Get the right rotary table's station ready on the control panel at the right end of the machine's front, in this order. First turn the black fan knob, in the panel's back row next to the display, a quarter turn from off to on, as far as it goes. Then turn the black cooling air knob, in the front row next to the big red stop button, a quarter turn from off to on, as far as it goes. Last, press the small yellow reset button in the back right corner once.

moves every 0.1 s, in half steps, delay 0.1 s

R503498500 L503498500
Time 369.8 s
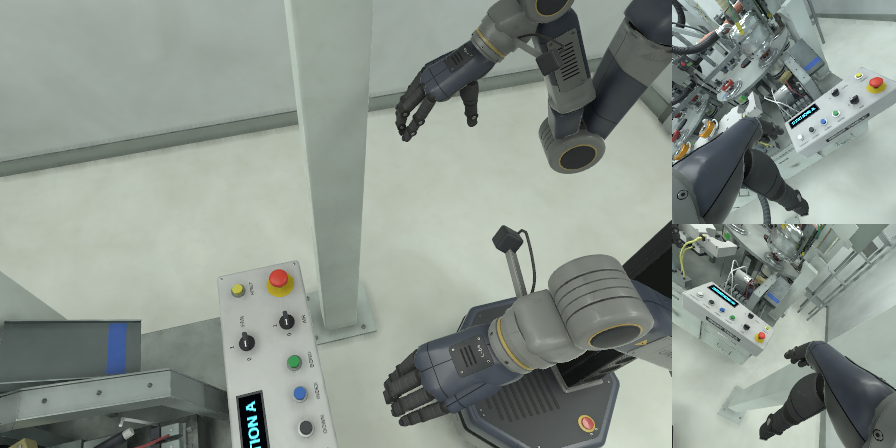C556 R542631386500600500403500477096t515488623i521606624m504606625r487607622l472604602e605645391 L531646287500600500597500523096t515512623i521394624m504394625r487393622l472396602e618642289

Lm500502500
Li498500500m500519499r500511501l500502501
Li496500500m500544485r500542494l502524507
Li495500500m501555462r502563467l506554496
Lm502541456r503551448l507561468
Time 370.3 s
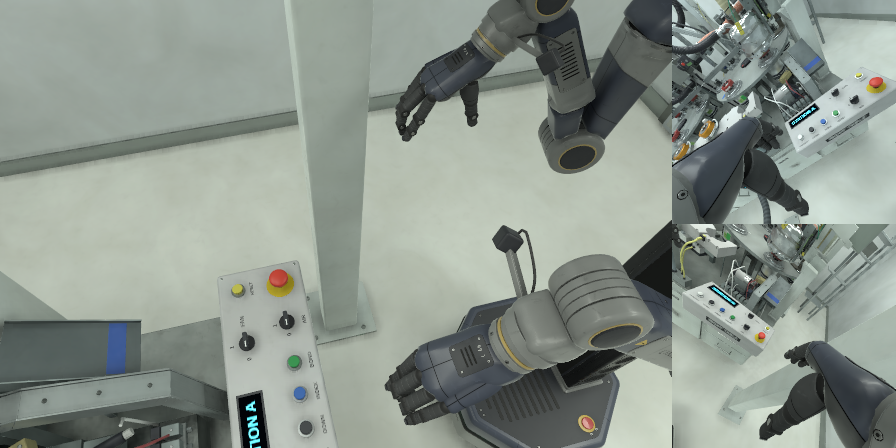C556 R542631386500600500403500477096t515488623i521606624m504606625r487607622l472604602e605645391 L531646287500600500597500523086t515512623i518395624m504428617r487422620l473411608e618642289

Li498500500m502518469l505539455
Lm501504487l501511465
Lm500501494l500499484
Lt500499500i500501500m500500495r500499495l500499494
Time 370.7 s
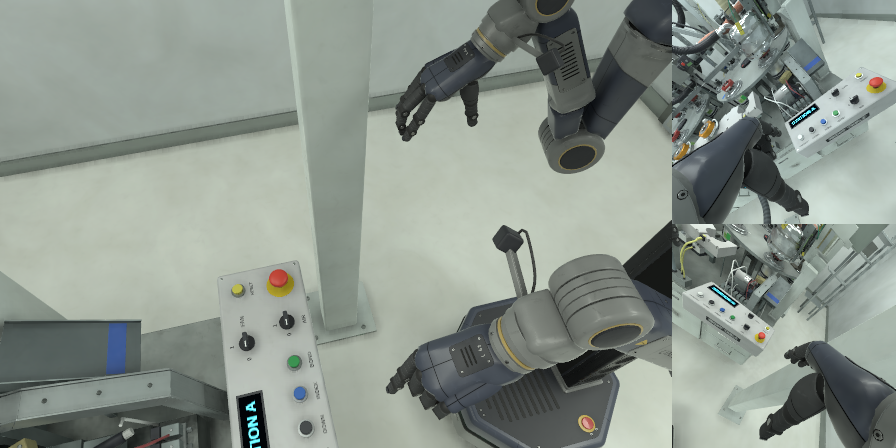C556 R542631386500600500403500477096t515488623i521606624m504606625r487607622l472604602e605645391 L531646287500600500597500523072t515512623i516395624m506456578r490460571l478462564e618642289

L490494504501500501500t500491501i500509501l501500497
L472486515501500504500t500487501i500511501
L452476526503500508500t500485501i500515501r500500499
L436468535506502511500t500487500i500514500
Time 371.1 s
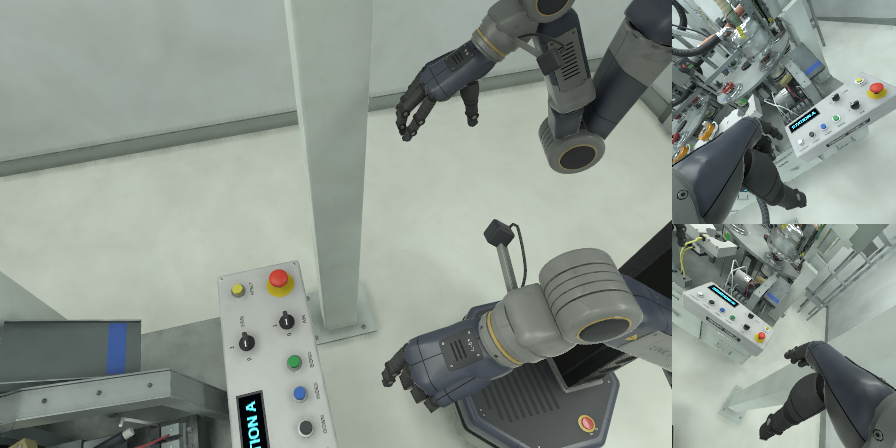C556 R543631386500600500403500477096t515488623i521606624m504606625r487607622l472604602e605645391 L527644289498600501597502523056t515502624i516405625m506456574r490459566l479461560e616641289

L423460540504502513500t500487500i500513500
L417458540504502513500t500486500i500512500
R503500500 L416456538506502514500t500487500i500512500
L419456538506500514500t500490500i500511500
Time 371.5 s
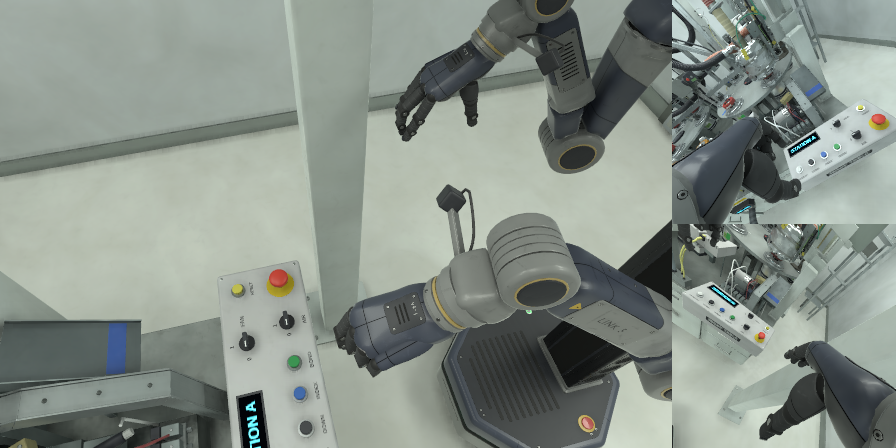C556 R542631386500600500403500477096t515488623i521606624m504606625r487607622l472604602e605645391 L508636298490599505597509522031t515485624i516422625m506456574r490460566l479461560e603635290

L420458540506500514500t500492500i500505500
L419460541506502514500t500499500i500503500
L420460540506502514500t500498500i499502500
L420458537506500514500t500496499i500506499r500500499l500500499
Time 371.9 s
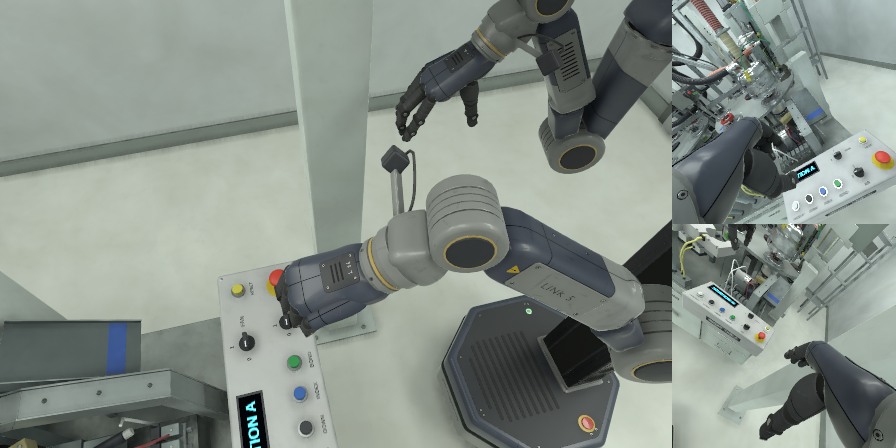C556 R542631386500600500403500477096t515488623i521606624m504606625r487607622l472604602e605645391 L489627307480598509596517521020t515478624i516429625m506456574r490460566l479461560e591625293

L419458535507500515500t501485496i502516496m500500497r500500497l500500498
L419458538507502515500t500495499i500505499m500501500r500500499l500500499
L421458538506502514500t500503501i499495501m500500501r500500501l500500501
L423458537506500514500l500500501
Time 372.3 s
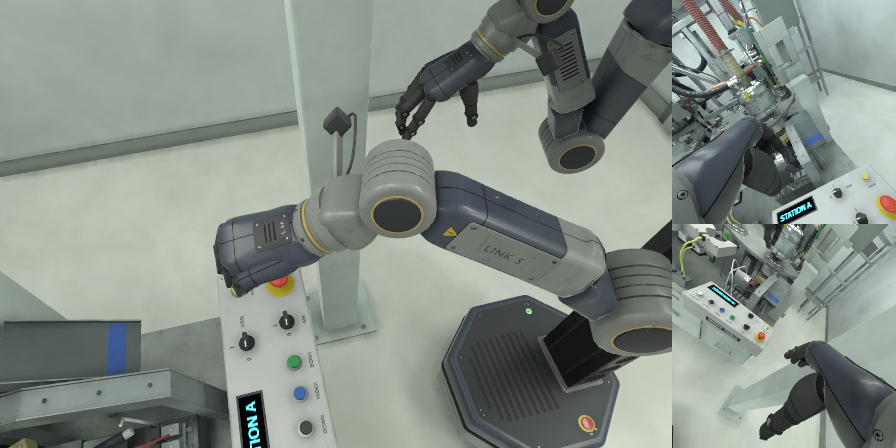C556 R542631386500600500403500477096t515488623i521606624m504606625r487607622l472604602e605645391 L470618316471595514594525521006t516469622i516439623m506457573r490460565l479461559e581612297

L431464531506500514500
L447474524503500511500
L468484513502500507500
hold
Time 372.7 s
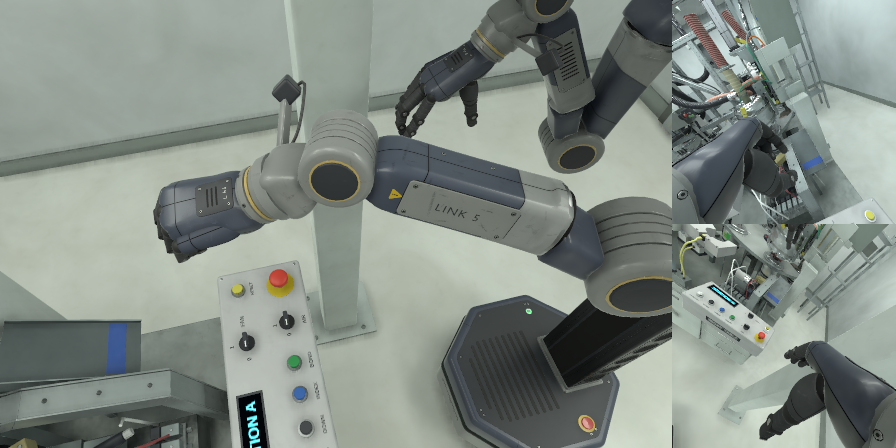C556 R542631386500600500403500477096t515488623i521606624m504606625r487607622l472604602e605645391 L455611322464592517592532522016t515475624i515431625m506456574r490460566l479461560e573595302

hold
hold
hold
hold
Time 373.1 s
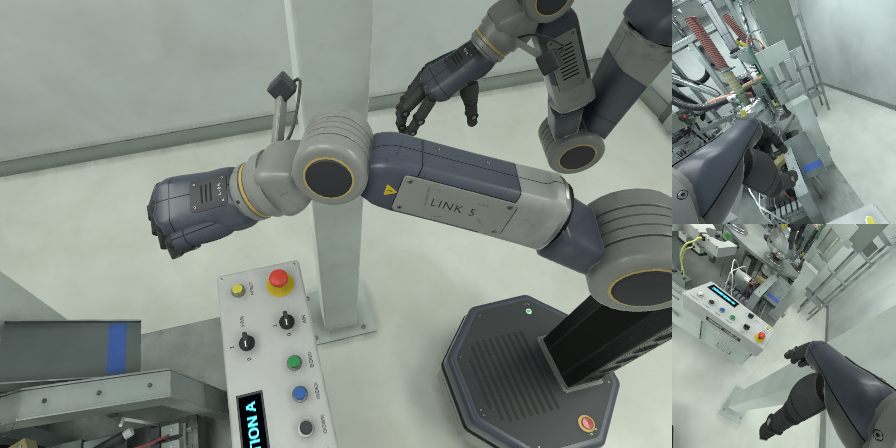C556 R542631386500600500403500477096t515488623i521606624m504606625r487607622l472604602e605645391 L454611322464591517592533522016t515475624i515431625m506456574r490460566l479461560e572592302

hold
L507498498
hold
L506498497
hold
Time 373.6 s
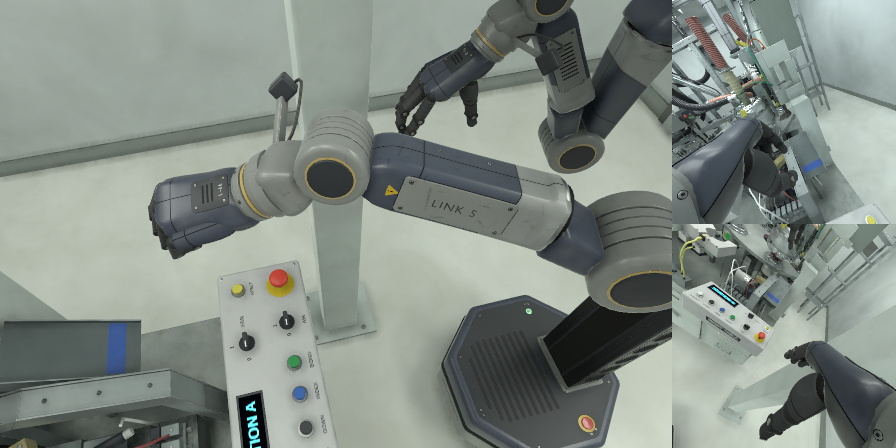C556 R542631386500600500403500477096t515488623i521606624m504606625r487607622l472604602e605645391 L455611322464592517592533522016t515475624i515431625m506456574r490460566l479461560e573593302

hold
hold
R503502500 L504502499
R503508500e497510500 L504508499e499506499
R501516499e496520499 L504516499e499516499
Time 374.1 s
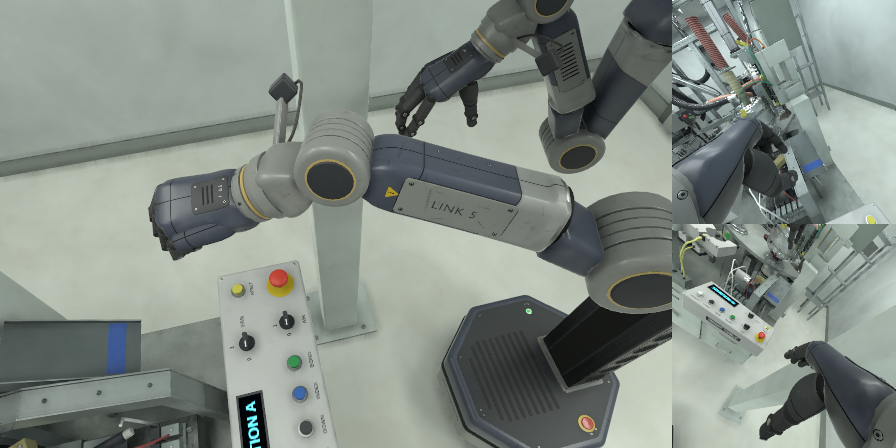C556 R542632386500600500403500477096t515488623i521606624m504606625r487607622l472604602e605645391 L455611322464591517592533522016t515475624i515431625m506456574r490460566l479461560e573593302

R503524497e496526499 L504522499e499522499
R501530499e497532500 L504528499e499526501
R503536500e497536500 L504536499e499534501
R503542500e503540500 L504542499e500538500
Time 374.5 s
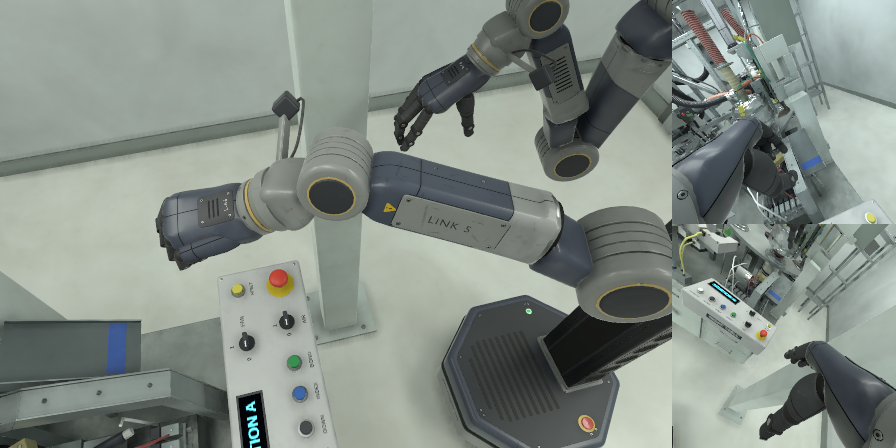C556 R542638386500600500403500477096t515488623i521606624m504606625r487607622l472604602e605651391 L455617322464592517592532522016t515475624i515431625m506456574r490460566l479461560e573599302

R504548499e510542501 L504546499e500540500
R503548497e510542501 L504546499e500540500
R503540497e500540500 L504542499e499536499
R503538500e500540500 L504540499e499536499
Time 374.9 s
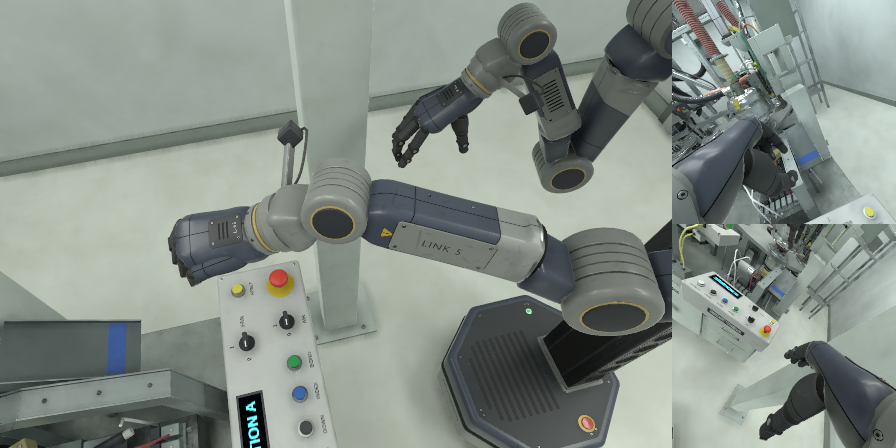C556 R542649386500600500403500477096t515488623i521606624m504606625r487607622l472604602e607660391 L455628322464592517592533522016t515475624i515431625m506456574r490460566l479461560e573608302

R503536500e497538500 L504534499e497534500
R503536500e497538500 L503534500e499534501
R501538499e499540499 L503536500e499534501
R501538499e496540499 L504538499e499536499
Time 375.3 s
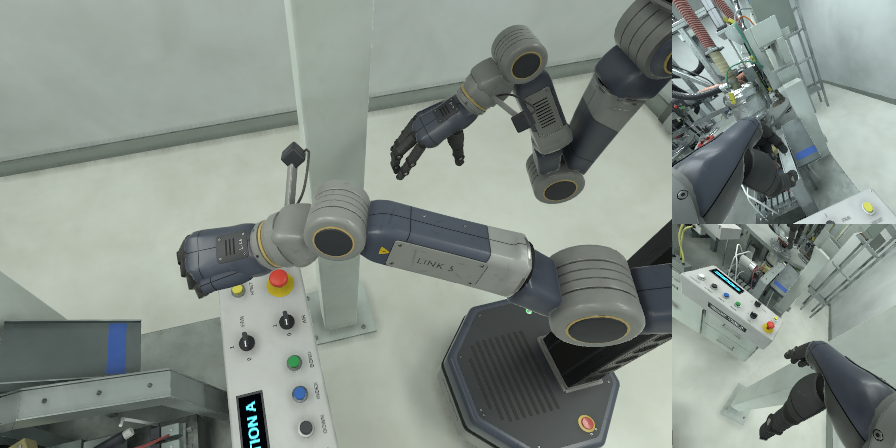C556 R542657386500600500403500477096t515488623i521606624m504606625r487607622l472604602e607669391 L455637322463591517592533522016t515475624i515431625m506456574r490460566l479461560e573617302

R503538500e497540500 L504538499e499536499
R503538500e499540499 L504538499e500536500
R504536499e496540499 L504536499e499536501
R503538497e497540500 L504538499e499536501
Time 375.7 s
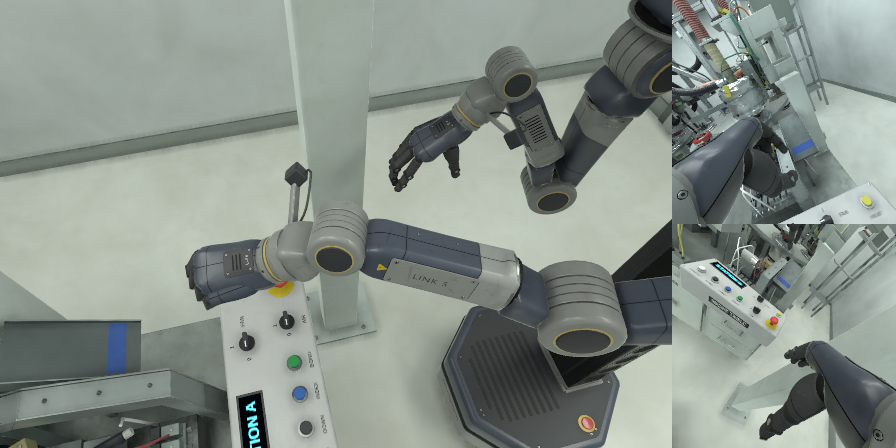C556 R542666386500600500403500477096t515488623i521606624m504606625r487607622l472604602e607678391 L455646322464591517592533522016t515475624i515431625m506456574r490460566l479461560e573626302

R501540499e500540500 L504538499e499536499
R503538500e499540499 L503538500e499534499
R503540500e500540500 L503540497e499536501
R501540499e500540500 L504538499e499536501
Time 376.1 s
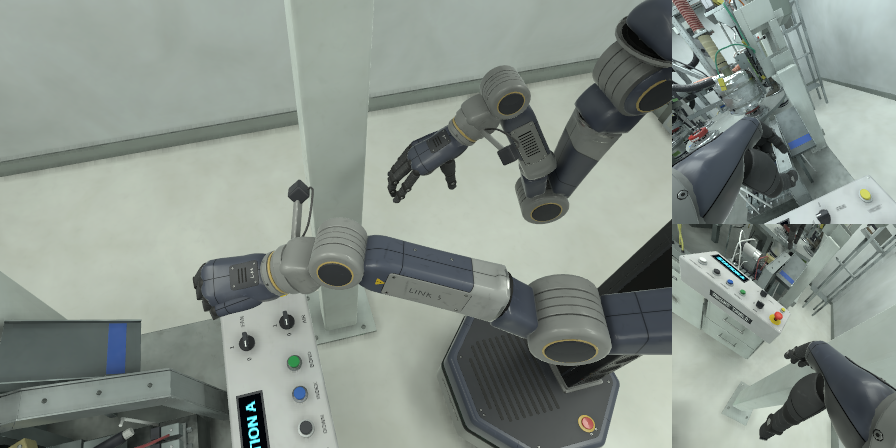C556 R542675386500600500403500477096t515488623i521606624m504606625r487607622l472604602e607687391 L455655322464591517592533522016t515475624i515431625m506456574r490460566l479461560e573635302

R501538499e497540500 L503536500e499536499
R501536499e493540499 L503534500e499534499
R503538500e497540500 L504540499e500538500
R503538500e499540499 L504538499e500538500
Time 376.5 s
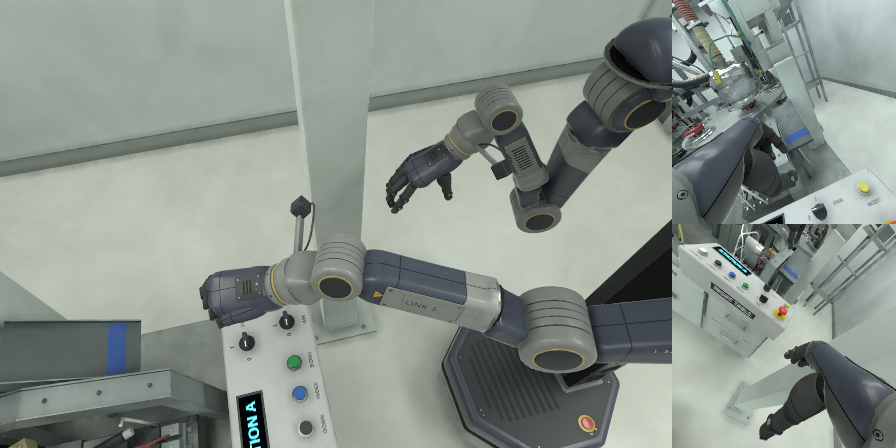C556 R542684386500600500403500477096t515488623i521606624m504606625r487607622l472604602e607696391 L455663322463591517592533522016t515475624i515431625m506456574r490460566l479461560e573644302

R503540500e500540500 L504538499e500536500
R501540499e500540500 L504538499e500536500
R503538497e499540499 L504538499e499536501
R504536499e496540499 L501538499e499536501
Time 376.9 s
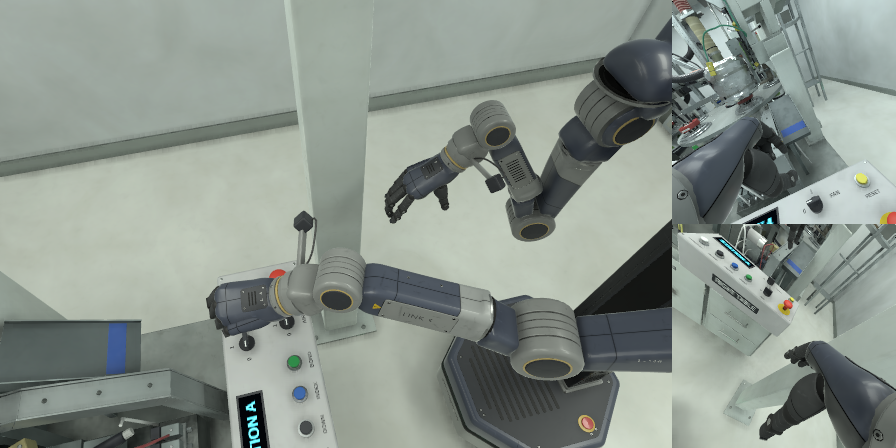C556 R542693386500600500403500477096t515488623i521606624m504606625r487607622l472604602e607705391 L455673322464592517592533522016t515475624i515431625m506456574r490460566l479461560e573653302

R503540500e499542501 L503540500e499536499
R500540500e497540500 L504538499e499538499
R501538499e499540499 L503538497e500538500
R501538499e499540499 L503538500e499536501
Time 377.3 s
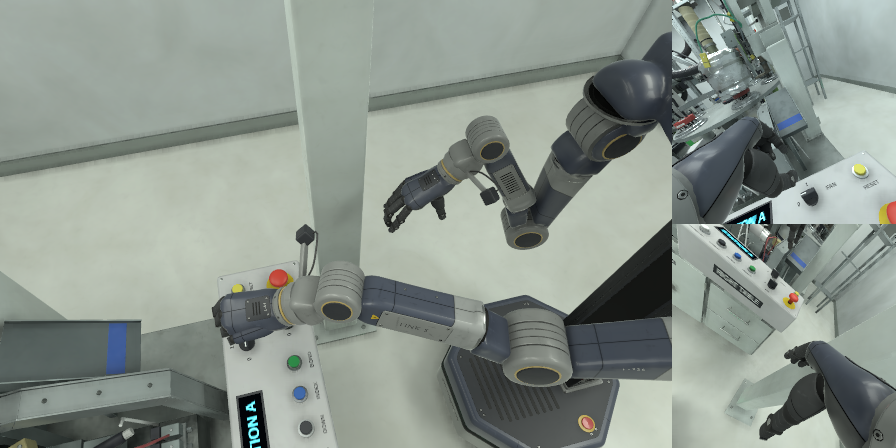C556 R542702386500600500403500477096t515488623i521606624m504606625r487607622l472604602e607714391 L455681322463591517592533522016t515475624i515431625m506456574r490460566l479461560e573662302

R503538500e500540500 L503538500e500536500
R503538500e499540499 L504536499e499536499
R503538500e500540500 L504538499e499538499
R501536499e497540500 L504536499e499536501
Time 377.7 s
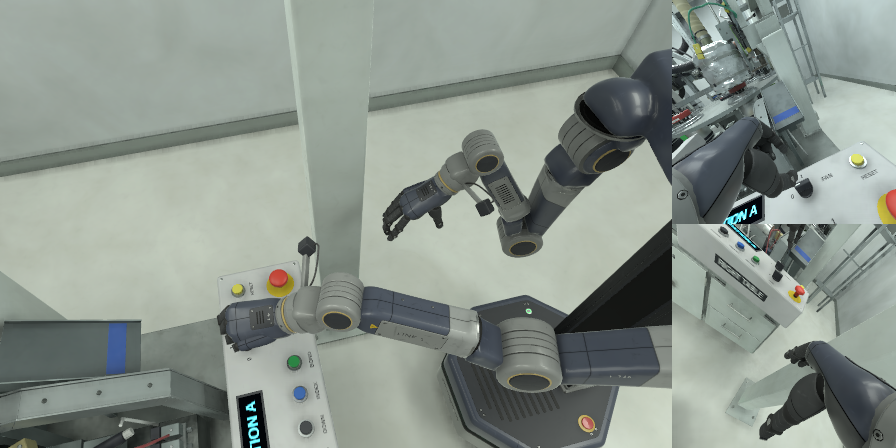C556 R542711386500600500403500477096t515488623i521606624m504606625r487607622l472604602e607723391 L455690322463591517592533522016t515475624i515431625m506456574r490460566l479461560e573671302

R501532499e490538499 L501532499e499532501
R501524499e482536496 L503524500e497528500
R503516500e486524497 L503516500e497520500
R503510500e496512499 L503508497e500508500
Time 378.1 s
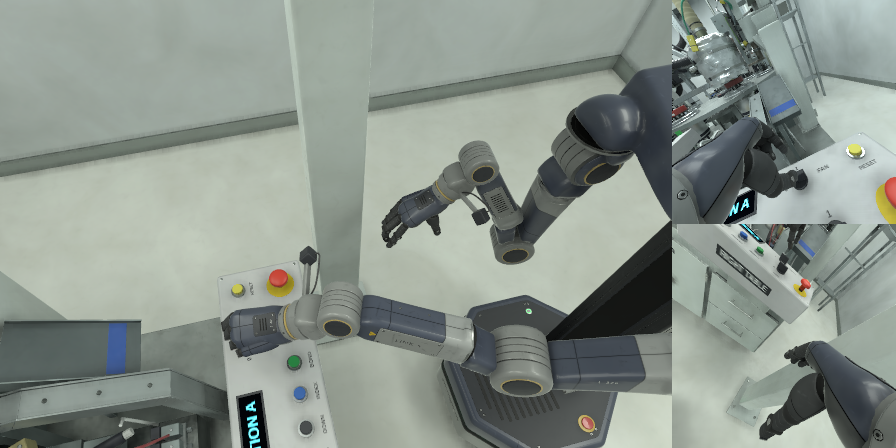C556 R542718386500600500403500477096t515488623i521606624m504606625r487607622l472604602e605731391 L455697322464592517592533522016t515475624i515431625m506456574r490460566l479461560e573679302

hold
hold
L503500500
R501500499
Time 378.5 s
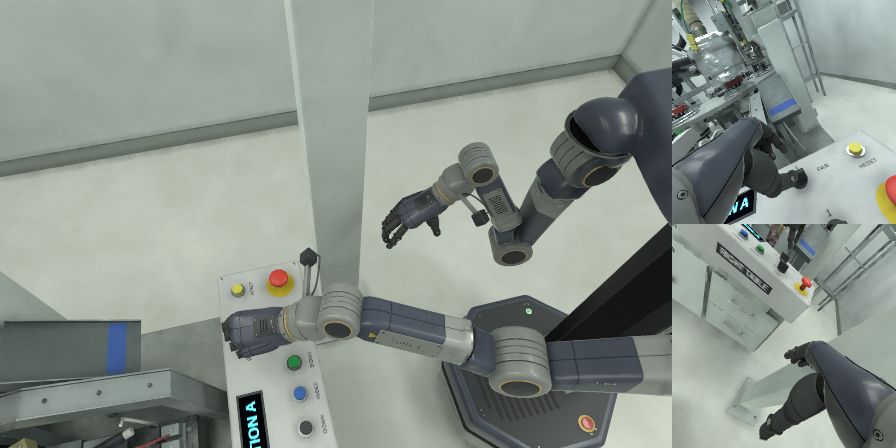C556 R543718386500600500403500477096t515488623i521606624m504606625r487607622l472604602e605733391 L455698322463591517592533522016t515475624i515431625m506456574r490460566l479461560e573680302

hold
L503502500
L501510499
L501522499t500499500
L503530497t501492499i501506499m500500499r500500499l500500499
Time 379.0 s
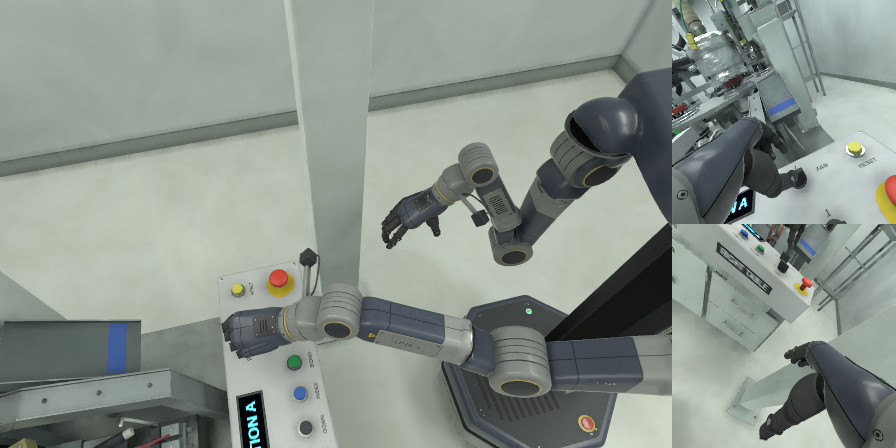C556 R542718386500600500403500477096t515488623i521606624m504606625r487607622l472604602e605733391 L455699322463591517592533522016t515475624i515431625m506456574r490460566l479461560e573680302

L503532497t500496500i500503500m500500501r499500500l501500500
L501528496t500496500i500503500m500500501l501500500
L501524499t499498501i499502501l500500501
L503516500t500497500i500503500
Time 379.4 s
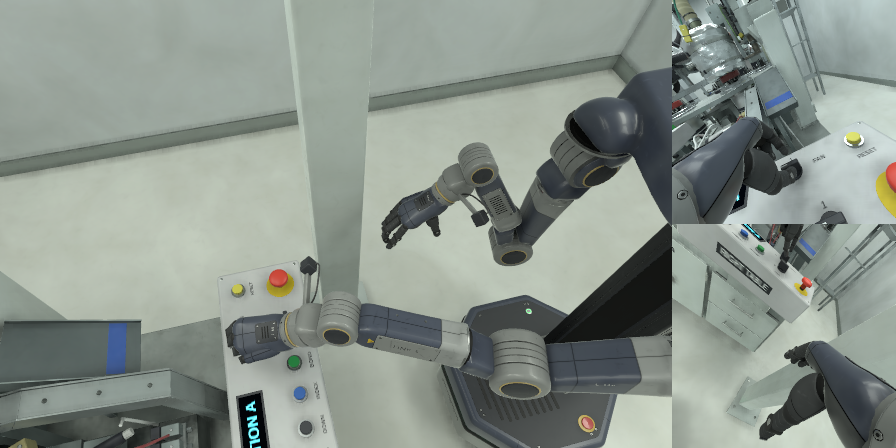C556 R542718386500600500403500477096t515488623i521606624m504606625r487607622l472604602e605733391 L455706322464592517592533522010t516470624i516434625m506457575r490460566l479461559e573683302

L503508500t500496500i500504500r501500500
Lt500495500i501505500m500500499
Li500504500
L503498500t499496500i500505500
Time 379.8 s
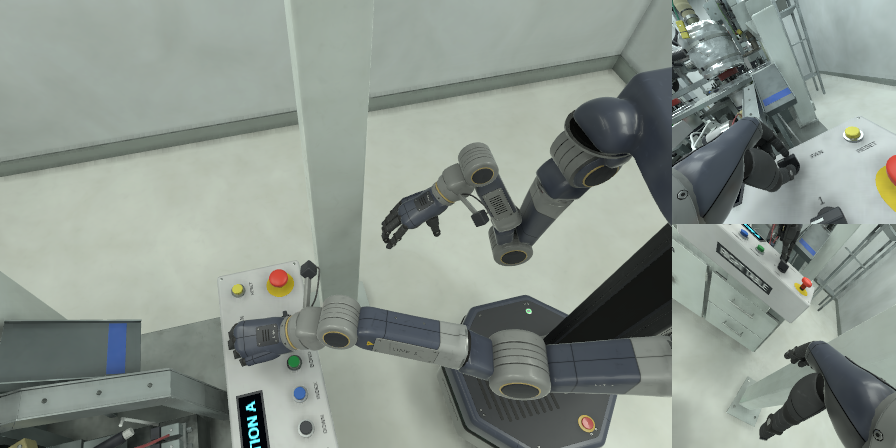C556 R542718386500600500403500477096t515488623i521606624m504606625r487607622l472604602e605733391 L454708322464592517592533522004t515466624i516439625m506456575r490460566l478461560e574683302

Lt500495500i499500500
Lt500495500
L503498500499502501500t500499499i500503499
L501500499490510502500t501491496i502514496m500500499r500500498l500500498
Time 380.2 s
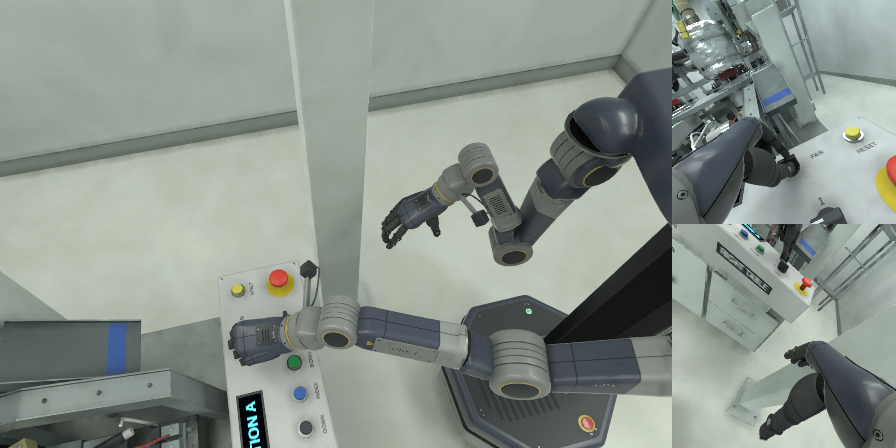C556 R542718386500600500403500477096t515488623i521606624m504606625r487607622l472604602e605733391 L454708322464592517592533522000t515462625i515439626m506456574r490460566l479461560e574683302

L500500500482518502500t502481492i504523491m500500497r500500497l501500497
L503498503472528503500t503476489i505526488
L504498504463536506500m500500497r500500497l501499497
L504498504461538509500m500500497r499500497
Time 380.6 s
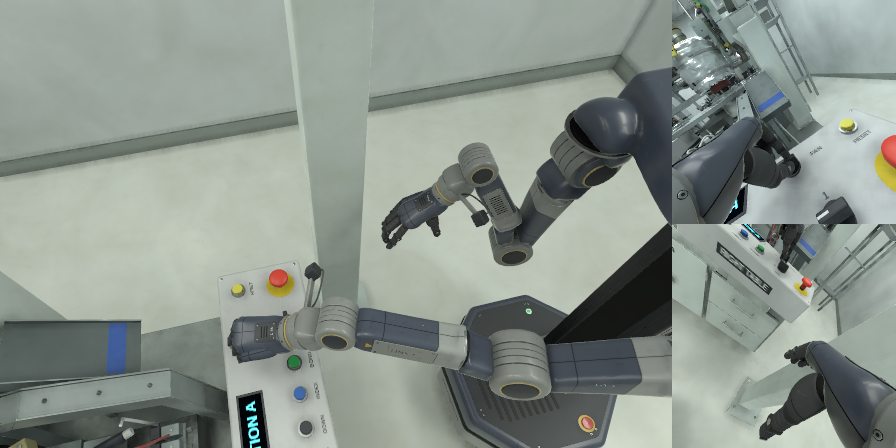C556 R542718386500600500403500477096t515488623i521606624m504606625r487607622l472604602e605733391 L454708322464593509593536505000t516461624i516442625m506456572r491460564l479461557e573682301

L506498506462538511500t501477490m500500497l500500498
L506500506463538512500t500477490m500500497r500500497l500500498
L506500506462538513500
L506502506462538513500m500500497r500499497l500499498
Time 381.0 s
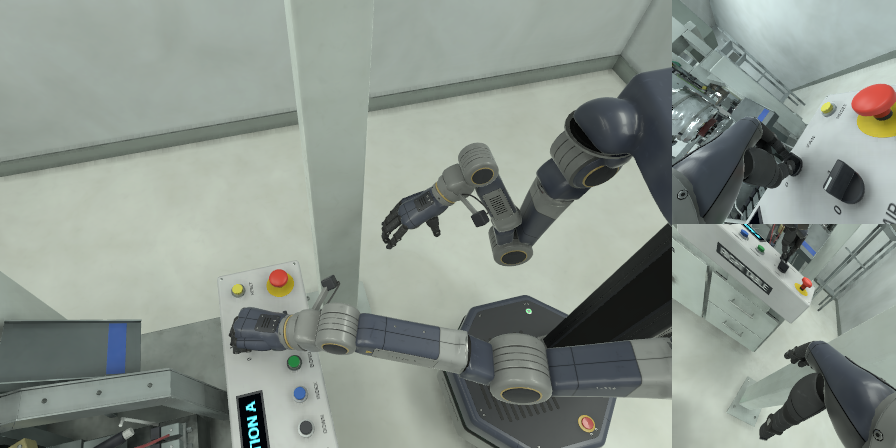C556 R542718386500600500403500477096t515488623i521606624m504606625r487607622l472604602e605733391 L454708322458590493587538468000t517461624i516442625m506456568r490460560l479460555e574684300

L506502503462540516500
L506502503462540519500
L506504503464540520500t500477490m500500497r500499498l500499498
L507504501464542523500
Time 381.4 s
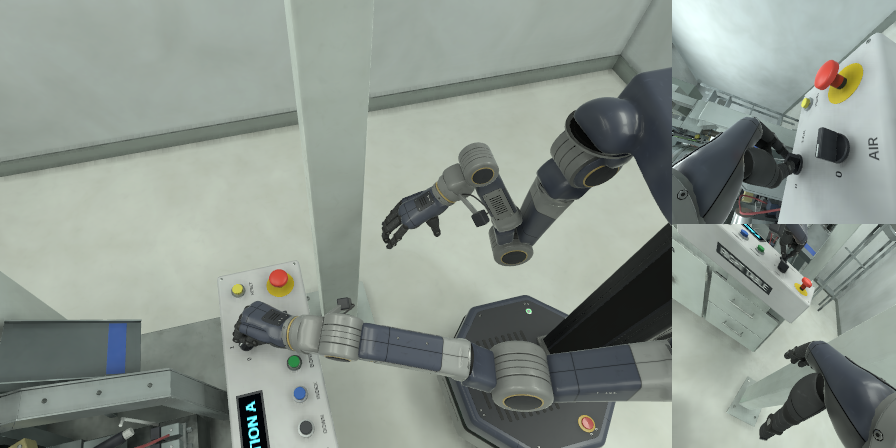C556 R543718386500600500403500477096t515488623i521606624m504606625r487607622l472604602e605733391 L455708322444581482568532434000t516461624i516443625m507456566r490459558l478460553e575687298

L507506501464544526500
L506506500464546529500m500499499r499498499
L506506500465544530500
L506506500472536526500
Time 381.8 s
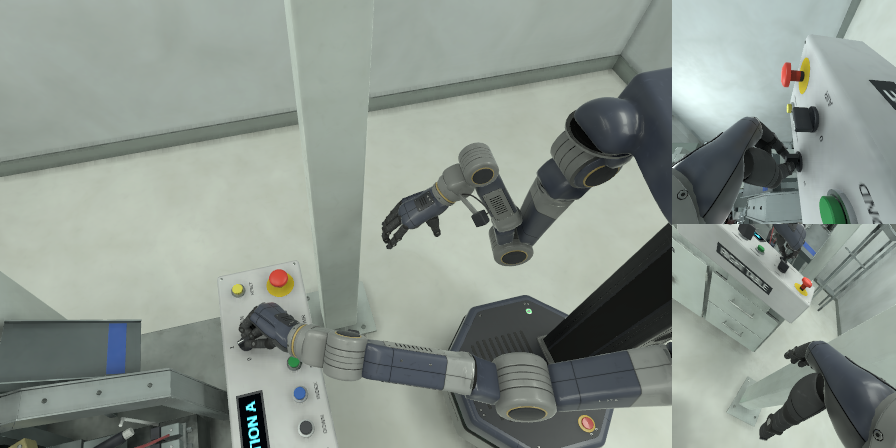C556 R543718386500600500403500477096t515488623i521606624m504606625r487607622l472604602e605733391 L455709322425563484536520409000t516462624i516444625m507456563r490458556l478459551e576691294

L503504500482526519500i504522490
L503502500490514510500
hold
L501502501500502500500
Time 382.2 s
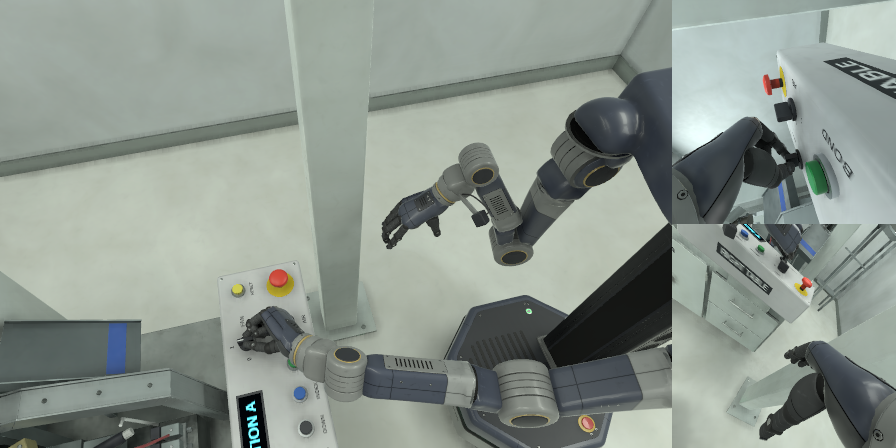C556 R543718386500600500403500477096t515488623i521606624m504606625r487607622l472604602e605733391 L455709322414550491516509402000t516462624i517444625m507455563r489457556l478459551e577693293

hold
hold
L503500503t500482493i502516494
Lt500495498i501505498
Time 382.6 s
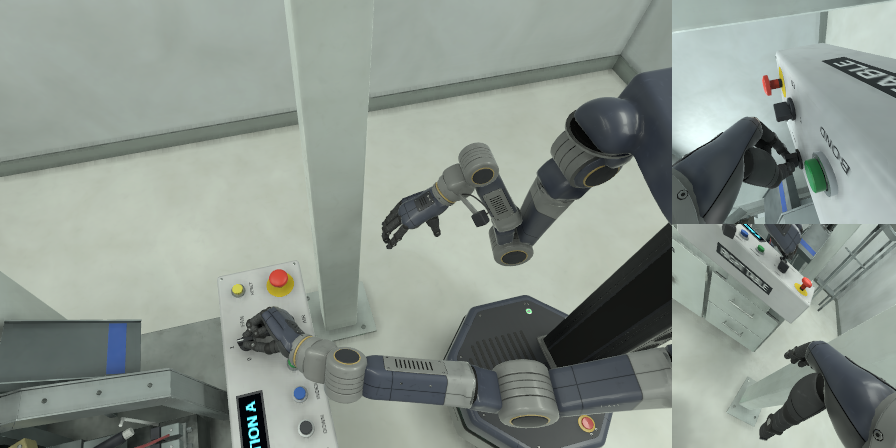C556 R543718386500600500403500477096t515488623i521606624m504606625r487607622l472604602e605733391 L455709322413549491515509401000t516462624i517444625m507455563r489457556l478459551e577693293

L503496503t500501500i500499500
L501492501501498499500t500502500i500498500
L503484503507490496500t500502500i500496500
L504476504514480491500t500504500i500495500m500500501
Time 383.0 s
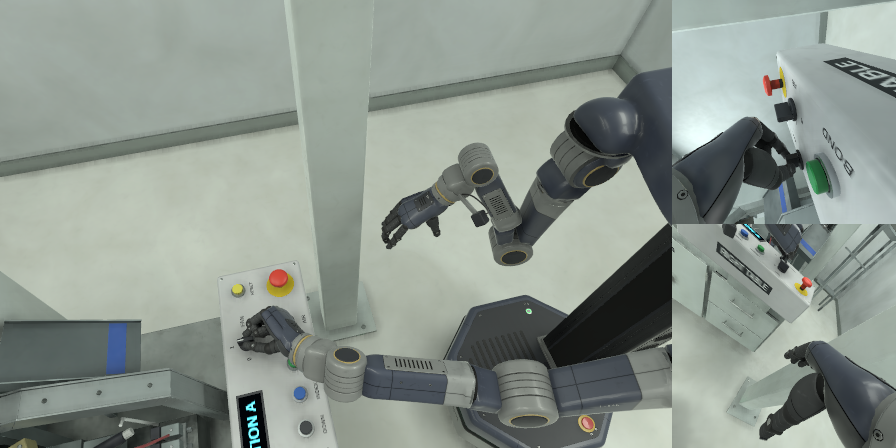C556 R542719386500600500403500477096t515488623i521606624m504606625r487607622l472604602e605733391 L455708322414550491515509402001t516465625i517443625m507455563r489457556l478459551e577693293

L509470506522468485500t499511499i499490500m500499504r500501502l501502503
L513464507527460481500m500501507r500502506l501502505
L517464511529456478500t499507500i499494500m500501504r500501504l500501504
L521468515532454478500t500502500i499497500m500501506r500501506l500500502
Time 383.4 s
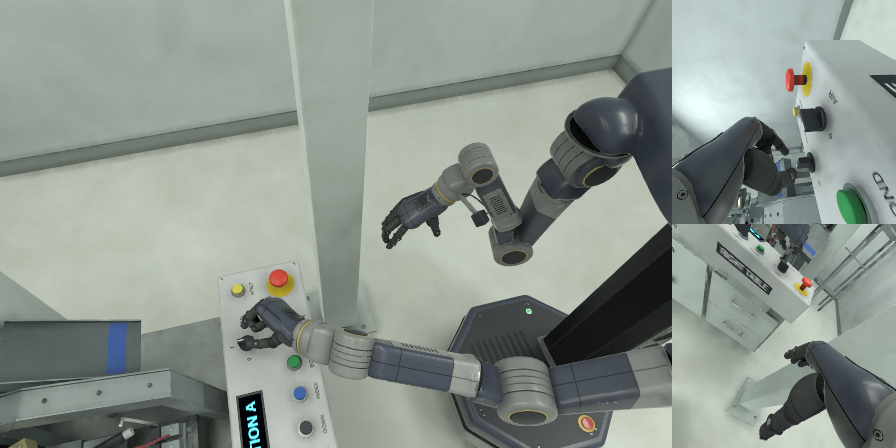C556 R542718386500600500403500477096t515488623i521606624m504606625r487607622l472604602e605733391 L457703323423561481538521410015t515474624i516434625m507455567r490458558l479460554e578694294

L523474517531452480500m500501504r500501505l500500502
L526482517531452480500m500501504
L527488518531454480500m499500502
L529494519531454480500m499500502r500500501l501500502
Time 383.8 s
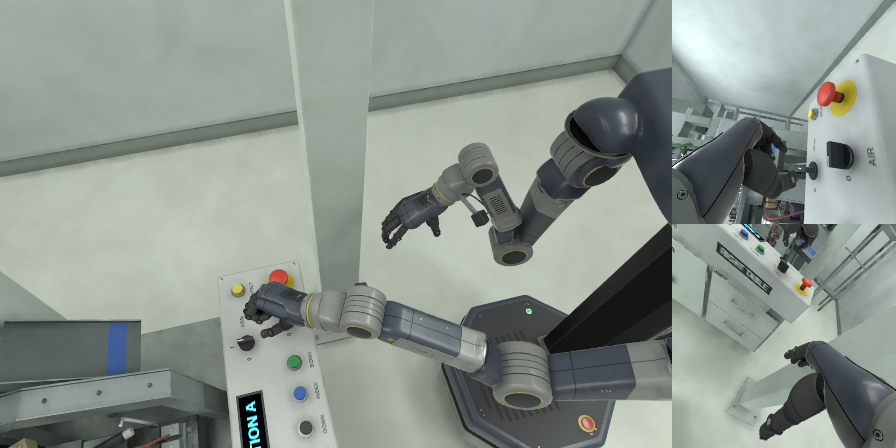C556 R542718386500600500403500477096t515488623i521606624m504606625r487607622l472604602e605733391 L462698327442577474570531435017t515476624i515431625m507457572r490460565l478461557e578694301

L530498518531452480500
L529504516532454478500m500500501
L526510514531454477500l500500501
L523514511529454478500
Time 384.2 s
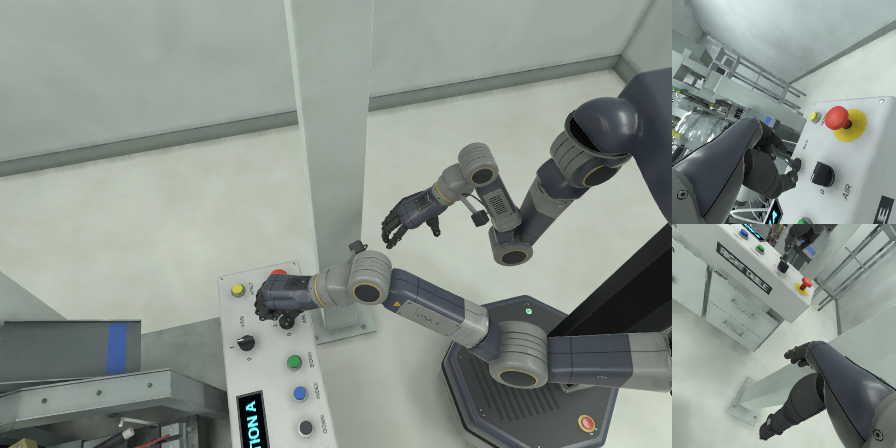C556 R542718386500600500403500477096t515488623i521606624m504606625r487607622l472604602e605733391 L469698331464591478591529472017t515476624i515431625m506457574r490460566l479461559e578690309

L517518508531454480500
L511522503531456480500t500498500i500502500
L506520500524464484500t500495499i500505499
L504516499517474488500t500498500i500502500
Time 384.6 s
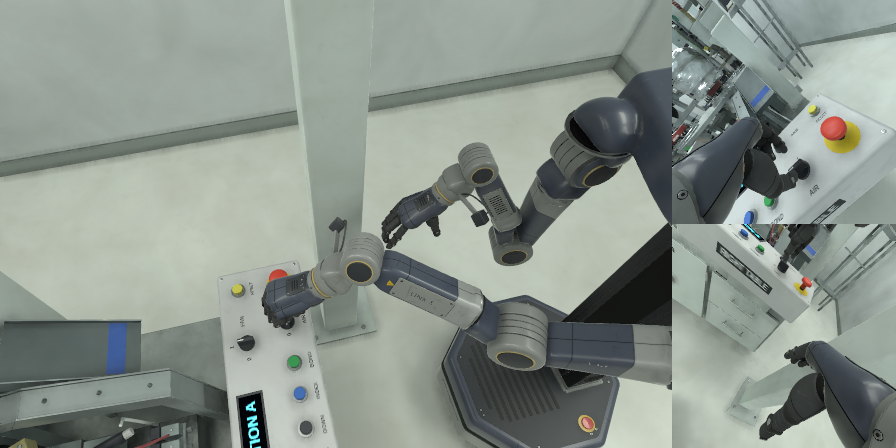C556 R542718386500600500403500477096t515488623i521606624m504606625r487607622l472604602e605733391 L473703333485599491598515510017t515476624i515431625m506457574r490460566l478461559e576683314

L503516497508486494500t500497501i500503501
L501520496i500502501
L503516497t500497500i500504500
L501508499t500495500i501506500
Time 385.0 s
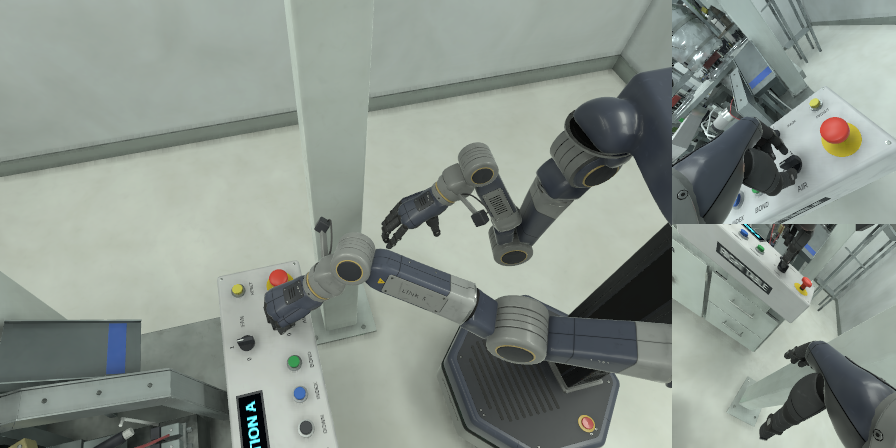C556 R542718386500600500403500477096t515488623i521606624m504606625r487607622l472604602e605733391 L473708333492600497597509524012t515472625i515434626m506457574r490460566l478461559e575679315

Lt500495500i501506500
Li500505500
Lt500495500i500506500
Lt499495500i500506500
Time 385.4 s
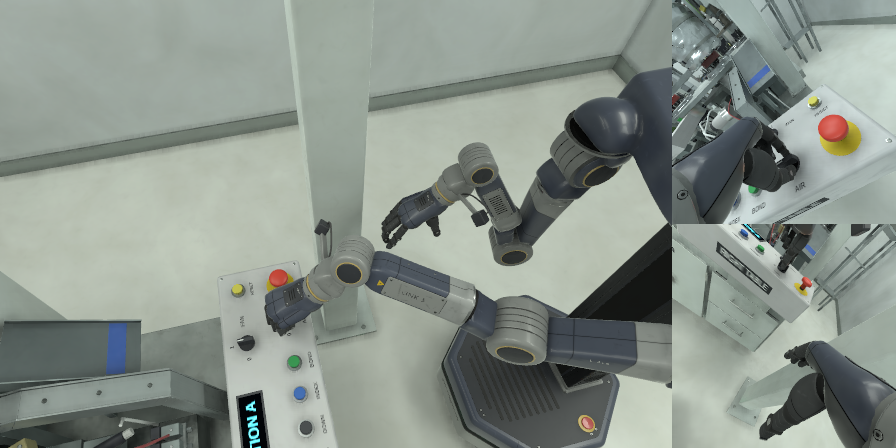C556 R542718386500600500403500477096t515488623i521606624m504606625r487607622l472604602e605733391 L473709333491600497597509524004t515467625i516440626m506457574r490460566l478461559e575680315

Lt499495500i500501500
L504500499500502500500t500495500i500500499
L504500499496512499500t501494498i502510497
L503500500491524497500t502486494i504520493m500500497r500500498l501500498
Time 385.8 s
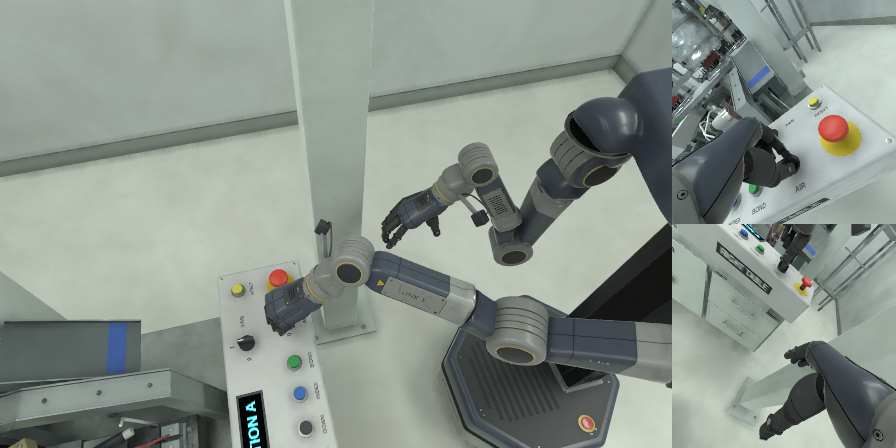C556 R542718386500600500403500477096t515488623i521606624m504606625r487607622l472604602e605733391 L473709333491600497597509523000t515463625i516441626m506457574r490460566l478461559e575680315

L503500500487538499500t502478490i505529488r500500497
L506498503483550500500t502476489i504529486m500500497l501499497
L506498503482556502500i503528487m500500497r500500497
L506498503480556503500m500500497r500500497l501500498
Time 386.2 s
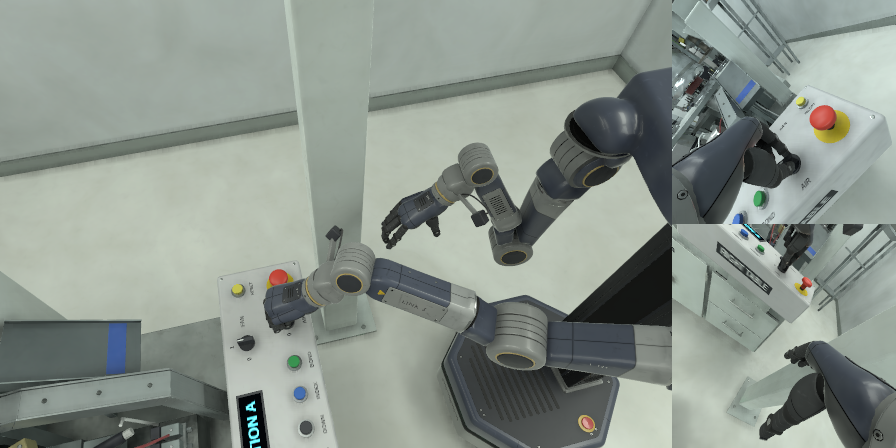C556 R542719386500600500403500477096t515488623i521606624m504606625r487607622l472604602e605733391 L473709333491599490599509495000t516462624i517444626m506457571r490460563l479460557e576682313

L507498501480554506500m500500497l500500498
L507500498483554509500t503476489i505527487m500500497r500500497l500500498
L507500498485556510500
L507498498483556512500m500500497r500499497l500499498
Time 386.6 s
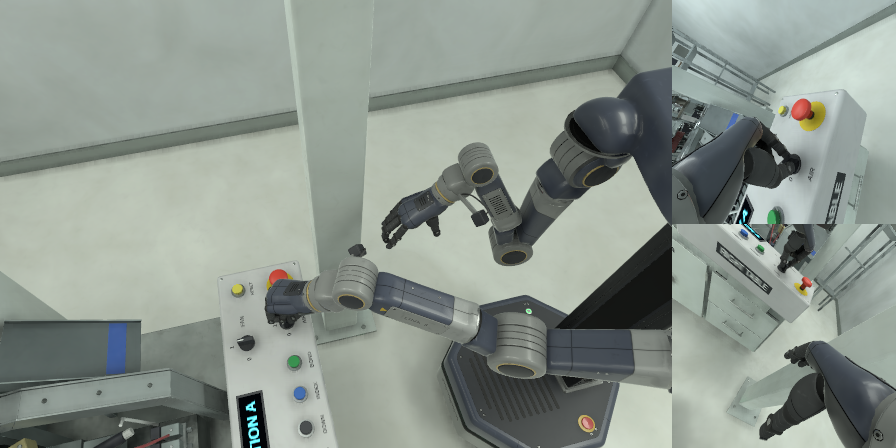C556 R542718386500600500403500477096t515488623i521606624m504606625r487607622l472604602e605733391 L473709334480596482588509453000t515462624i516444626m506456568r490460560l479460554e576686310

L507498498485556513500
L507500498486554514500m500500497r500499498l500499498
L507500498489554517500
L508500497490556519500
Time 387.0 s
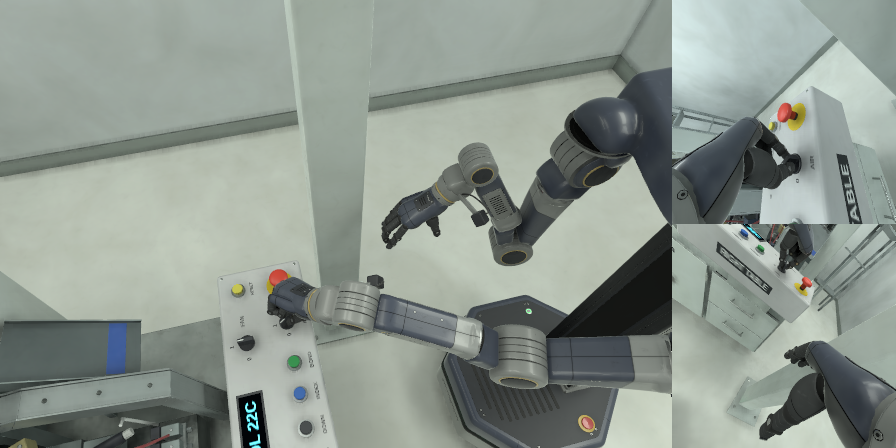C556 R542718386500600500403500477096t515488623i521606624m504606625r487607622l472604602e605733391 L473709334463591483560509420000t516463624i516445626m506456565r490459558l478459552e577690306

L507502496492556517500i505525488m500499499r500499499
L504502496493554519500
L504500496496544516500
L503500497497530511500
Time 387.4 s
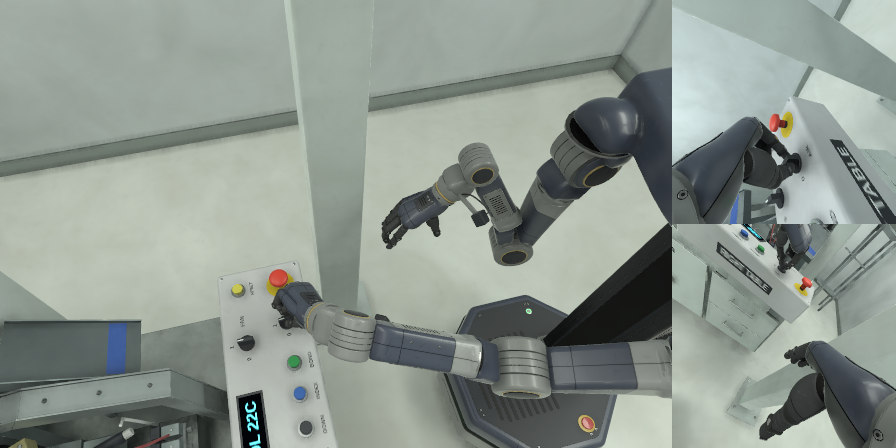C556 R543718386500600500403500477096t515488623i521606624m504606625r487607622l472604602e605733391 L474709333447584496521509403000t516463624i516446626m506455563r490458557l478459551e576690302

L501500499499516507500
hold
hold
hold
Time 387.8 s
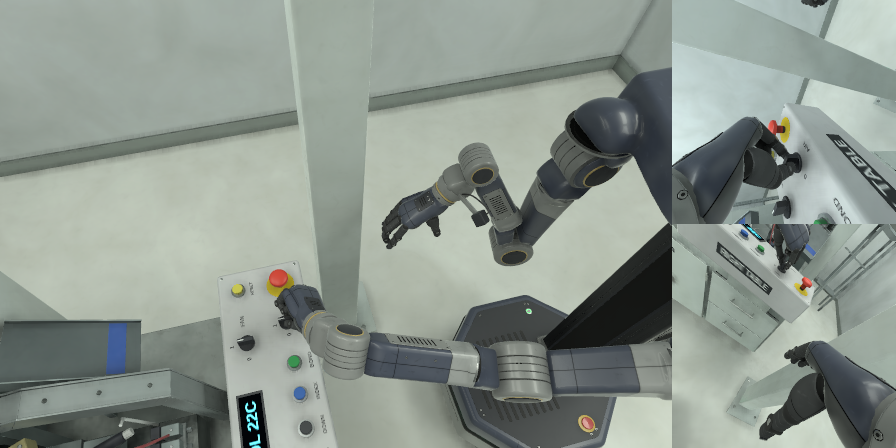C556 R543718386500600500403500477096t515488623i521606624m504606625r487607622l472604602e605733391 L474709333442581504506509401000t516463624i516445626m506455563r490458556l478459551e575688300

Rt518509502i501507497m500503500r500501500
Rt548539497i502520490m500516497r499508497l499502499
Rt559569479i504529482m500529491r498521491l496506496
Rt537588459i505531476m500538482r497526486l492512490
Rt499579455m501530481r496526482l491514487
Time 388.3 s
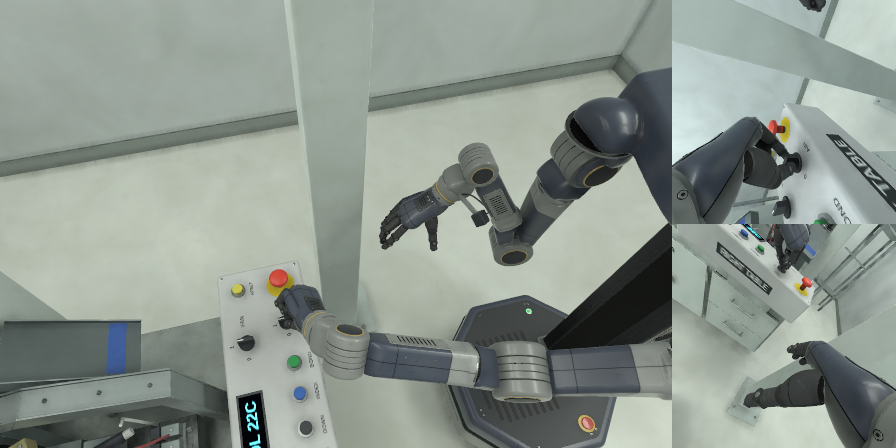C556 R543718386500600500403500477086t562522620i523623616m504622622r487616618l471606601e605733391 L474709333442581504506509401000t516463624i516445626m506455563r490458556l478459551e575688300

Rt482550470r497516486l492513486
Rt484522486i500503496m500504495r498506495l496507493
Rt491504499i497491508m500493506r500499501l498503496
Rt495489509i491462525m499459521r501477515l499495504
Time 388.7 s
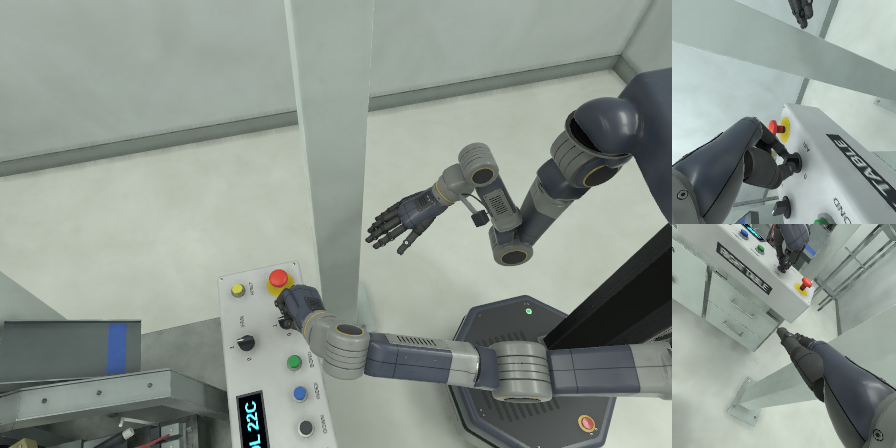C556 R543718386500600500403500477031t563600576i526641600m505652604r483641601l462619590e605733391 L474709333442581504506509401000t516463624i516445626m506455563r490458556l478459551e575688300

Rt489473513i492430525m500412508r504427513l505460516
Rt478461509i495424512m501407470r507405478l513428497
Rt467455496i498450501m502437453r506428451l516430465
Rt475470494i500473496r504472453l504461456 Lt501475489r499499499
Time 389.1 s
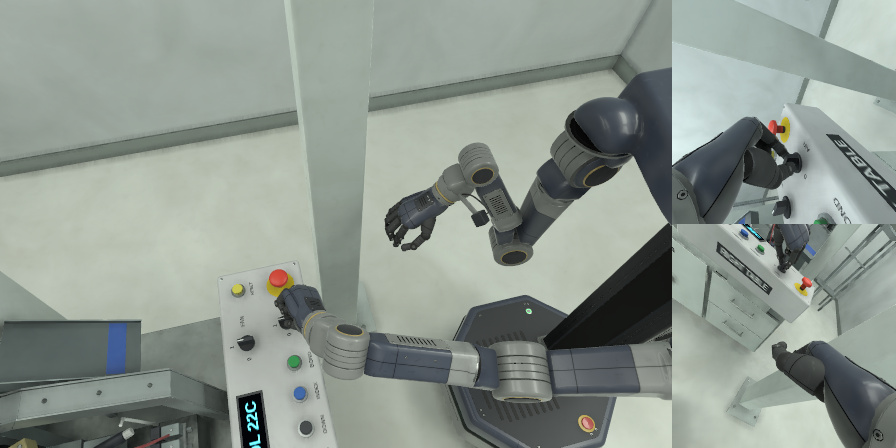C556 R543718386500600500403500477000t548577588i517575629m504565614r486568614l473578605e605733391 L474709333442581504506509401000t516463624i516445626m506455563r490458556l478459551e575688300

Rt485482494i500491498m501496488l504491474
Rr500500493l503500493
R499498499t498497498i500497499m500500495l502500496 Lt500481493i503519492
R481486493t498498499m500500496 L501498501t500493498i501507498
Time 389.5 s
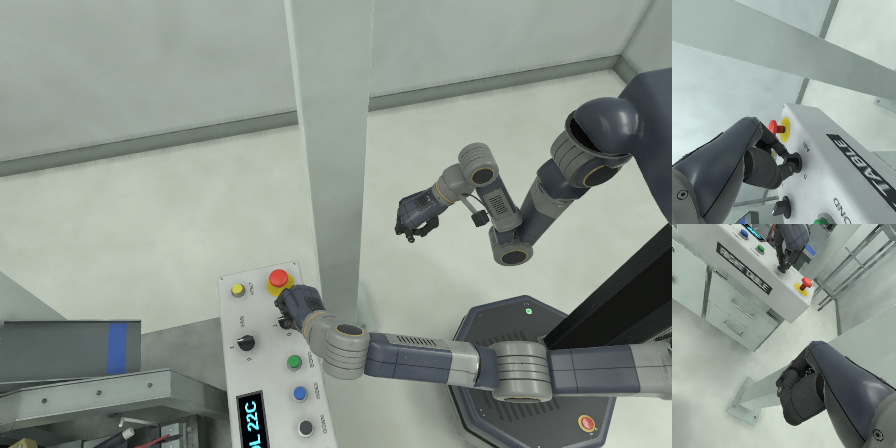C556 R543718386500600500403500477000t523546581i517549625m506544579r490540567l476538563e605733391 L474709333442581504506509401000t516463624i516445626m506455563r489457556l478459551e575688300

R459472485500500503500i500499500 L501498501t500501500i498500500
R432458479499500504500 L504498501t498502499i493498499
R412450473499500504500 L503490500t499499499i498500499
R403448471500500506500 L503476497501496499500t499500500i499499500
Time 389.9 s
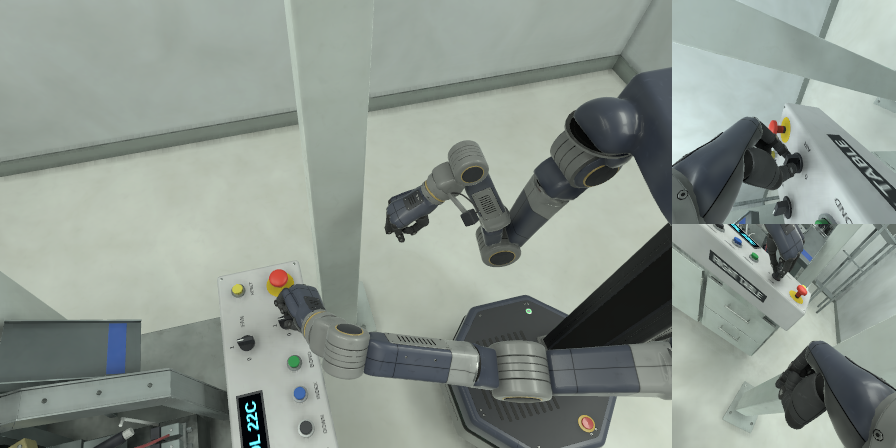C556 R533713383499600500403499477000t521544580i517548625m506544575r490540566l478538560e593729388 L474709333442581504506509401001t517466625i517444626m506455563r489457556l478459551e575688300

R402450469499500507500 L507456496503490497500t499504500i498493500m500500501r500501501l500500501
R400454465499500507500 L522436491503486497500t499515500i498483499m500501505r500502504l501502503
R399458464499500507500 L539428485504482496500t499521500i499478499m500501504r500501503l501502505
R396460464499500507500 L555434478506480494500t499525500i499475500m500501507r500501507l500501504
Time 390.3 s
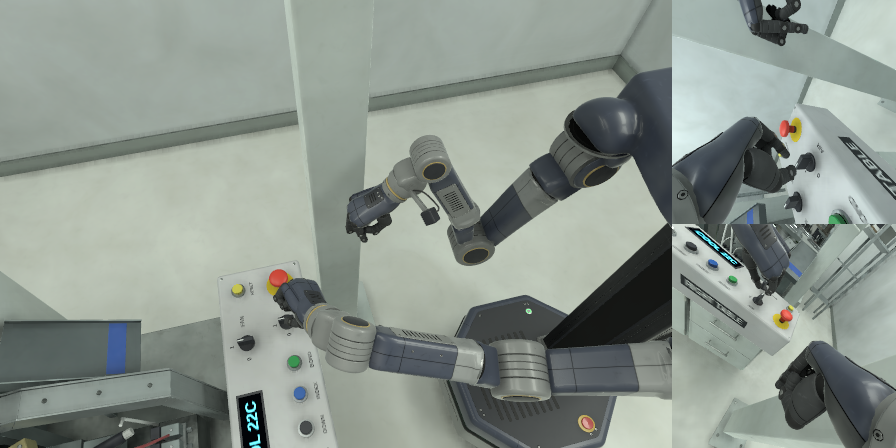C556 R511702376496600499403496477000t521544580i517547624m506544575r490540566l478538560e575718384 L476700332443582501512510401009t516471624i515437626m506456564r490458557l478459552e575688301

R395462465499500507500 L566446475504480493500t499523500i500477500m500500506l500500503
R392468462497500509500 L573456470504480493500t500515500m500500506e517534505
R389474457497500509500 L576462468506480494500r500500502l501500502e519532507
R390482455499500507500 L577472466504478493500r500500502
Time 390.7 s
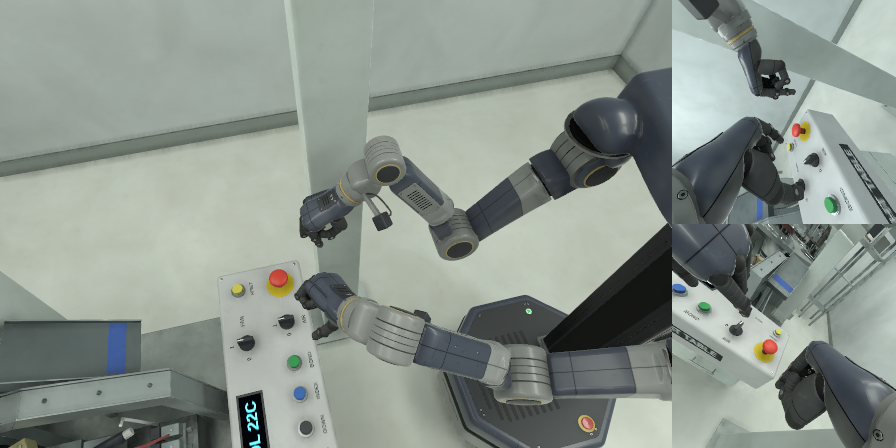C556 R487694368492600498403492477000t521544580i517547624m506544575r490540566l478538560e562706380 L489687327446584496528513405052t515499625i515408625m506457572r490459564l478460557e579695301

R393492458499500507500 L579478465504478493500
R393506461497502509500 L580484466504480493500l500500501
R396520464499502510500 L579488468504480493500
R410540469499500510500 L566494475503484494500
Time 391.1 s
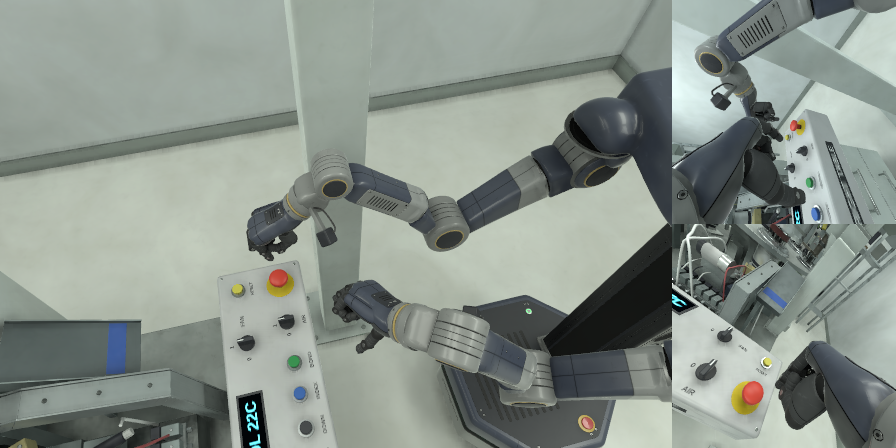C556 R462693358489599497403489477000t521544580i517547624m506544575r490540566l478538560e554691378 L507682320451587491543516411055t515501625i515406625m506456574r490459566l478460558e583703301

R430556477497500509500 L552498484501488496500
R460558484 L530500492
R486552489497500506500 Ll501501501
R497544494 L501498499
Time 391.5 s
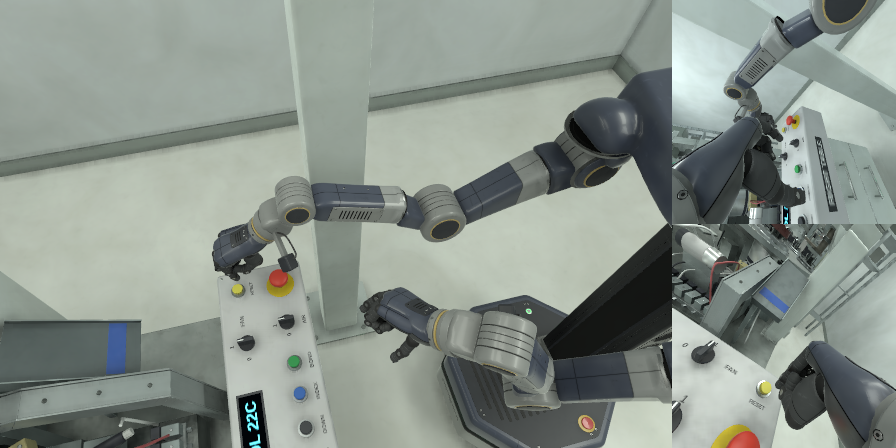C556 R446703352485599496404485477000t521544580i517547624m506544575r490540566l478538560e550682377 L518681316454588489551516416055t515501625i515406625m506456574r490459566l478460559e586707301

R500534497 L501498499
R500524500
R501520501
R503514503
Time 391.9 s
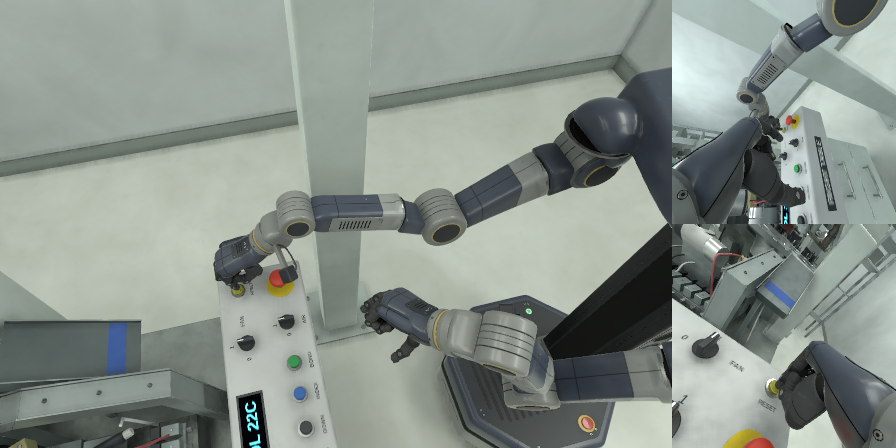C556 R445710351483598495404483477000t521544580i517547624m506544575r490540566l478538560e552686378 L518681316454588488551516416055t515501625i515406625m506456574r490460566l479461560e586706301

hold
Ri500503501
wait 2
Ri499504501
L499498501
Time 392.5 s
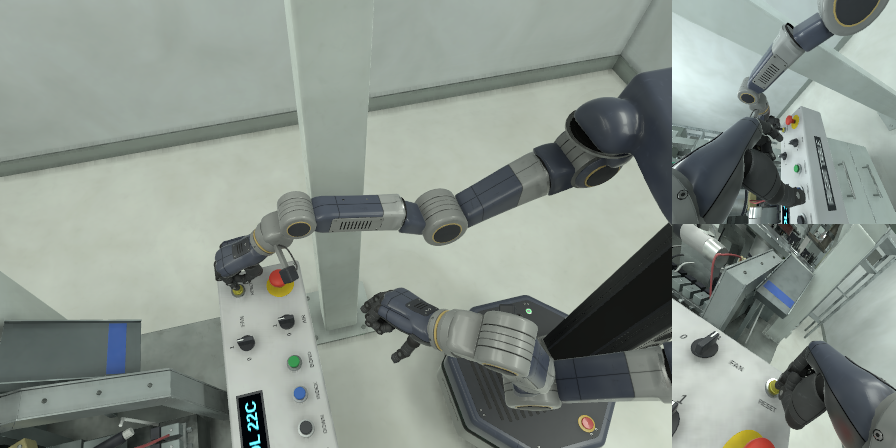C556 R445710352482598495404482477000t521544580i518546624m506544575r490540566l478538560e552686378 L518681316454588488551516416055t515501625i515406625m506456574r490460566l479461560e586706301

L497498503
hold
hold
Ri499505502
hold
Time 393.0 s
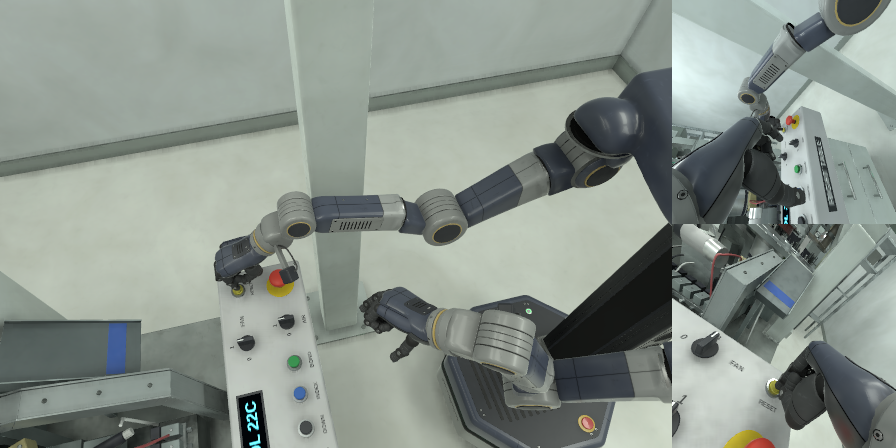C556 R445710351482598495404482477000t521544580i518546624m506544575r490540566l478538560e552686378 L517681316454588488551516416055t515501625i515406625m506456574r490460566l479461560e586706301

R503504503i499506502
R503490503
R503466503
R507444501i499503501
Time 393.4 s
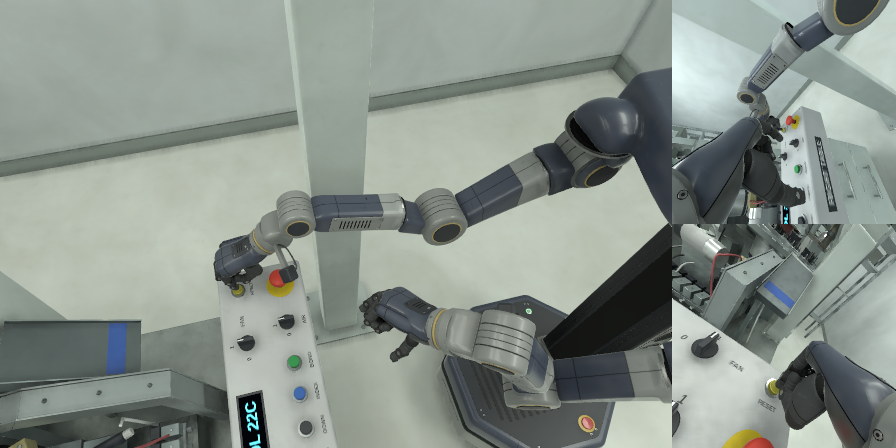C556 R445709352483598495404482477000t521544580i517549625m506544575r490540566l478538560e551685378 L517681316454588488551516416055t515501625i515406625m506456574r490460566l479461560e586706301

R518426501i500498499
R534420505i501497499
R548426510
R558438512i500498500
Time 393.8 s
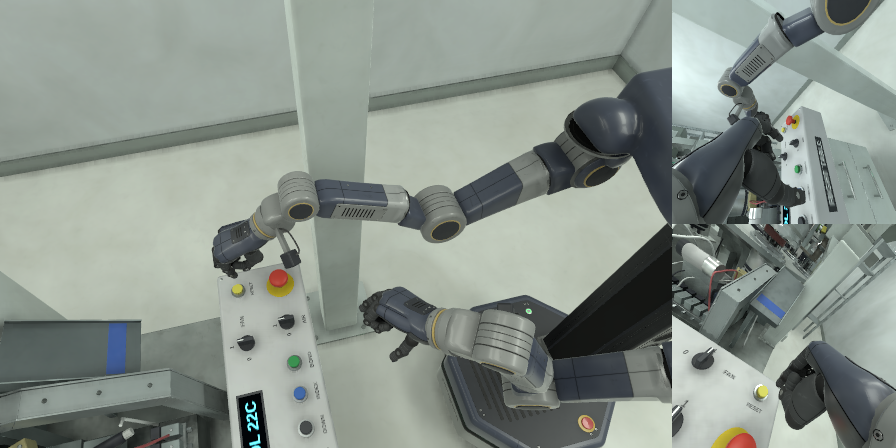C556 R449695352483598495404482477000t521544580i517549625m506544575r490540566l478538560e551683377 L517681316454588488551516416055t515501625i515406625m506456574r490460566l479461560e586706301

R558450512501500499500
R554464510i500499500
R543478508
R528488505
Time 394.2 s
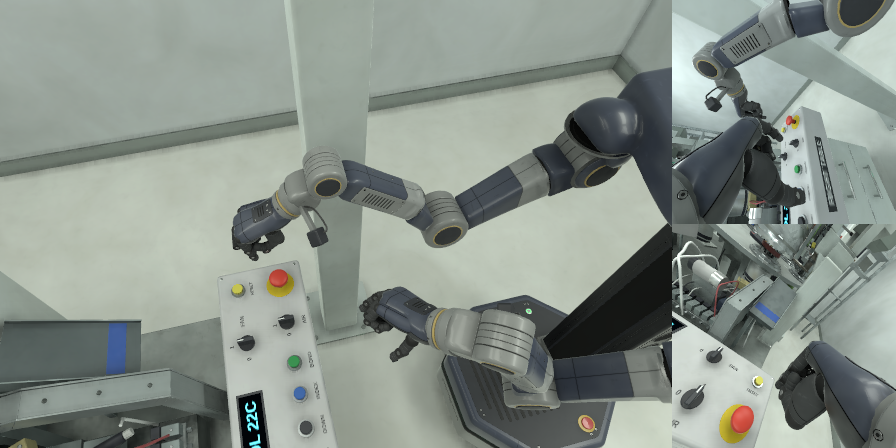C556 R460684355483598496404482477000t521544580i517547624m506544575r490540566l478538560e552687377 L517681316454588488551516416055t515501625i515406625m506456574r490460566l479461560e586706301

R516494501
R507496498500500500500
hold
hold
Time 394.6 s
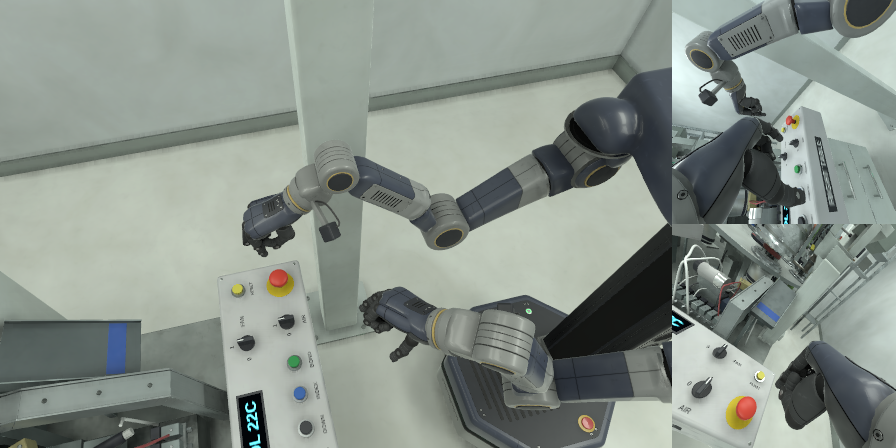C556 R464682356483598496404482477000t521544580i517548625m506544575r490540566l478538560e553688376 L517681316454588488551516416055t515501625i515406625m506456574r490460566l479461560e586706301

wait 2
R503498500
R504496501
hold
R503498500
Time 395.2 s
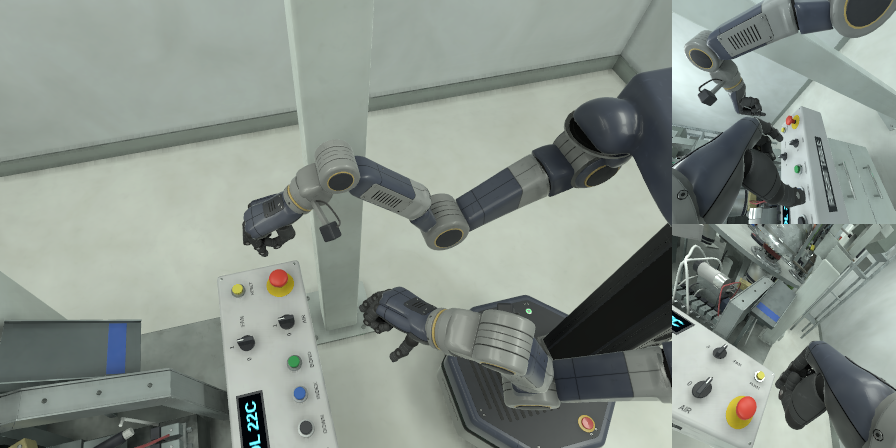C556 R464682356483598496404483477000t521544580i517548625m506544575r490540566l478538560e553688376 L517681316454588488551516416055t515501625i515406625m506456574r490460566l479461560e586706301

hold
hold
hold
hold
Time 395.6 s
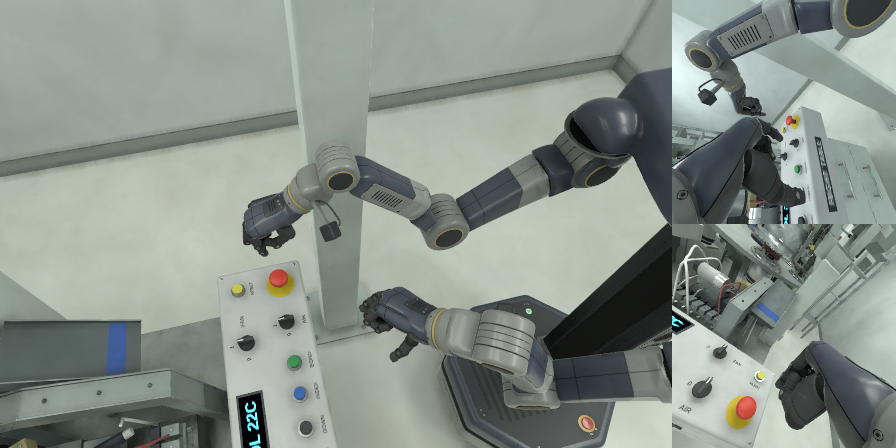C556 R464682356483598496404483477000t521544580i517548625m506544575r490540566l478538560e553688376 L517681316454588488551516416055t515501625i515406625m506456574r490460566l479461560e586706301

hold
hold
hold
hold
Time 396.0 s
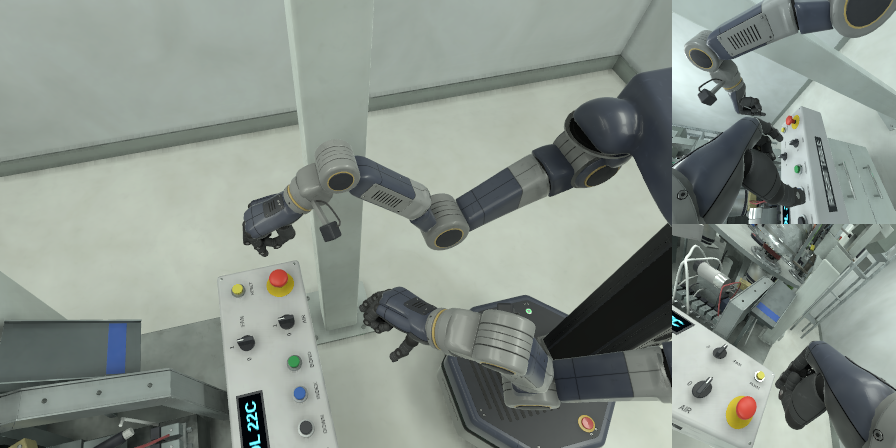C556 R464682356483598496404483477000t521544580i517548625m506544575r490540566l478538560e553688376 L517681316454588488551516416055t515501625i515406625m506456574r490460566l479461560e586706301

done
